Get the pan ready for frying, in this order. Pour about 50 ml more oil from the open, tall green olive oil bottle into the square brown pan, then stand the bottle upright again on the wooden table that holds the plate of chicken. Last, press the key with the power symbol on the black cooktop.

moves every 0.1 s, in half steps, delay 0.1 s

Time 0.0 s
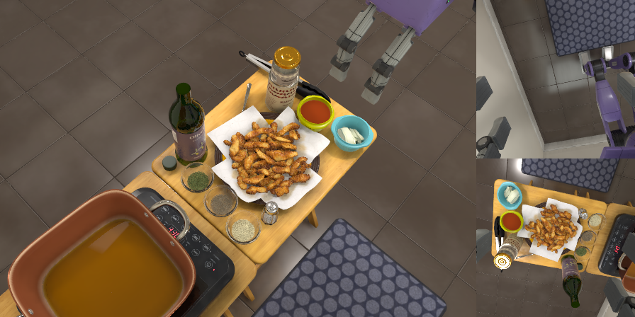C562 R554617353500600500432500427128e630594357 L523630241500600500568500573128e522608168

hold
R498502500498502500500
R496504501498506502500e506496501
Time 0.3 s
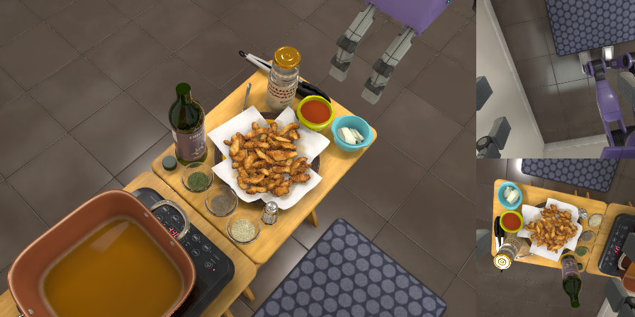C562 R554618353500600499432499427128e630594357 L523630241500600500568500573128e522608168

R492510503495512505500e510492501
R488516504491518507500e514494502
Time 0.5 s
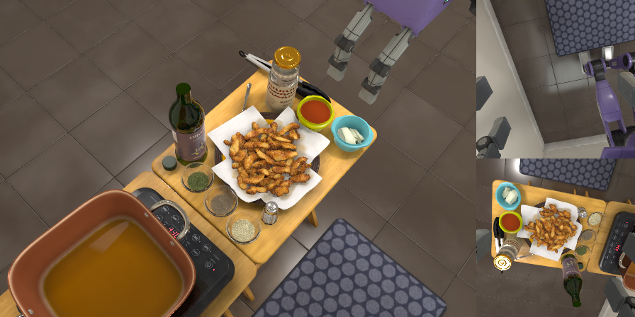C562 R554618353498600498429498429128e630594357 L523630241500600500568500573128e522608168

R480526505487526508500e515496504
R476530503485530510500e514504510
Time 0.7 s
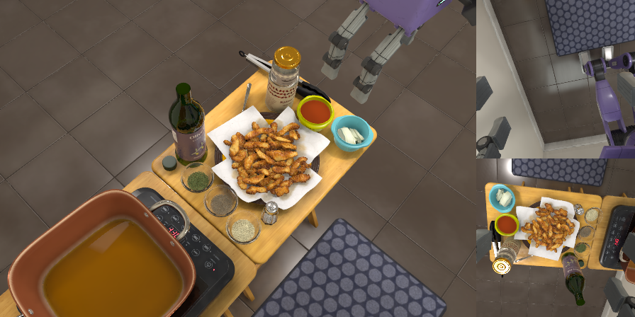C562 R552621354495600495424493435128e632593357 L524630241500600500568500573128e522609168

R474532502483532511500e512516514
R472534500484532512500
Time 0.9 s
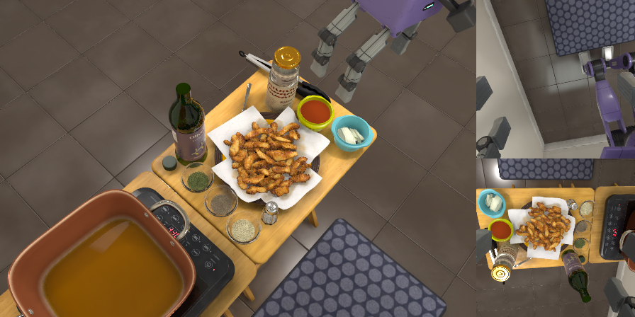C562 R549624354491599490417487446128e633593358 L523630241500600500568500573128e522608168

R472534502486532512500
R474536504483532511500
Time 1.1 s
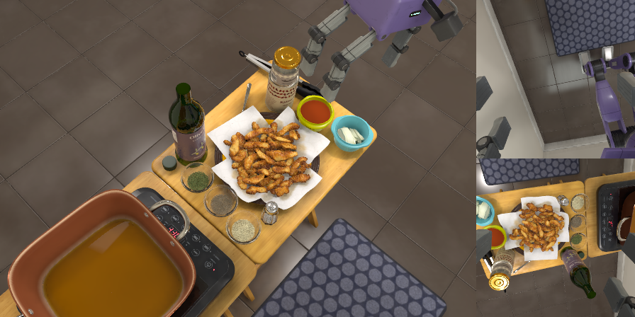C562 R546628354485598485412480458128e634596360 L524630241500600500568500573128e522607168

R472538504484532512500
R472540504486532512500
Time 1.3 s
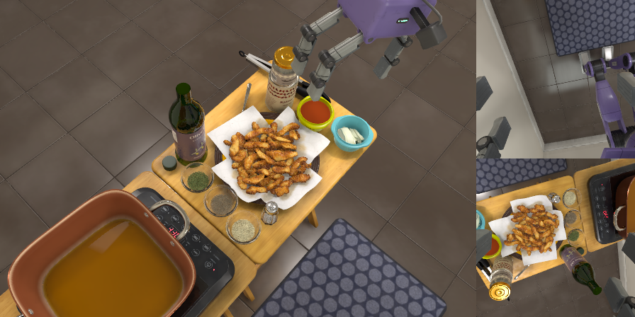C562 R543632355479596482408474471128e636598361 L523630241500600500568500573128e522608168

R474538502484532512500
R472538500484532512500
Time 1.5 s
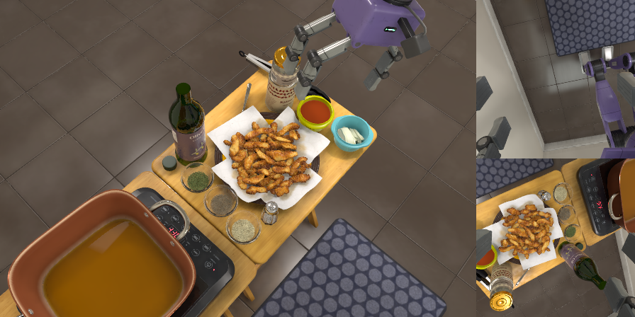C562 R540636355472594480406469484128e638601363 L524630241500600500568500573128e522608168

R472538504483532511500
R473538506483532511500
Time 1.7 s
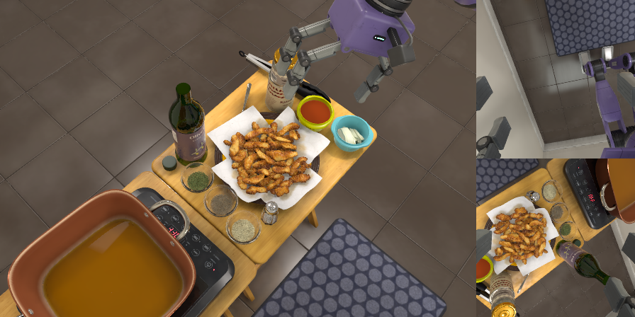C562 R537641356465591478407464498128e640604365 L524630241500600500568500573128e522608168

R471538506486532512500
R471536508486532512500
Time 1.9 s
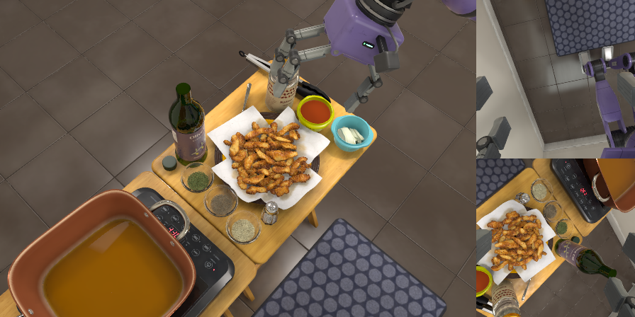C562 R534645356459588477409461512128e641607366 L523630241500600500568500573128e522608168

R471538508484532512500
R471540510484532512500
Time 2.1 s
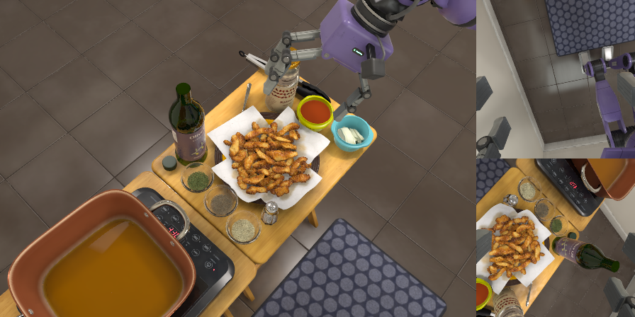C562 R530649358452585478413458526128e643610367 L523630241500600500568500573128e522608168

R471540508485532510500
R469540507485532510500
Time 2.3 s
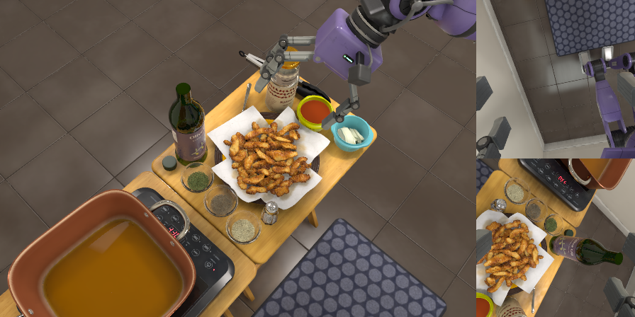C562 R527653359446581479419456539128e644613368 L524630241500600500568500573128e522608168

R468542505486532512500
R471542506486532512500
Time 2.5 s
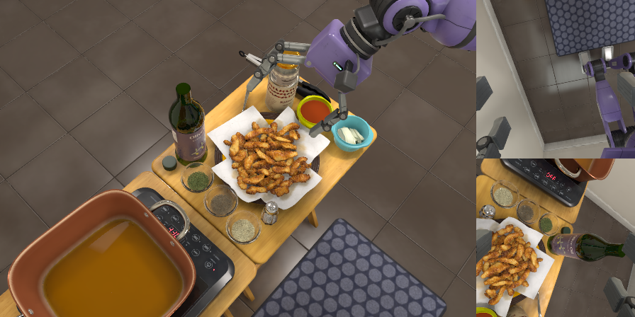C562 R523658359440578482427455551128e644615369 L523630241500600500568500573128e522608168

R473542508484532512500
R473542508484532512500
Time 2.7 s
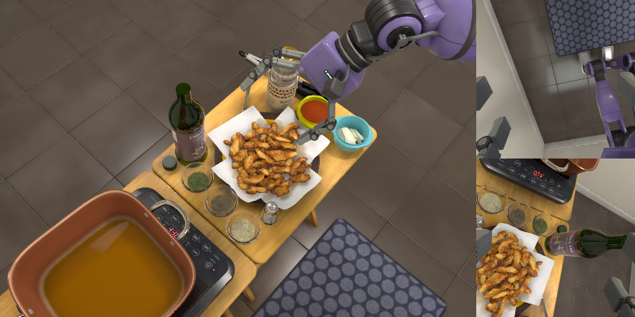C562 R520662360434574485436456562128e645618369 L524630241500600500568500573128e522608168

R475544510485534510500
R473540510485532510500
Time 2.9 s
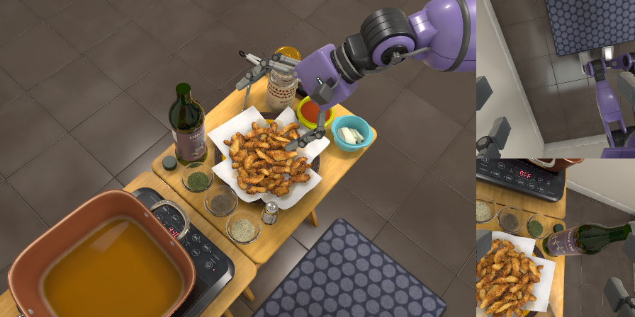C562 R517667361430570489446457573128e645620369 L524630241500600500568500573128e522608168

R473540510486532512500
R475540510486534512500
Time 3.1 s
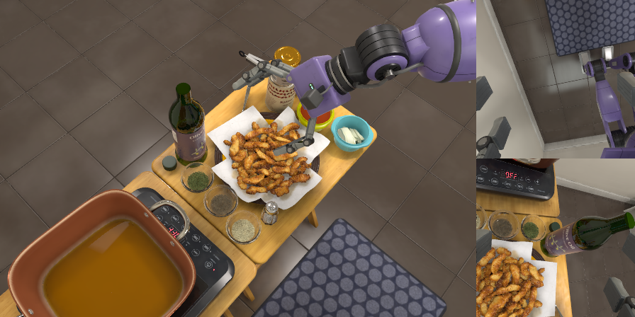C562 R514672363426567494458460581128e644621370 L524630241500600500568500573128e522608168

R475538506486532512500e481510497
R474538504485532510500e479522497
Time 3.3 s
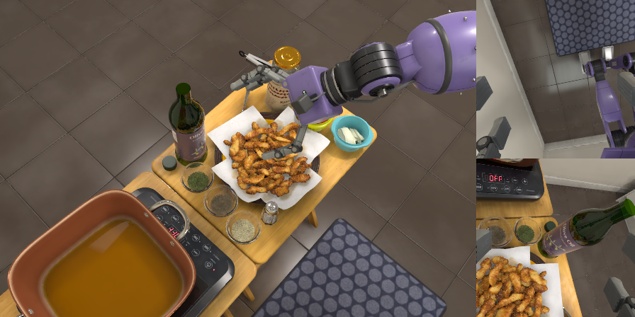C562 R512676364423563500470463588128e643623369 L524630241500600500568500573128e522608168

R473536506483534511500e480540499
R475536510483534511500
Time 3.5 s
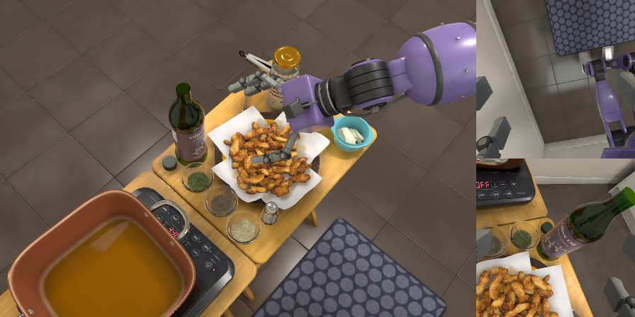C562 R509680364421560506483468593128e640625369 L524630241500600500568500573128e522608168

R475534510486532512500
R475532510486534512500
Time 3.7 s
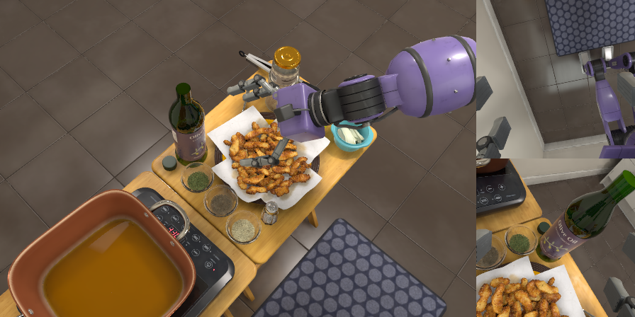C562 R506684365419558513496473596128e638631369 L523630241500600500568500573128e522609168

R477534507485534510500
R477534509486534512500
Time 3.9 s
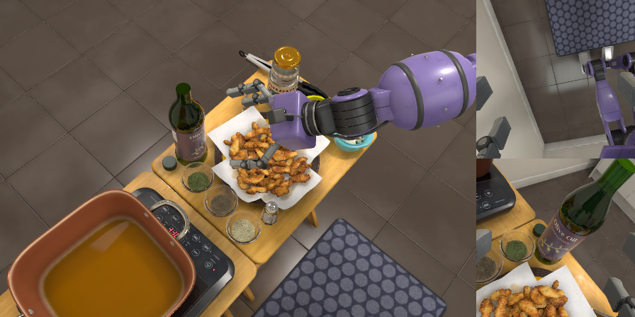C562 R503688366419555520510479597128e636638368 L524630241500600500568500573128e522609168

R479534511486534512500
R483532511485534510500
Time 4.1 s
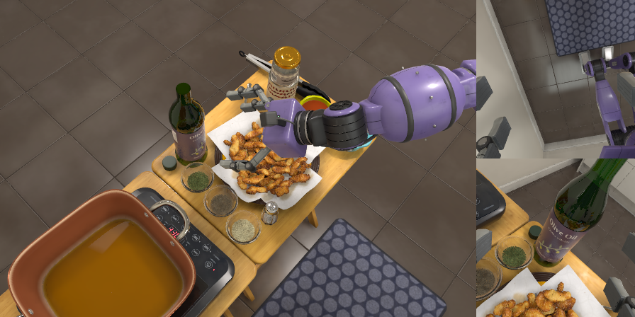C562 R501692367420553527523485596128e633645367 L523630241500600500568500573128e522609168

R485528510485530510500e475538479
R487526508487526510500e477526481
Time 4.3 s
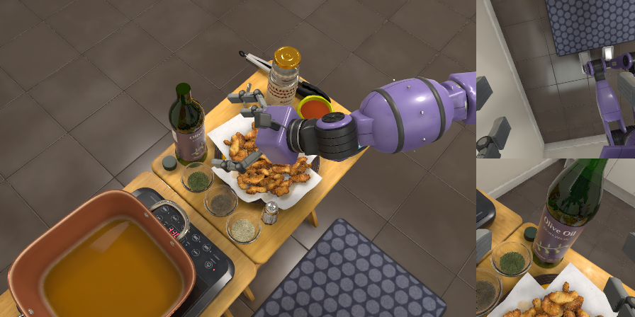C562 R499695368421552534535492593128e630652365 L524630241500600500568500573128e522609168

R491518505491520507500e482522484
R496516503495514505500e488520490
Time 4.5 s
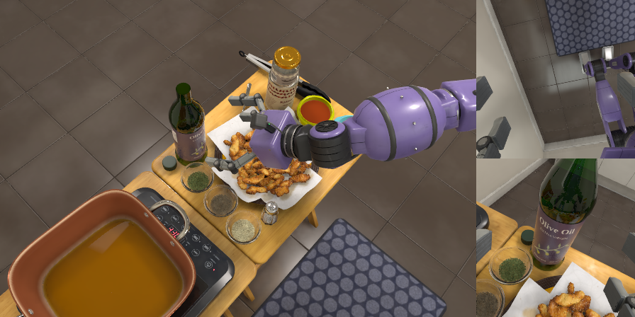C562 R498698369423551539544498590128e628654363 L524630241500600500568500573128e522608168

R496506503498508502500e493510495
hold
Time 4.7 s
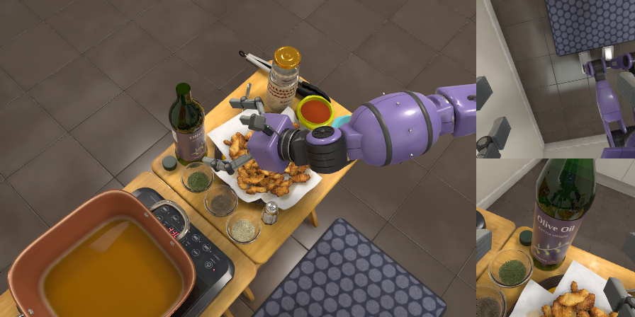C562 R497699370424550541548500588128e626656362 L523630241500600500568500573128e522608168

R500500500500500500500
hold
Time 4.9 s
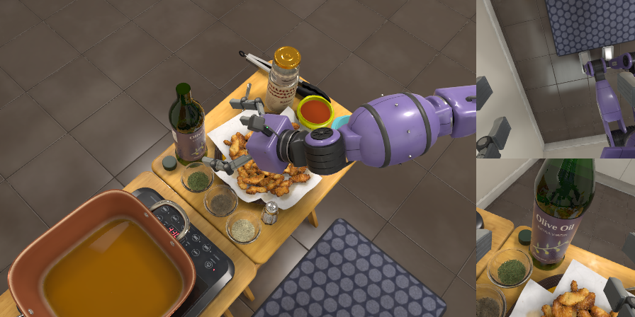C562 R497699370424550542548500588128e626657362 L523630241500600500568500573128e522608168

hold
R496502501
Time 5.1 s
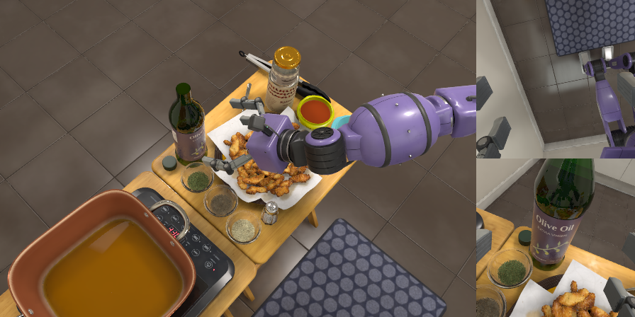C562 R497699370424550542548500588128e626657362 L524630241500600500568500573128e522608168

R488506504500500500492
R477514509
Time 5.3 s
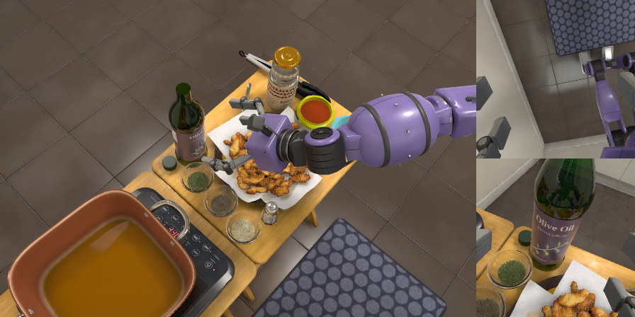C562 R497699370424550542548500588128e626657361 L524630241500600500568500573128e522608168

R466522517500500500483
R455530523
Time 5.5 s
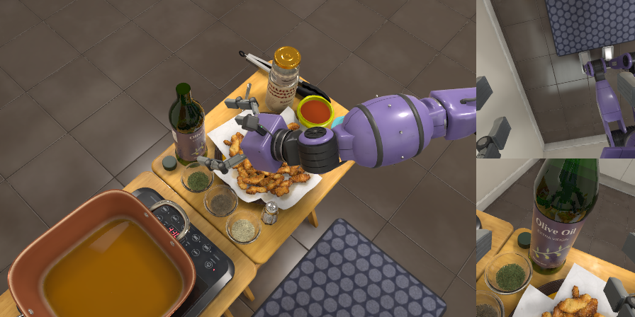C562 R494701372424550542548500588128e623658360 L524630241500600500568500573128e522608168

R443534526500500500477
R443536526
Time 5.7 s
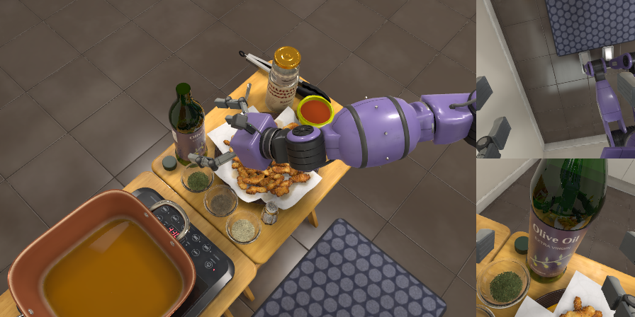C562 R488705374424550541548500588118e619660357 L524630241500600500568500573128e522608168

R453532525500500500492e450506463
R466526519e461504469
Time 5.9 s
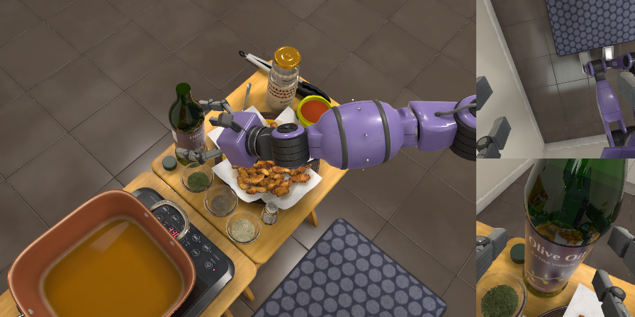C562 R482709377424551541548500588103e613661353 L523630241500600500568500573128e522608168

R478514513e474504477
R489508506e486502486
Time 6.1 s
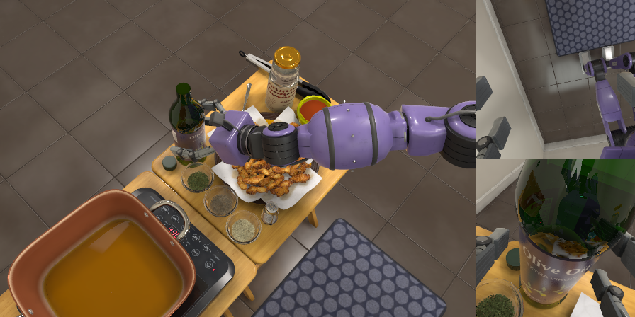C562 R479712379424551541548500588102e608661349 L523630241500600500568500573128e522608168

R494502503e493500493
Re498500498
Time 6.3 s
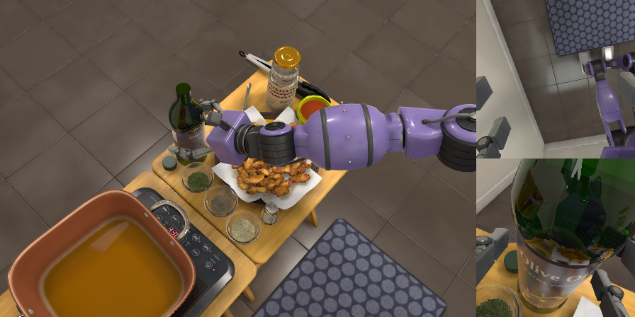C562 R478712380424550541548500588102e606662348 L523630241500600500568500573128e522608168

hold
hold
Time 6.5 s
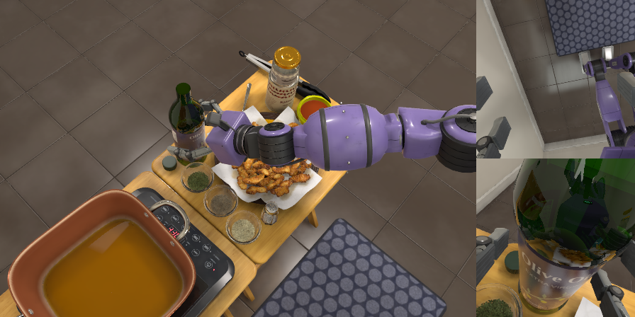C562 R478712380424550541548500588102e606662348 L523630241500600500568500573128e522608168

R500498502500500502460
R500500502500500500460
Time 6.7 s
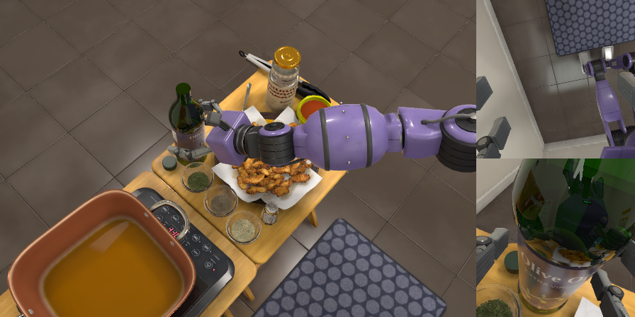C562 R478712380424550541548500588102e606662348 L523630241500600500568500573128e522608168

R500502500500500500460
hold
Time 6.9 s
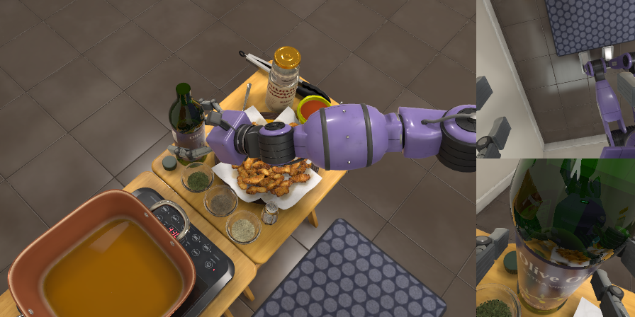C562 R478712380424550541548500588102e606662348 L524630241500600500568500573128e522608168

R500500500500500500460
R500498500502500500460
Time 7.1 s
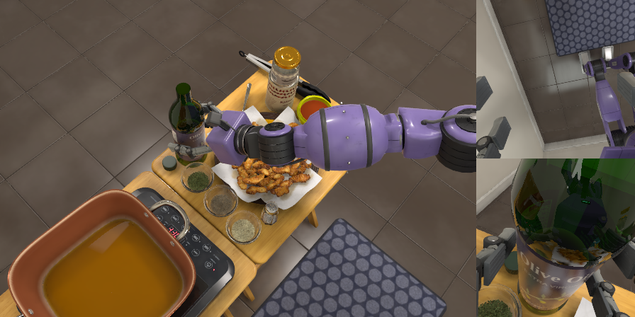C562 R478712380424550541548500588078e606662348 L523630241500600500568500573128e522608168

R500500500502500500460
R500500500500500500490
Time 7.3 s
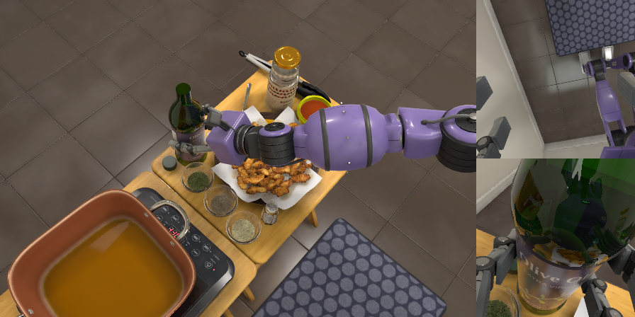C562 R478712380424550542548500588072e606662348 L523630241500600500568500573128e522608168

R500500500500500500490
R500500500500500500490
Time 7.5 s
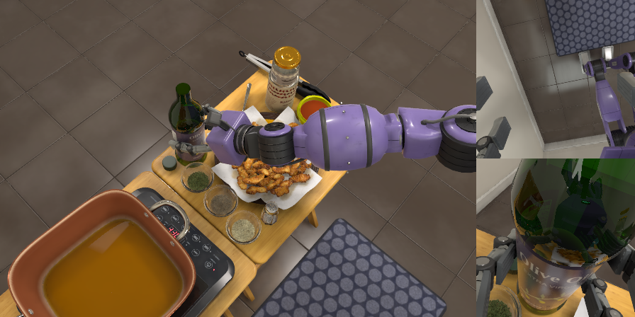C562 R478712380424550542548500588072e606662348 L523630241500600500568500573128e522608168

hold
hold
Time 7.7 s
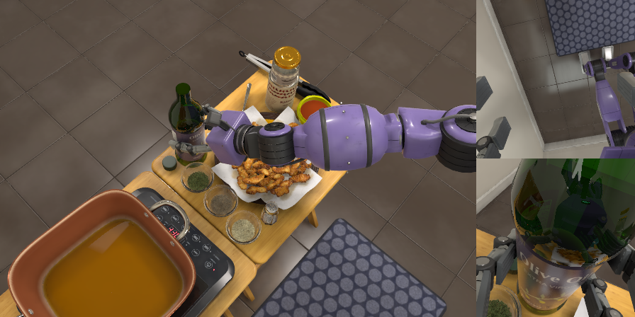C562 R478712380424550542548500588072e606662348 L524630241500600500568500573128e522608168

hold
hold
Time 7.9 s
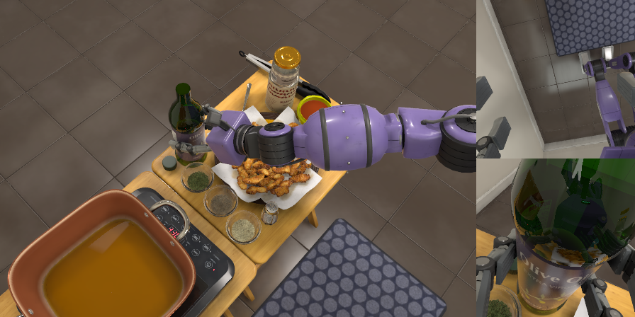C562 R478712380424550542548500588072e606662348 L523630241500600500568500573128e522608168

R500490500
R502478500
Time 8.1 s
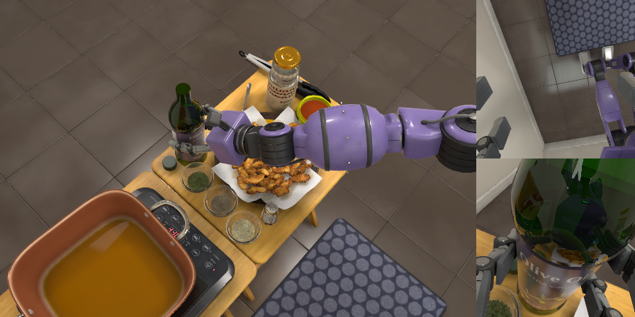C562 R478712380424550542548500588072e606662348 L523630241500600500568500573128e522608168

R500454500
R500434498502498500500
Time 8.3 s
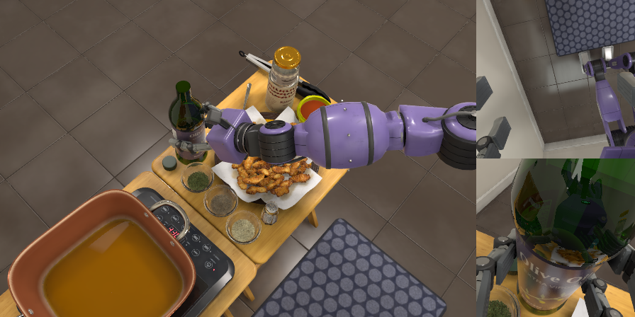C562 R478710380424550542548500588072e607661348 L523630241500600500568500573128e522608168

R499420494511492494500
R497424490519486489500e498440516
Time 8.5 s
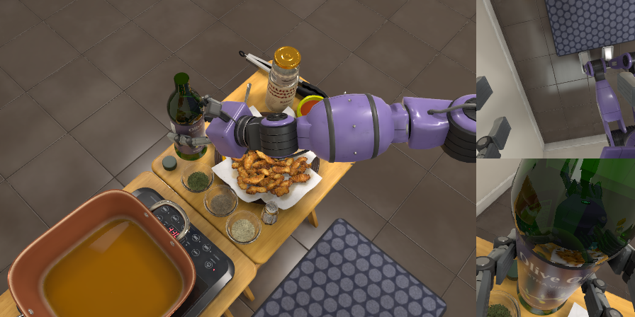C562 R478702380424550542547498588072e607657350 L523630241500600500568500573128e522608168

R494438489522482487500e495442509
R494452489526480486500e495452505
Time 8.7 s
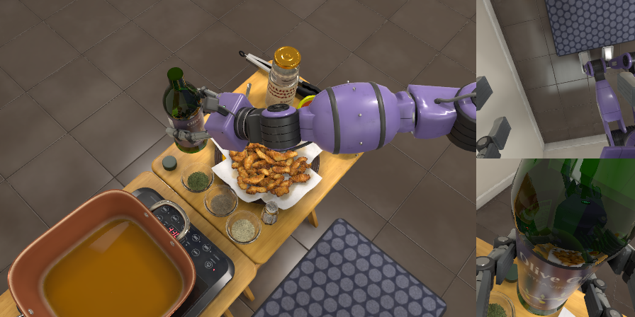C562 R477694379424550541541488590072e607651352 L523630241500600500568500573128e522608168

R494460489528480486500
R494464487526480484500
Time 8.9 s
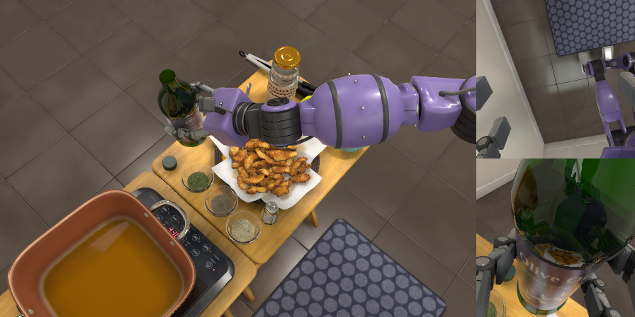C562 R476689378424551540533477591072e607646352 L523630241500600500568500573128e522608168

R491464483526480484500
R491468477526480484500
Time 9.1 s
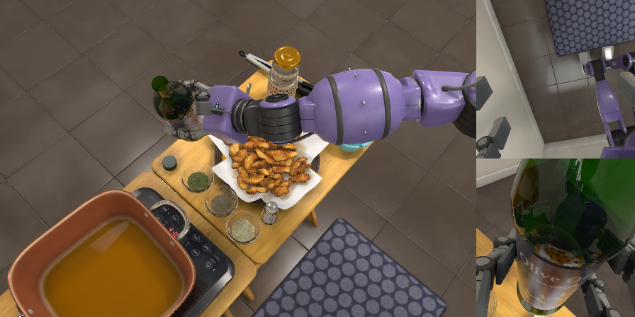C562 R476686376424552540524466591072e606642352 L523630241500600500568500573128e522608168

R490472473526480484500
R488474473526480486500
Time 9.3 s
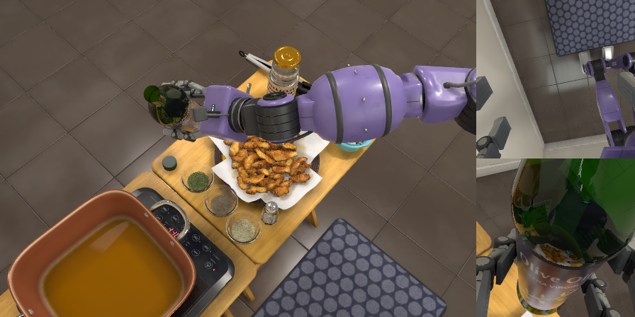C562 R474683373424553539514455588072e605638352 L523630241500600500568500573128e522608168

R486478472526480486500
R487484468526480484500
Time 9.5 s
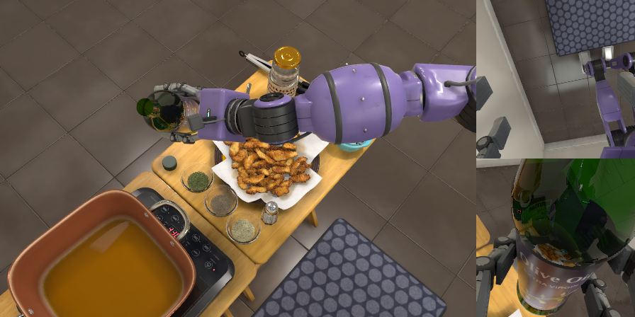C562 R473680370424553538505446584072e603635351 L523630241500600500568500573128e522608168

R485486466526480484500
R483488464526480484500
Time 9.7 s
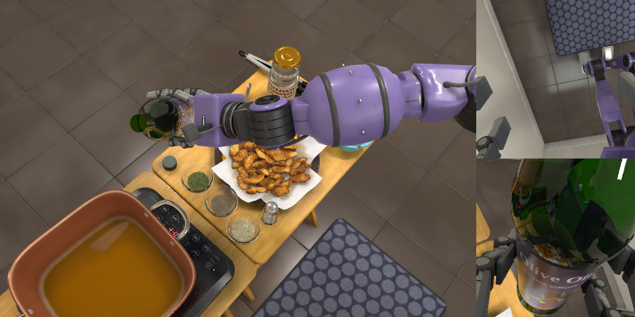C562 R471679367425554538495438578072e601632349 L523630241500600500568500573128e522608168

R482488462528480484500
R482490458528480486500
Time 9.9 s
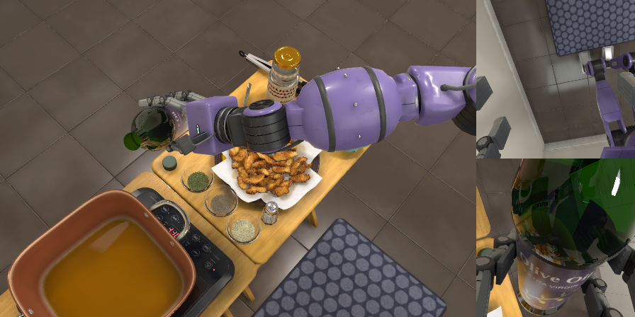C562 R469678363425555537485431571072e598630346 L523630241500600500568500573128e522608168

R481492454526480486500
R479496451526480484500
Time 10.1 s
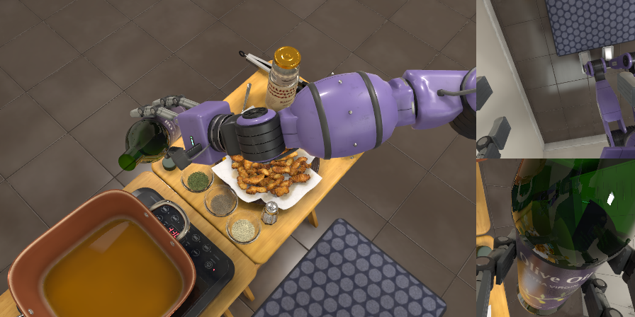C562 R466677358426555537475425562072e596628343 L523630241500600500568500573128e522608168

R476498447526480484500e468482458
R476498445528480486500
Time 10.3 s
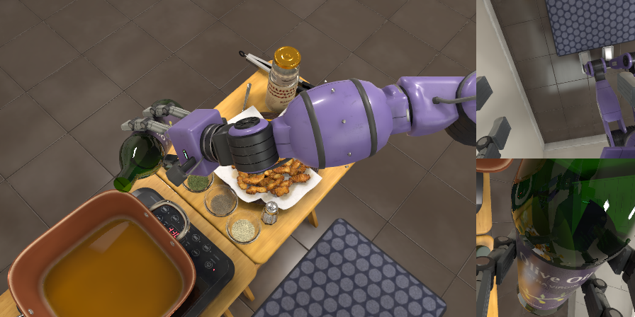C562 R464677353426557537466422552072e593627340 L523630241500600500568500573128e522608168

R476498443528480486500
R476500445526482484500
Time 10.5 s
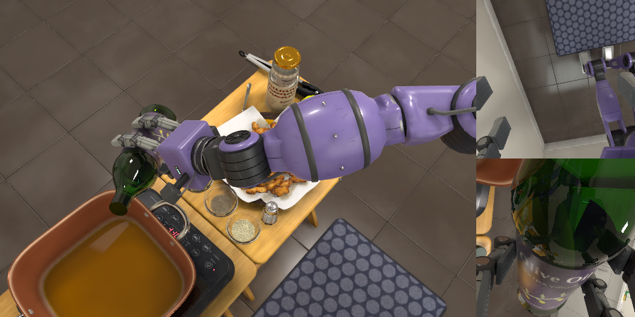C562 R461677346427557537458419540072e589625335 L523630241500600500568500573128e522608168

R479502453522484487500
R484502460517488491500
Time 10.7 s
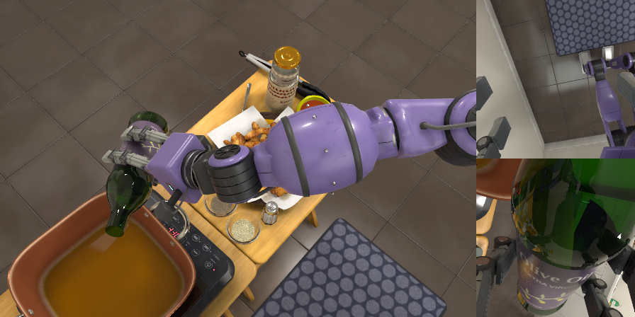C562 R458677340428558537450419530072e585625329 L523630241500600500568500573128e522608168

R490504471511492494500
R495502482508494497500
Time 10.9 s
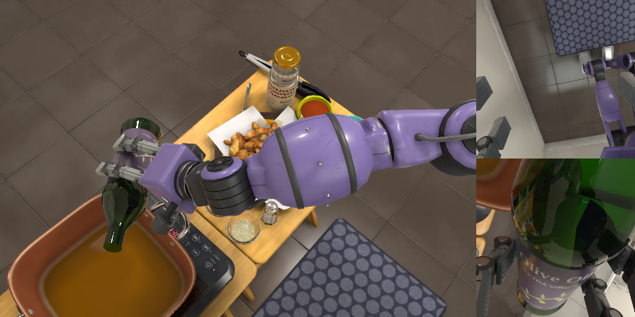C562 R456678336428558537446419523072e583625326 L523630241500600500568500573128e522608168

R499500492
R500498498502500500500
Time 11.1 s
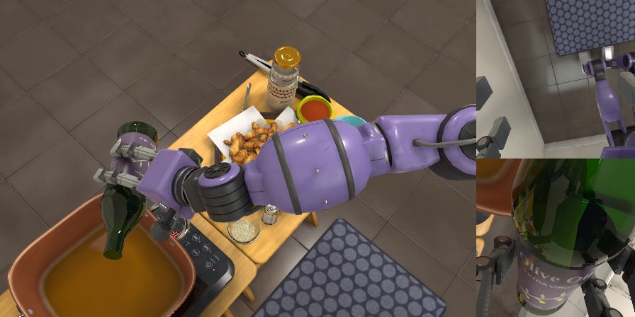C562 R455679335428558537445419520072e582626324 L523630241500600500568500573128e522608168

hold
hold
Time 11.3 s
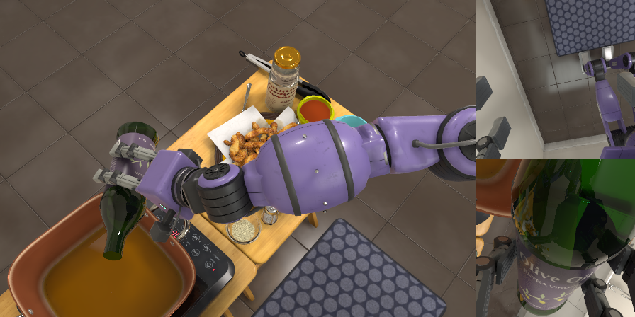C562 R455679335428558538445419520072e582626323 L523630241500600500568500573128e522608168

R503494504510500501500
R503490506520500501500
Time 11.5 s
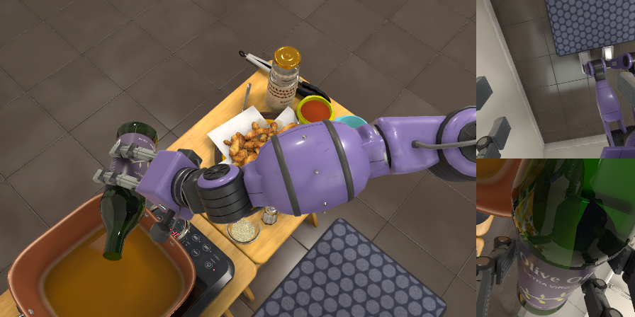C562 R455679335428558538445419519072e582626323 L523630241500600500568500573128e522608168

R503486504524500501500
R502486502524500501500
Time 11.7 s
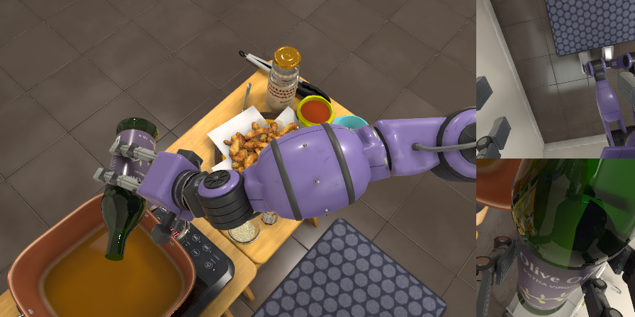C562 R456678336428554543445417512072e581625323 L523630241500600500568500573128e522608168

R500484500520500499500
R500484500516500500500
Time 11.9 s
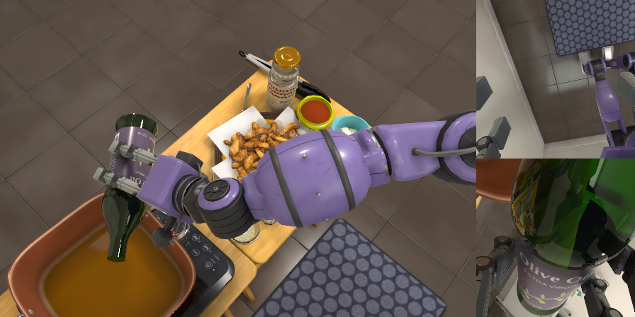C562 R456676336428550548445417505072e581624321 L523630241500600500568500573128e522608168

R500488502510500501500
R500494500
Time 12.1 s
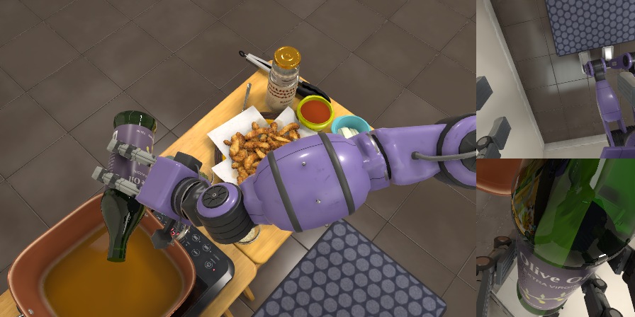C562 R456675336428548550445417500072e580624320 L523630241500600500568500573128e522608168

R500496500502500500500
hold
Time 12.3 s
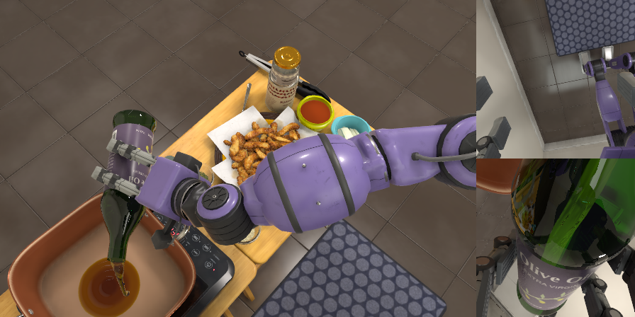C562 R455674336428547551445417499072e580624320 L523630241500600500568500573128e522608168

R502498498
hold
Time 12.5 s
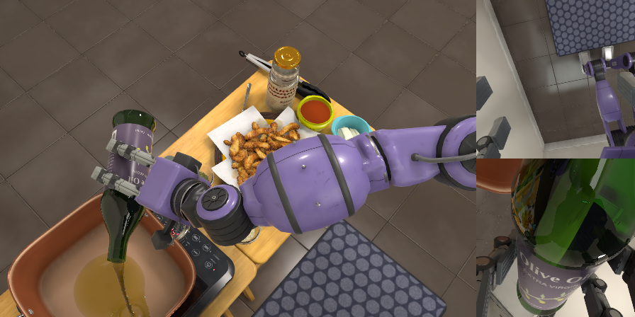C562 R455675336428547551445417499072e580624320 L523630241500600500568500573128e522608168

hold
hold
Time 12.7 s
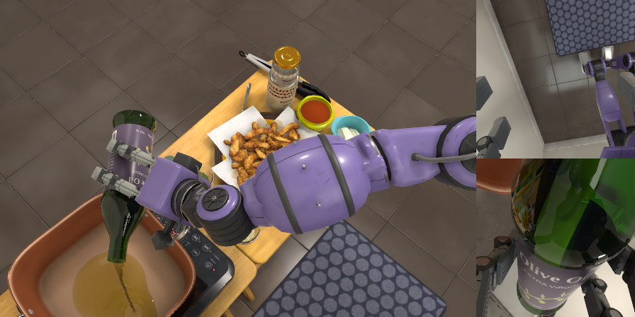C562 R456675336428547551445417499072e580623320 L523630241500600500568500573128e522608168

hold
R500498500498500500500
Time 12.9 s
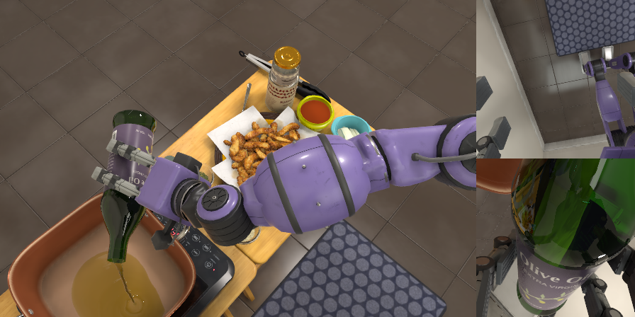C562 R455675336428547551445417499072e580623320 L523630241500600500568500573128e522608168

R500506500494500501500
R502512500486500500500
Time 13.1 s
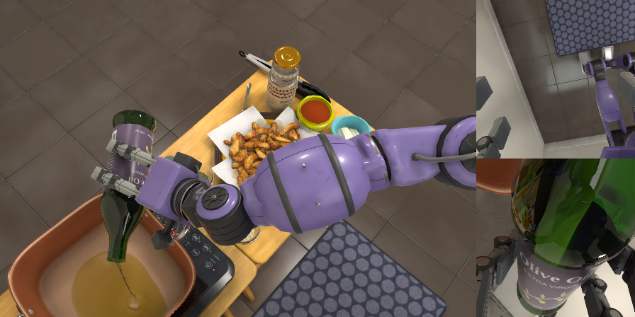C562 R455675336428548550445417500072e580624320 L523630241500600500568500573128e522608168

R501512496480500501500
R501508496476500499500
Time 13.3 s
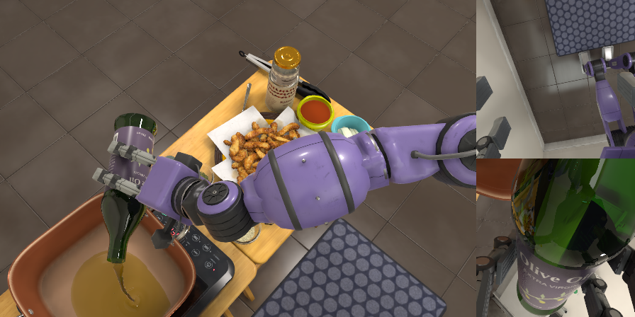C562 R455677336428551547445417505072e580624321 L523630241500600500568500573128e522608168

R501506494474500500500
R501506494478500499500
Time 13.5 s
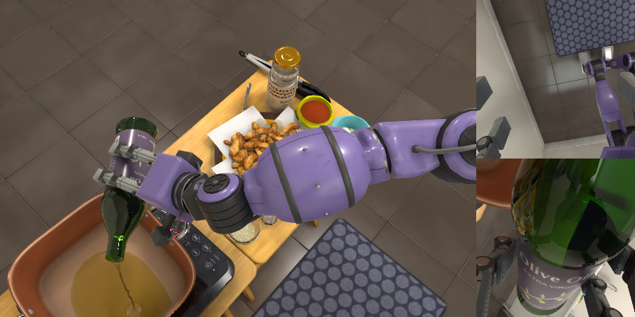C562 R456678335428555542445418514072e581625322 L523630241500600500568500573128e522608168

R499504494488500500500
hold
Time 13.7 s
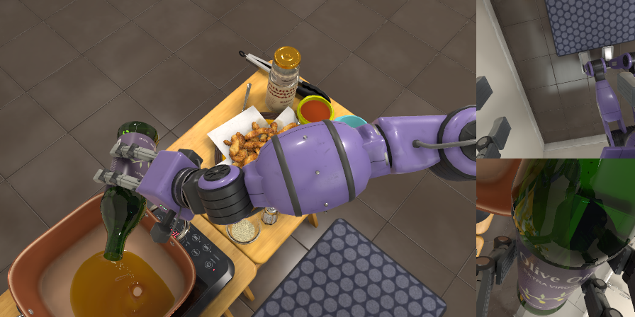C562 R456679335428559538445419520072e582626323 L523630241500600500568500573128e522608168

hold
hold
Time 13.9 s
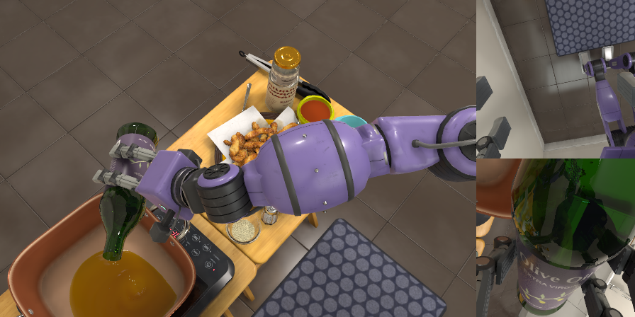C562 R455679334428559537445419521072e582626323 L523630241500600500568500573128e522608168

hold
hold
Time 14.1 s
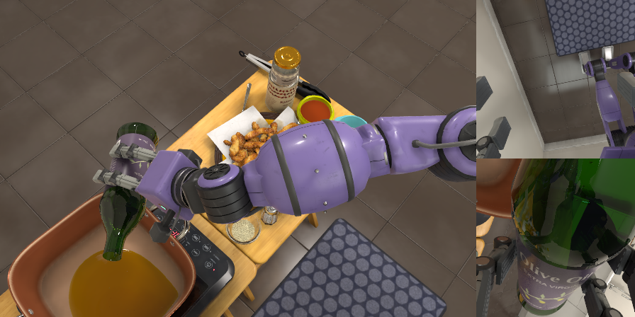C562 R455678334428559537445419521072e582626323 L523630241500600500568500573128e522608168

R502498502
R505496507498502502500
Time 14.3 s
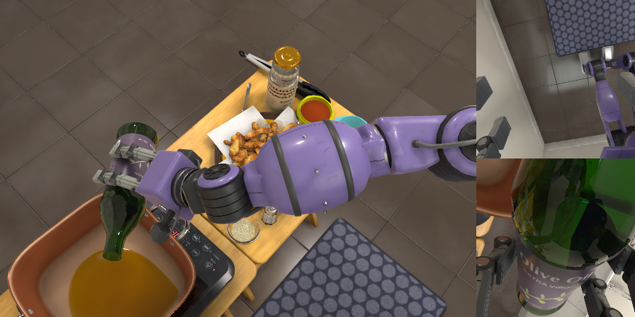C562 R455679334428559537445419520072e582626323 L523630241500600500568500573128e522608168

R508494515494504503500
R514494526489508506500
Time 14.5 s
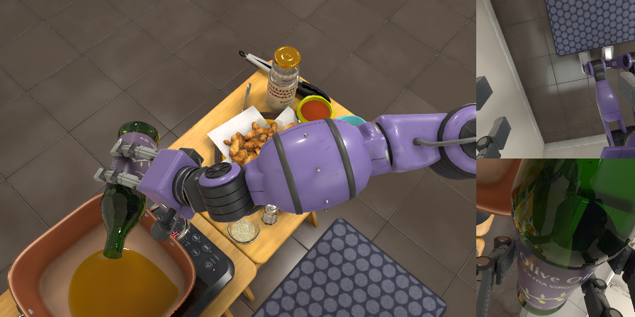C562 R456678336428558537446419522072e582626324 L523630241500600500568500573128e522608168

R517494536483512511500
R521492549480516513500
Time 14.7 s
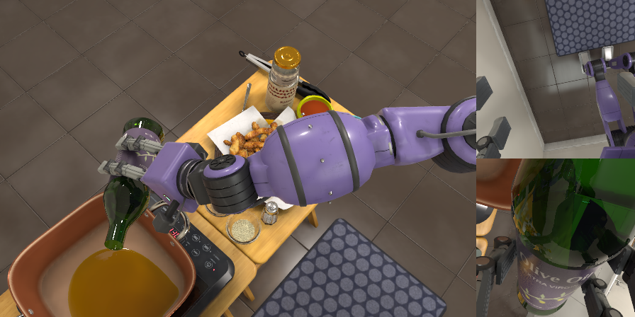C562 R458678339428558537449419529072e584625327 L523630241500600500568500573128e522608168

R526492555476518514500
R526494557474520516500
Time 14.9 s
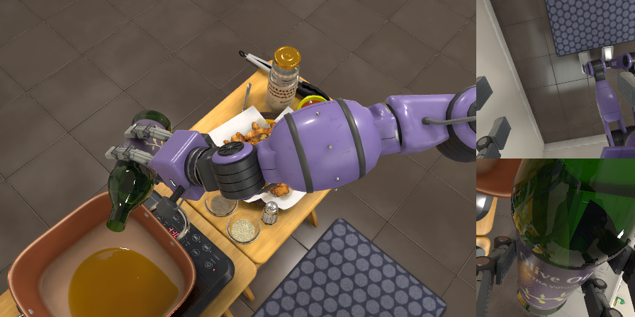C562 R460677345427558537456419539072e586625332 L523630241500600500568500573128e522608168

R526496557474520516500e530502542
R526498555474520516500e530502538
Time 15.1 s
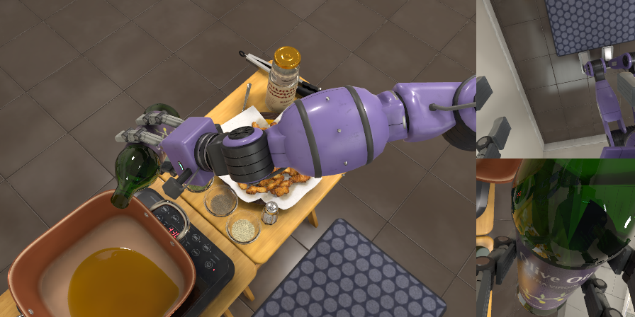C562 R463677351426557536465421551072e590626337 L523630241500600500568500573128e522608168

R526500551476520516500
R523504545476520516500
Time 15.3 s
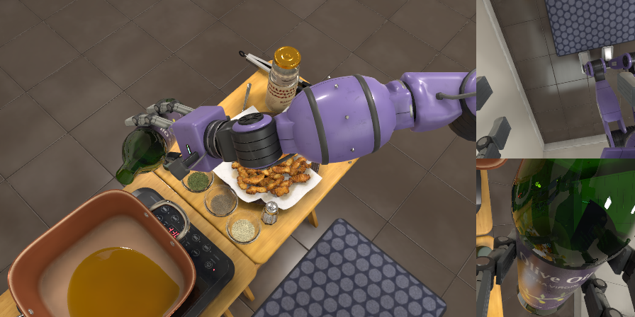C562 R466677357426556536474425561072e594626341 L523630241500600500568500573128e522608168

R518506542474522516500
R518506542474522516500
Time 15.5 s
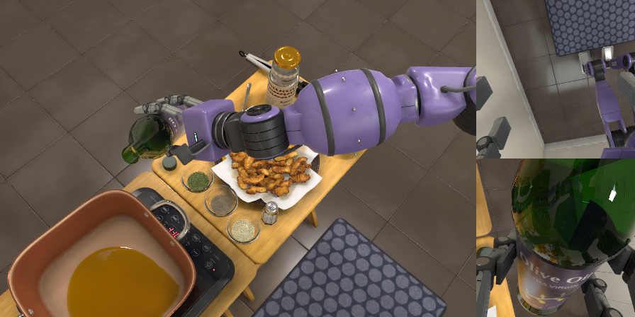C562 R469678362425555537484430570072e597628345 L523630241500600500568500573128e522607168

R518508538474520516500
R517510534476520516500
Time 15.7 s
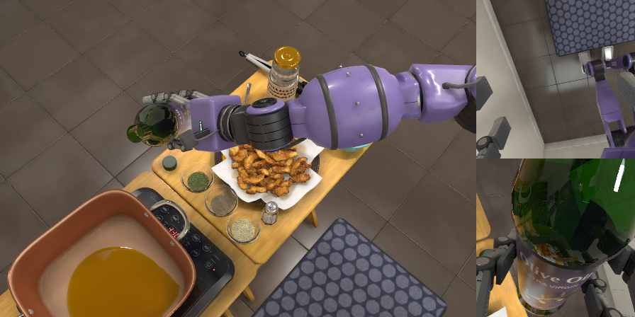C562 R471679367425554538494438578072e600630347 L523630241500600500568500573128e522608168

R517514532476520514500
R512518529474520516500
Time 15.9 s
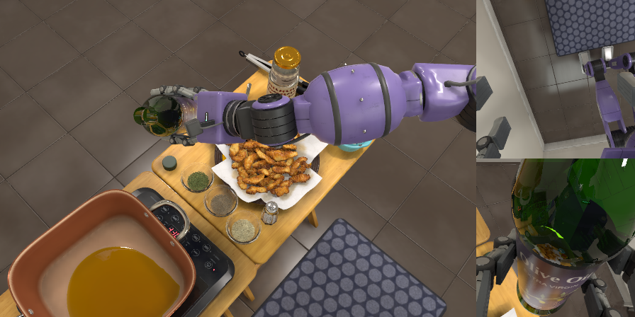C562 R473680370424553538504446584072e602633350 L523630241500600500568500573128e522608168

R510522527474522516500
R510524525474522516500
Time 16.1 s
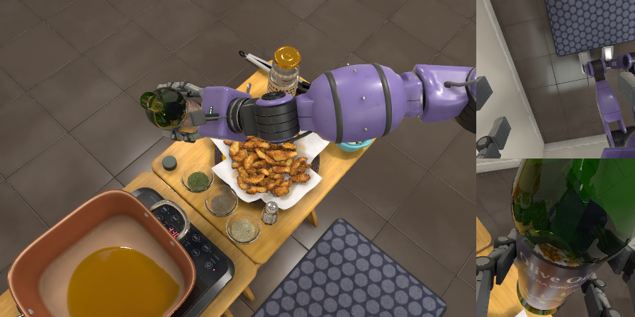C562 R474683373424553538514456588072e604636351 L523630241500600500568500573128e522607168

R511524521474520516500
R511528517474520516500e509530507
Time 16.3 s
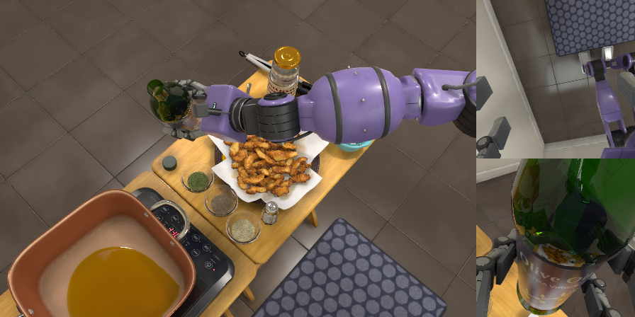C562 R475686376424552539524466591072e605640352 L523630241500600500568500573128e522607168

R506532513474520516500e504532501
R504538512474520516500e504540497
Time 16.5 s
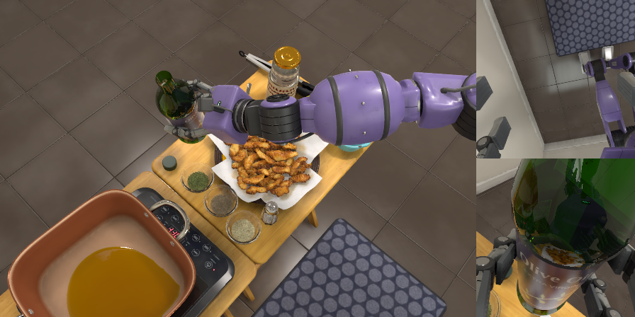C562 R476689378424551540533478592072e606643352 L523630241500600500568500573128e522608168

R505544509476520516500e503544493
R507560509481516511500e503550490
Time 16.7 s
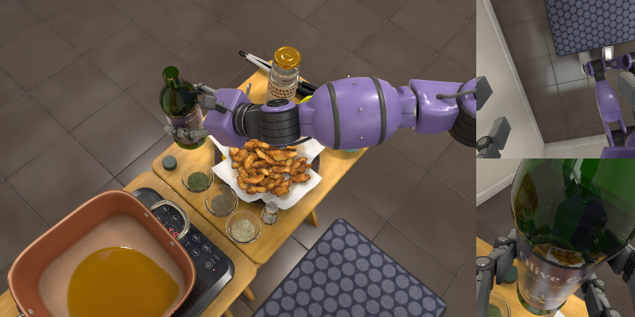C562 R477694379424550541541489590072e607648352 L523630241500600500568500573128e522608168

R505572505487512508500e498552486
R502570502493506505500e496544484
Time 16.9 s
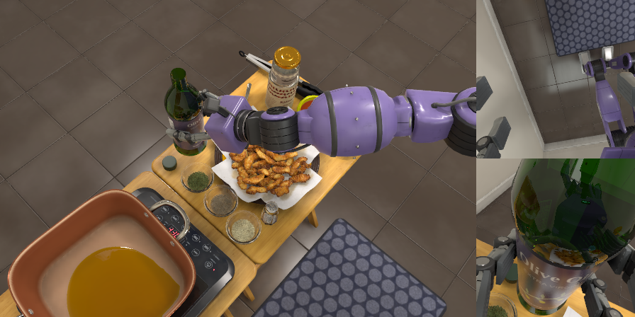C562 R477701380424550542546497589072e607653351 L524630241500600500568500573128e522608168

R500552498
R502528498
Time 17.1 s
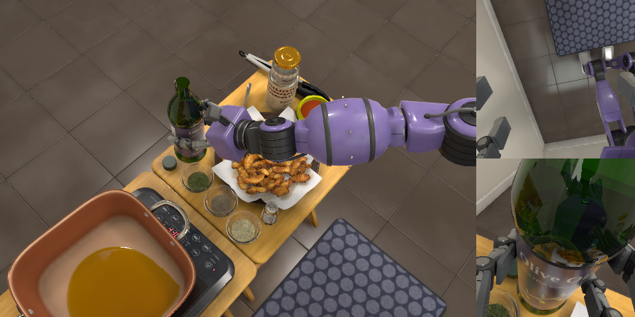C562 R477709381424549542548500588072e606659349 L523630241500600500568500573128e522608168

R503516495
R502506498
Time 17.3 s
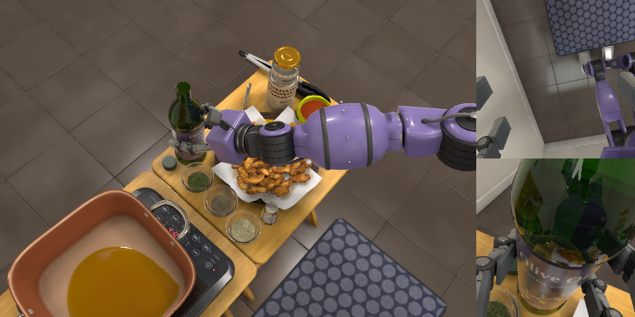C562 R478712380424549542548499588072e606661348 L523630241500600500568500573128e522608168

hold
hold
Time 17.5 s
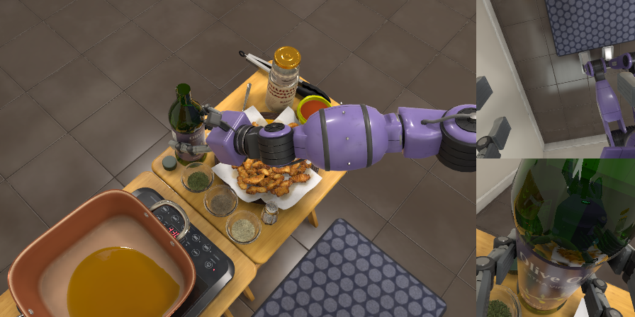C562 R478712380424550542548500588072e606661348 L523630241500600500568500573128e522608168

R502502500498502500531
hold
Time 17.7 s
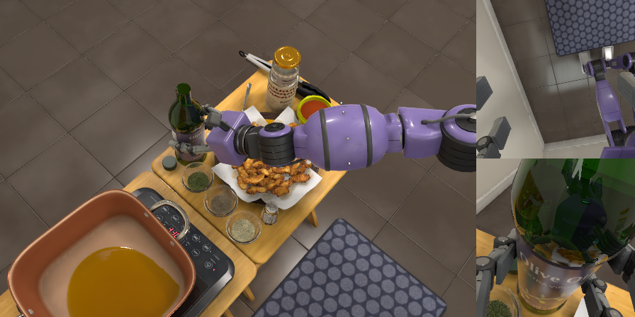C562 R478712380424550542548500588072e606661348 L523630241500600500568500573128e522608168

hold
hold
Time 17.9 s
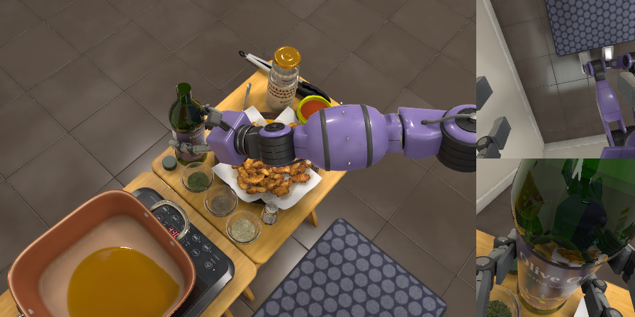C562 R478712380424550542548500587073e606662348 L524630241500600500568500573128e522608168

hold
hold
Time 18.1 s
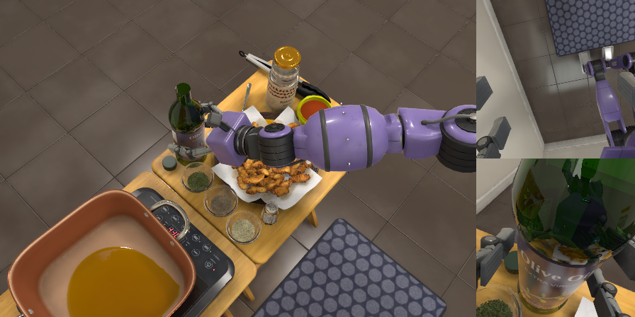C562 R478712380424550542548500587100e606662348 L523630241500600500568500573128e522608168

hold
hold
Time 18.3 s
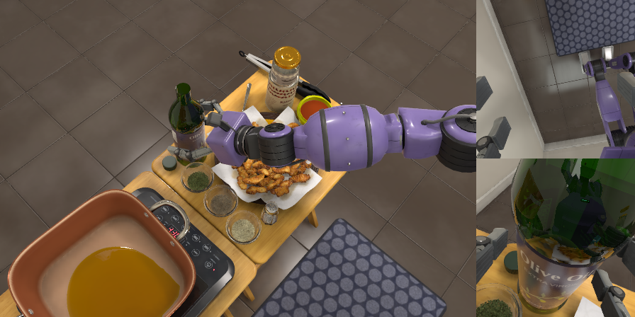C562 R478712380424550542548500587104e606662348 L524630241500600500568500573128e522608168

hold
hold
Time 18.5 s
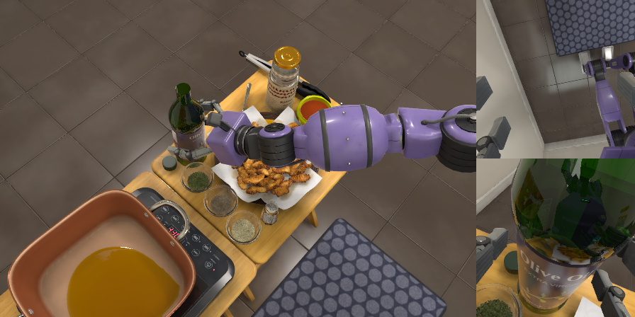C562 R478712380424550542548500587104e606662348 L523630241500600500568500573128e522608168

R508494497500500500503
R519488489500500500514
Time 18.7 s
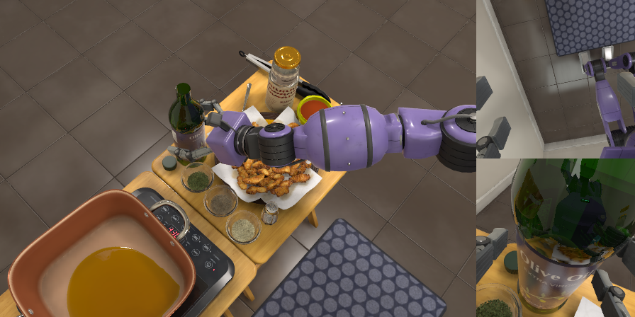C562 R478712380424550542548500587104e606662348 L523630241500600500568500573128e522608168

R537478478
R552468468500500498524
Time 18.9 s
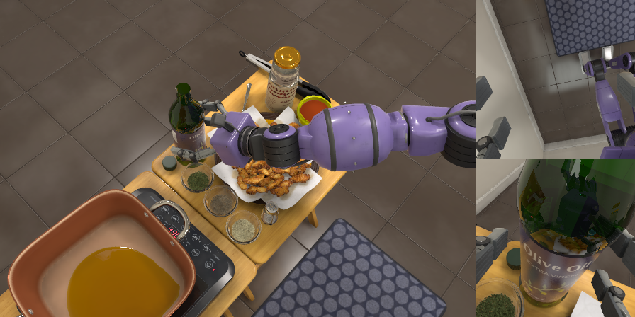C562 R481711378424550542549500587105e609661350 L523630241500600500568500573128e522608168

R565464458493502497500e555480545
R571470447487508494500e550476537
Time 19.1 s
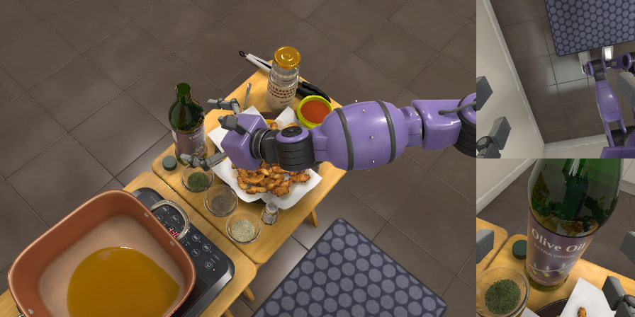C562 R487707374425551542549501587128e615661354 L523630241500600500568500573128e522608168

R559486445478514489500e525482521
R538500444472518486500e501490504
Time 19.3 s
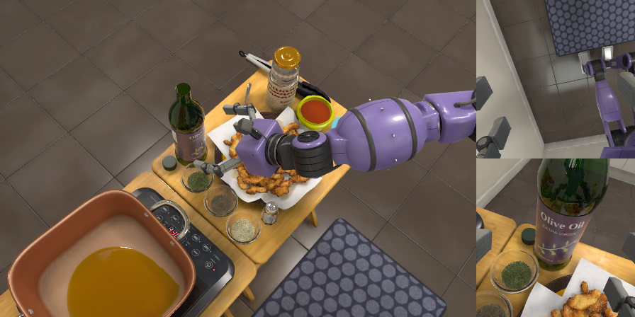C562 R495704368428555542553505585128e621658359 L524630241500600500568500573128e522608168

R528506445470518486500e487494496
R526506446470518486500e485494492
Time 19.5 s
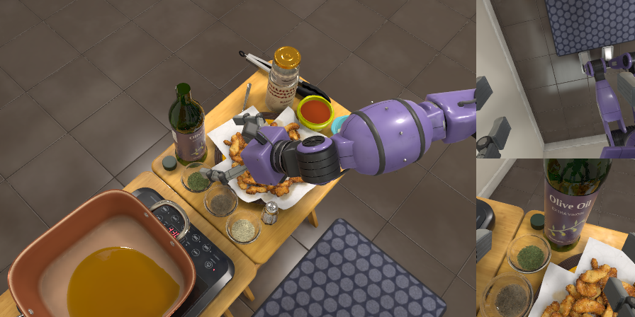C562 R499704362433563540559511580128e621657359 L523630241500600500568500573128e522608168

R528506445469520484500e485496492
R530508443469520484500e485498492
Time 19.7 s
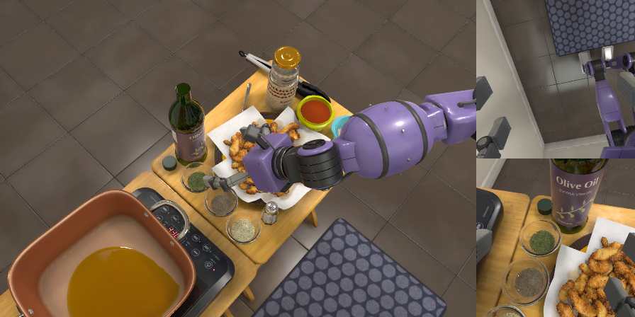C562 R502705356439570537565517574128e620657359 L524630241500600500568500573128e522608168

R530508441469518484500
R528506443470518486500
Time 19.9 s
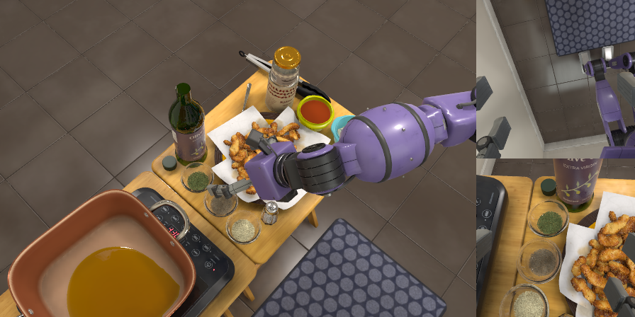C562 R505706350446577533571522566128e618657358 L523630241500600500568500573128e522608168

R528508443470520486500
R528510443469520484500
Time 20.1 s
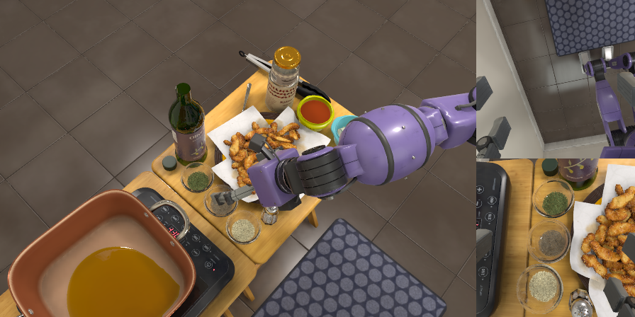C562 R509706344451583527577526558128e617657357 L524630241500600500568500573128e522608168

R526510444469518484500
R524514442470518486500
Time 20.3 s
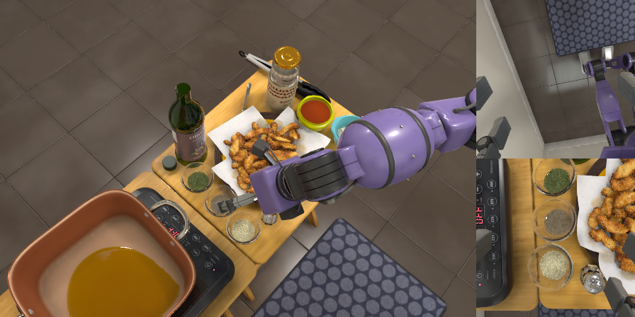C562 R512707337458588521583528549128e616658356 L523630241500600500568500573128e522608168

R522518440470520486500
R516522441469520484500
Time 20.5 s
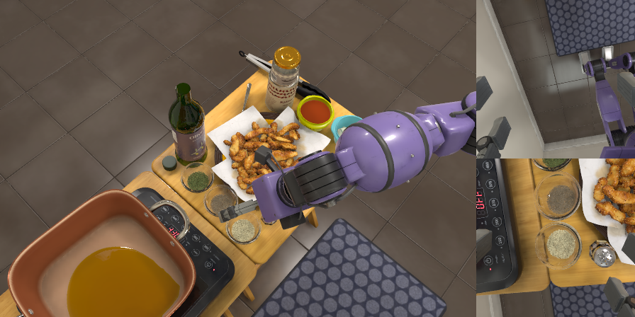C562 R514709331463592513587529539128e615660355 L524630241500600500568500573128e522608168

R505528437469518484500
R497534436470518486500
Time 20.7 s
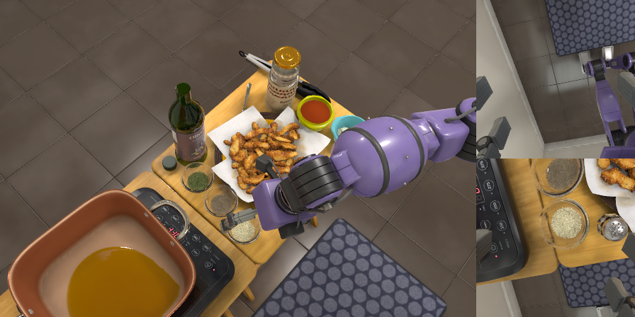C562 R515711324469595504592528529128e613662353 L524630241500600500568500573128e522608168

R485542440474516488500
R478546449478514491500
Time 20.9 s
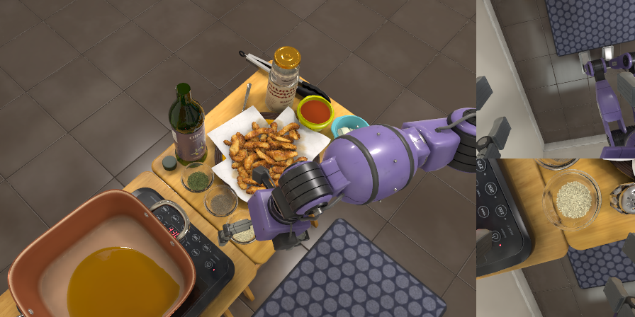C562 R514716317474597495595526519128e610665349 L524630241500600500568500573128e522608168

R480538462485510494500
R487524478492506497500
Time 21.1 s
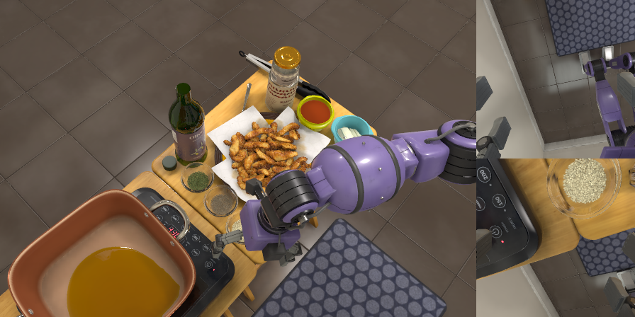C562 R512721312477597489596524513128e606669345 L523630241500600500568500573128e522608168

R494510489
hold
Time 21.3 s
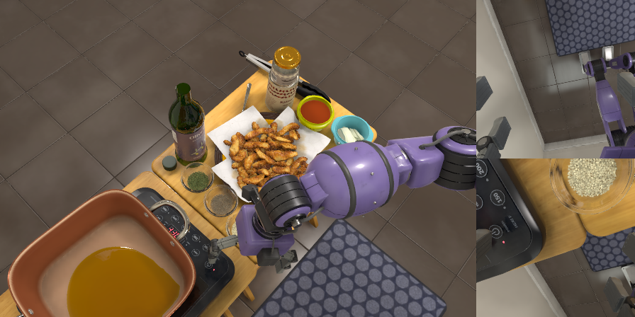C562 R510723310478597487597524510128e605670342 L523630241500600500568500573128e522608168

hold
hold
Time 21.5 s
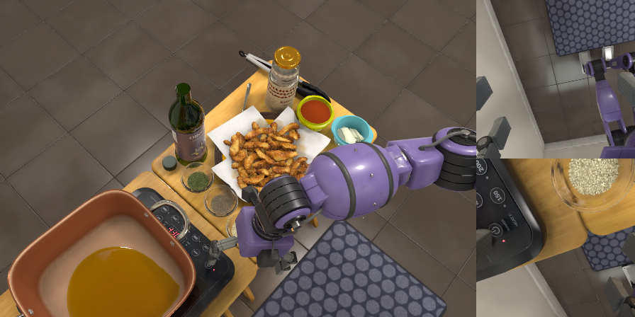C562 R511723309478597487597524510128e604670342 L524630241500600500568500573128e522608168

hold
R498504498
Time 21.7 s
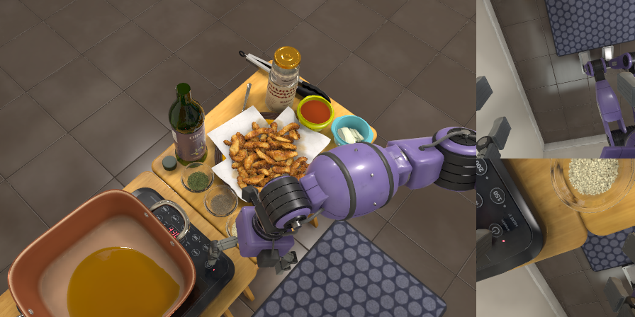C562 R511723309477597487597524510128e604670342 L523630241500600500568500573128e522608168

R498508498
R497510496
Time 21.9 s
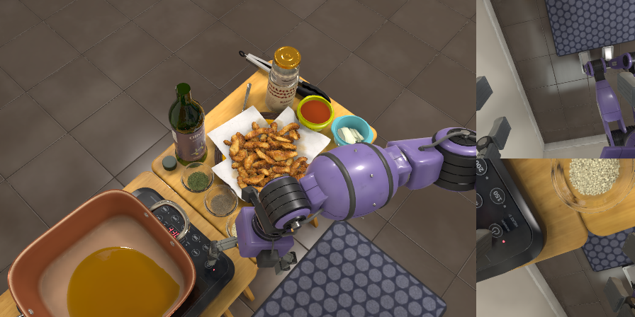C562 R510723309477597487597524510128e604670342 L524630241500600500568500573128e522608168

R497510496
R497510496
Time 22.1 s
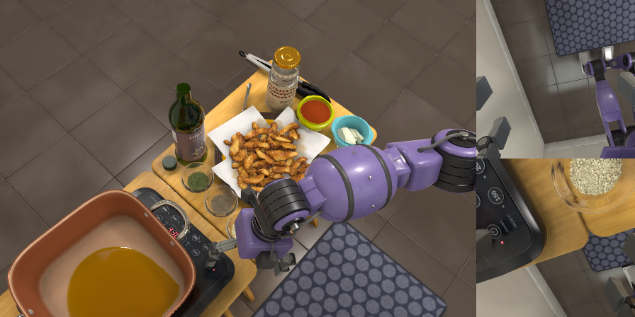C562 R510725309478597487597524511128e604671342 L523630241500600500568500573128e522608168

R498510498
R498510498
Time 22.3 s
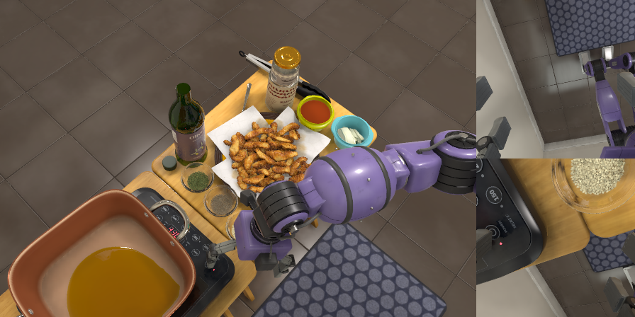C562 R510726309477597487597524511128e604671341 L524630241500600500568500573128e522608168

R498510498
R497510496
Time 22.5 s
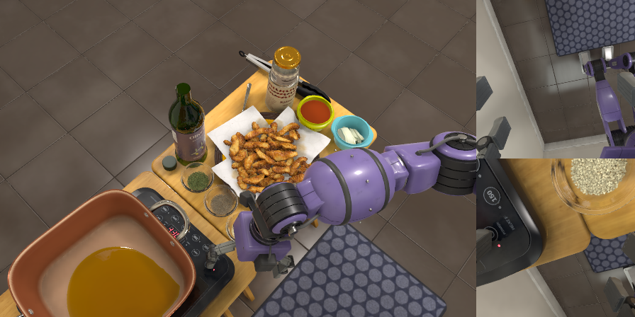C562 R510727308478597488597524510128e604672341 L523630241500600500568500573128e522608168

R497510496
R497510496
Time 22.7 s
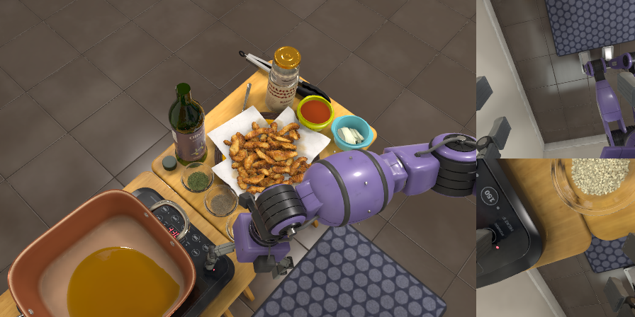C562 R509728308478597487597524511128e604672340 L524630241500600500568500573128e522608168

R498510498
R498512498
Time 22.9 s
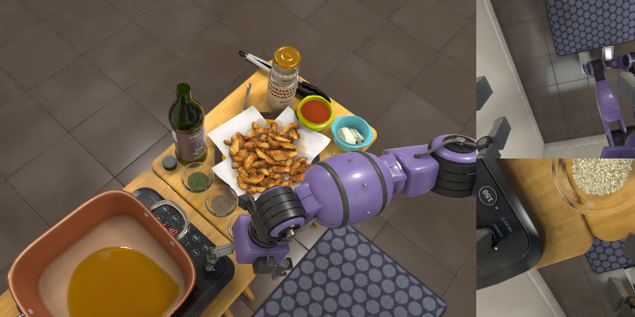C562 R509729308477597487596524510128e603673340 L524630241500600500568500573128e522608168

R500500500500500500500
hold
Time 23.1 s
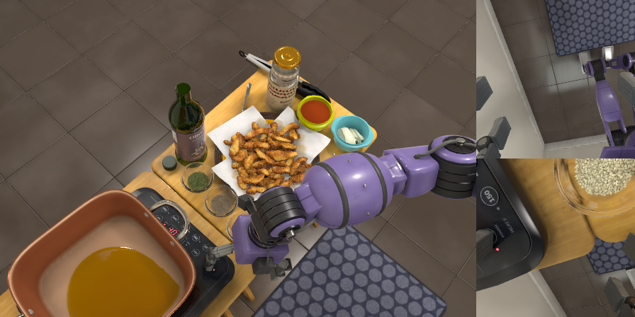C562 R509729308476596487596525510128e603673340 L524630241500600500568500573128e522608168

hold
hold
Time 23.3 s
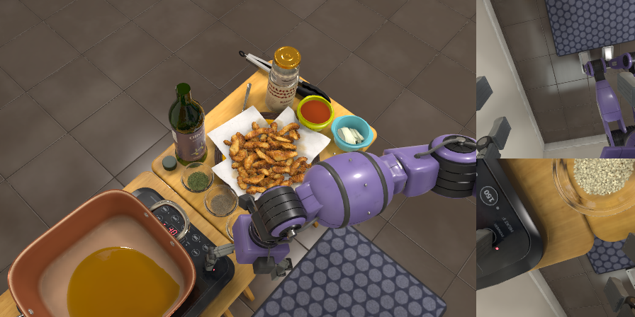C562 R509729308476596487596525510128e604673340 L524630241500600500568500573128e522608168

R500502500500500498500
hold
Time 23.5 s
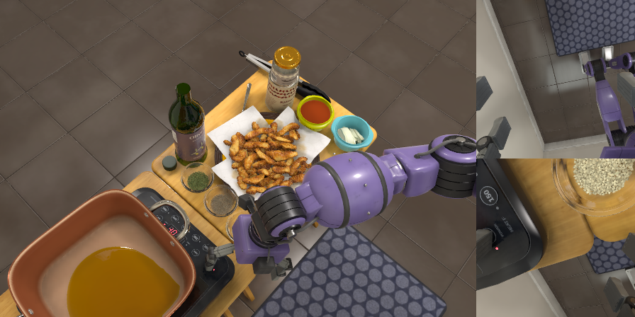C562 R509729308477596487596525510128e604673340 L524630241500600500568500573128e522608168

R500500500
R503490504
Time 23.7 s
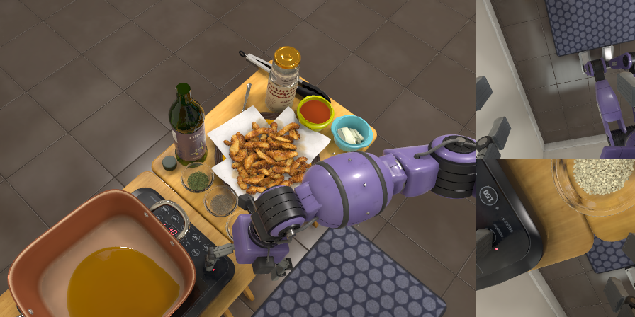C562 R509729308477596487596524510128e604673340 L524630241500600500568500573128e522608168

R505474505
R513450508
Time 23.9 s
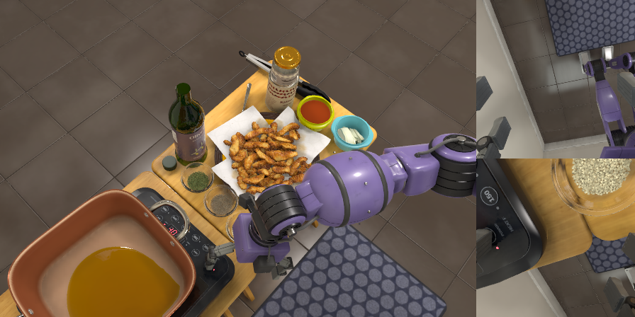C562 R509727308477597487597524510128e604673340 L523630241500600500568500573128e522608168

R524430511
R536420511
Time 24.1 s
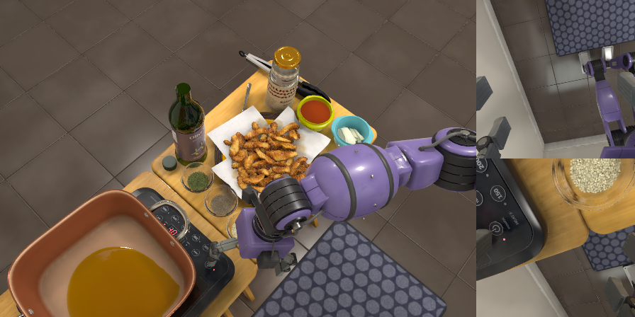C562 R511721309477596487596524510128e604671342 L523630241500600500568500573128e522608168

R546418508
R553426504
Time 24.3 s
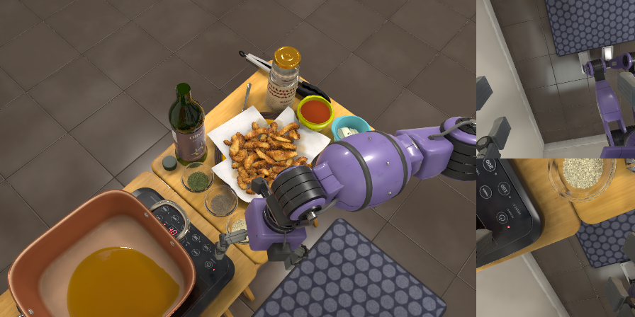C562 R516712310477596487596525510128e607667346 L523630241500600500568500573128e522608168

R557440502
R551458501
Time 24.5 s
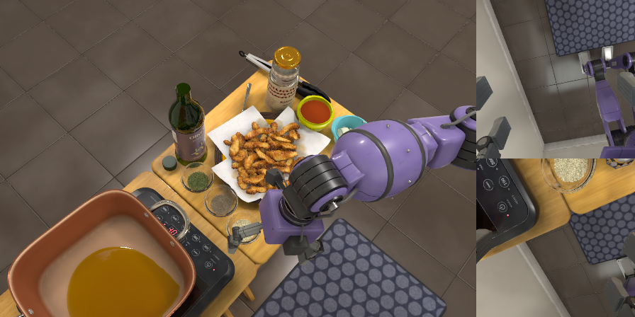C562 R522704310477596488596525510128e610665350 L523630241500600500568500573128e522608168

R538474498
R522488499
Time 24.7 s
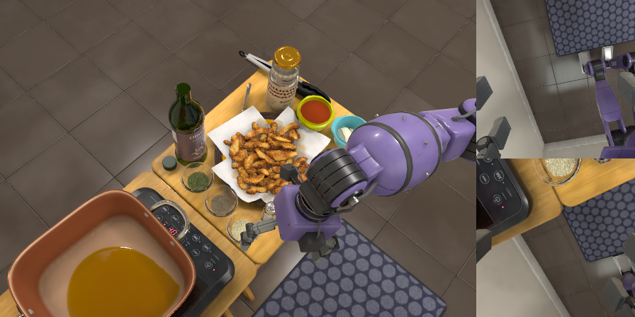C562 R527700310476596488596525510128e614663353 L524630241500600500568500573128e522608168

hold
hold
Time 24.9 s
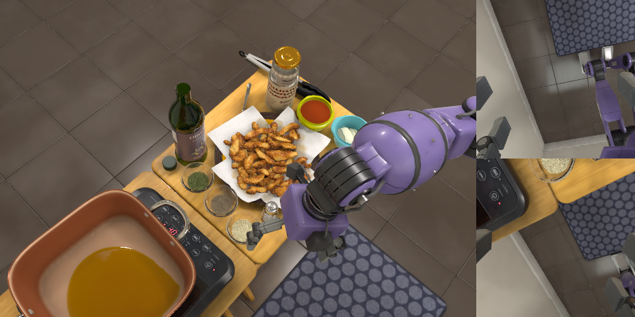C562 R529699310477596487596524510128e615663354 L524630241500600500568500573128e522608168

hold
hold
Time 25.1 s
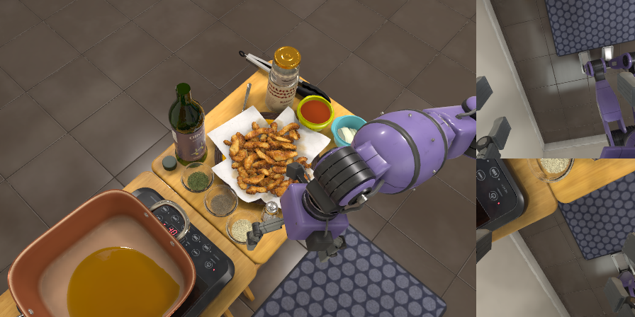C562 R529699310477597487597524510128e615663354 L523630241500600500568500573128e522608168

hold
hold
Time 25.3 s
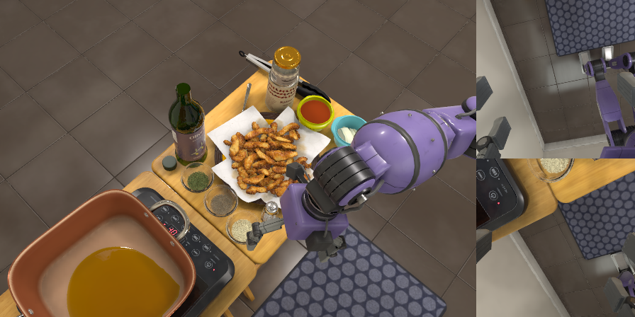C562 R529699310477597487597524510128e615663354 L524630241500600500568500573128e522608168

hold
hold
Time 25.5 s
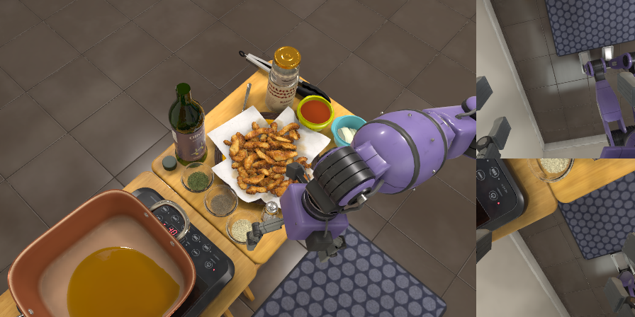C562 R529699310477597487597524510128e615663354 L524630241500600500568500573128e522608168

hold
hold
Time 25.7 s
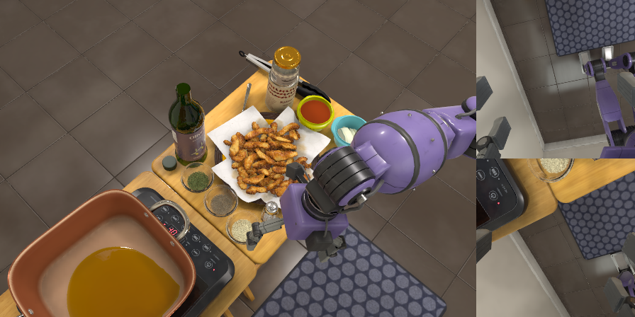C562 R529699310477597487597524510128e615663354 L524630241500600500568500573128e522608168

hold
hold
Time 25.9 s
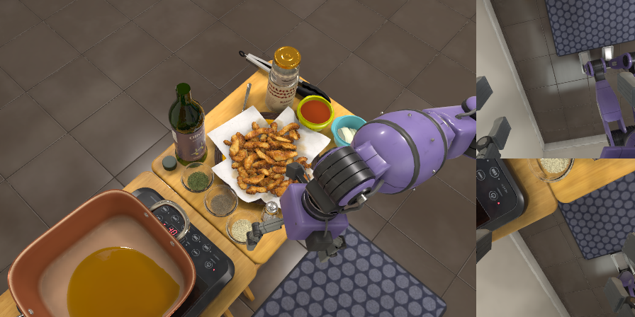C562 R529699310477597487597524510128e615663354 L524630241500600500568500573128e522608168

hold
hold
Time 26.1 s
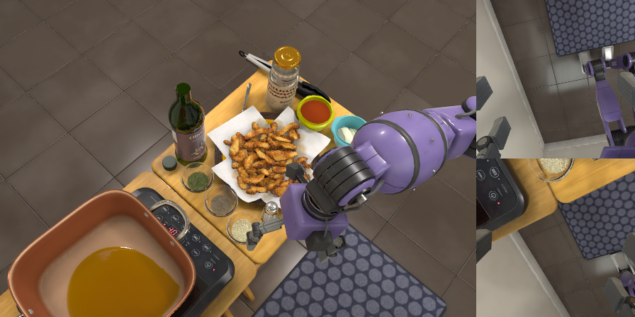C562 R529699310477597487597524510128e615663354 L524630241500600500568500573128e522608168

hold
hold
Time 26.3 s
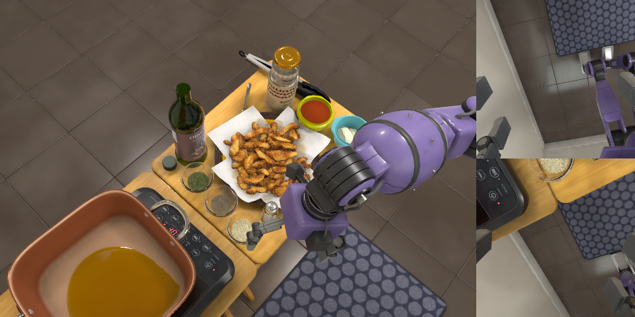C562 R529699310477597487597524510128e615663354 L524630241500600500568500573128e522608168

done
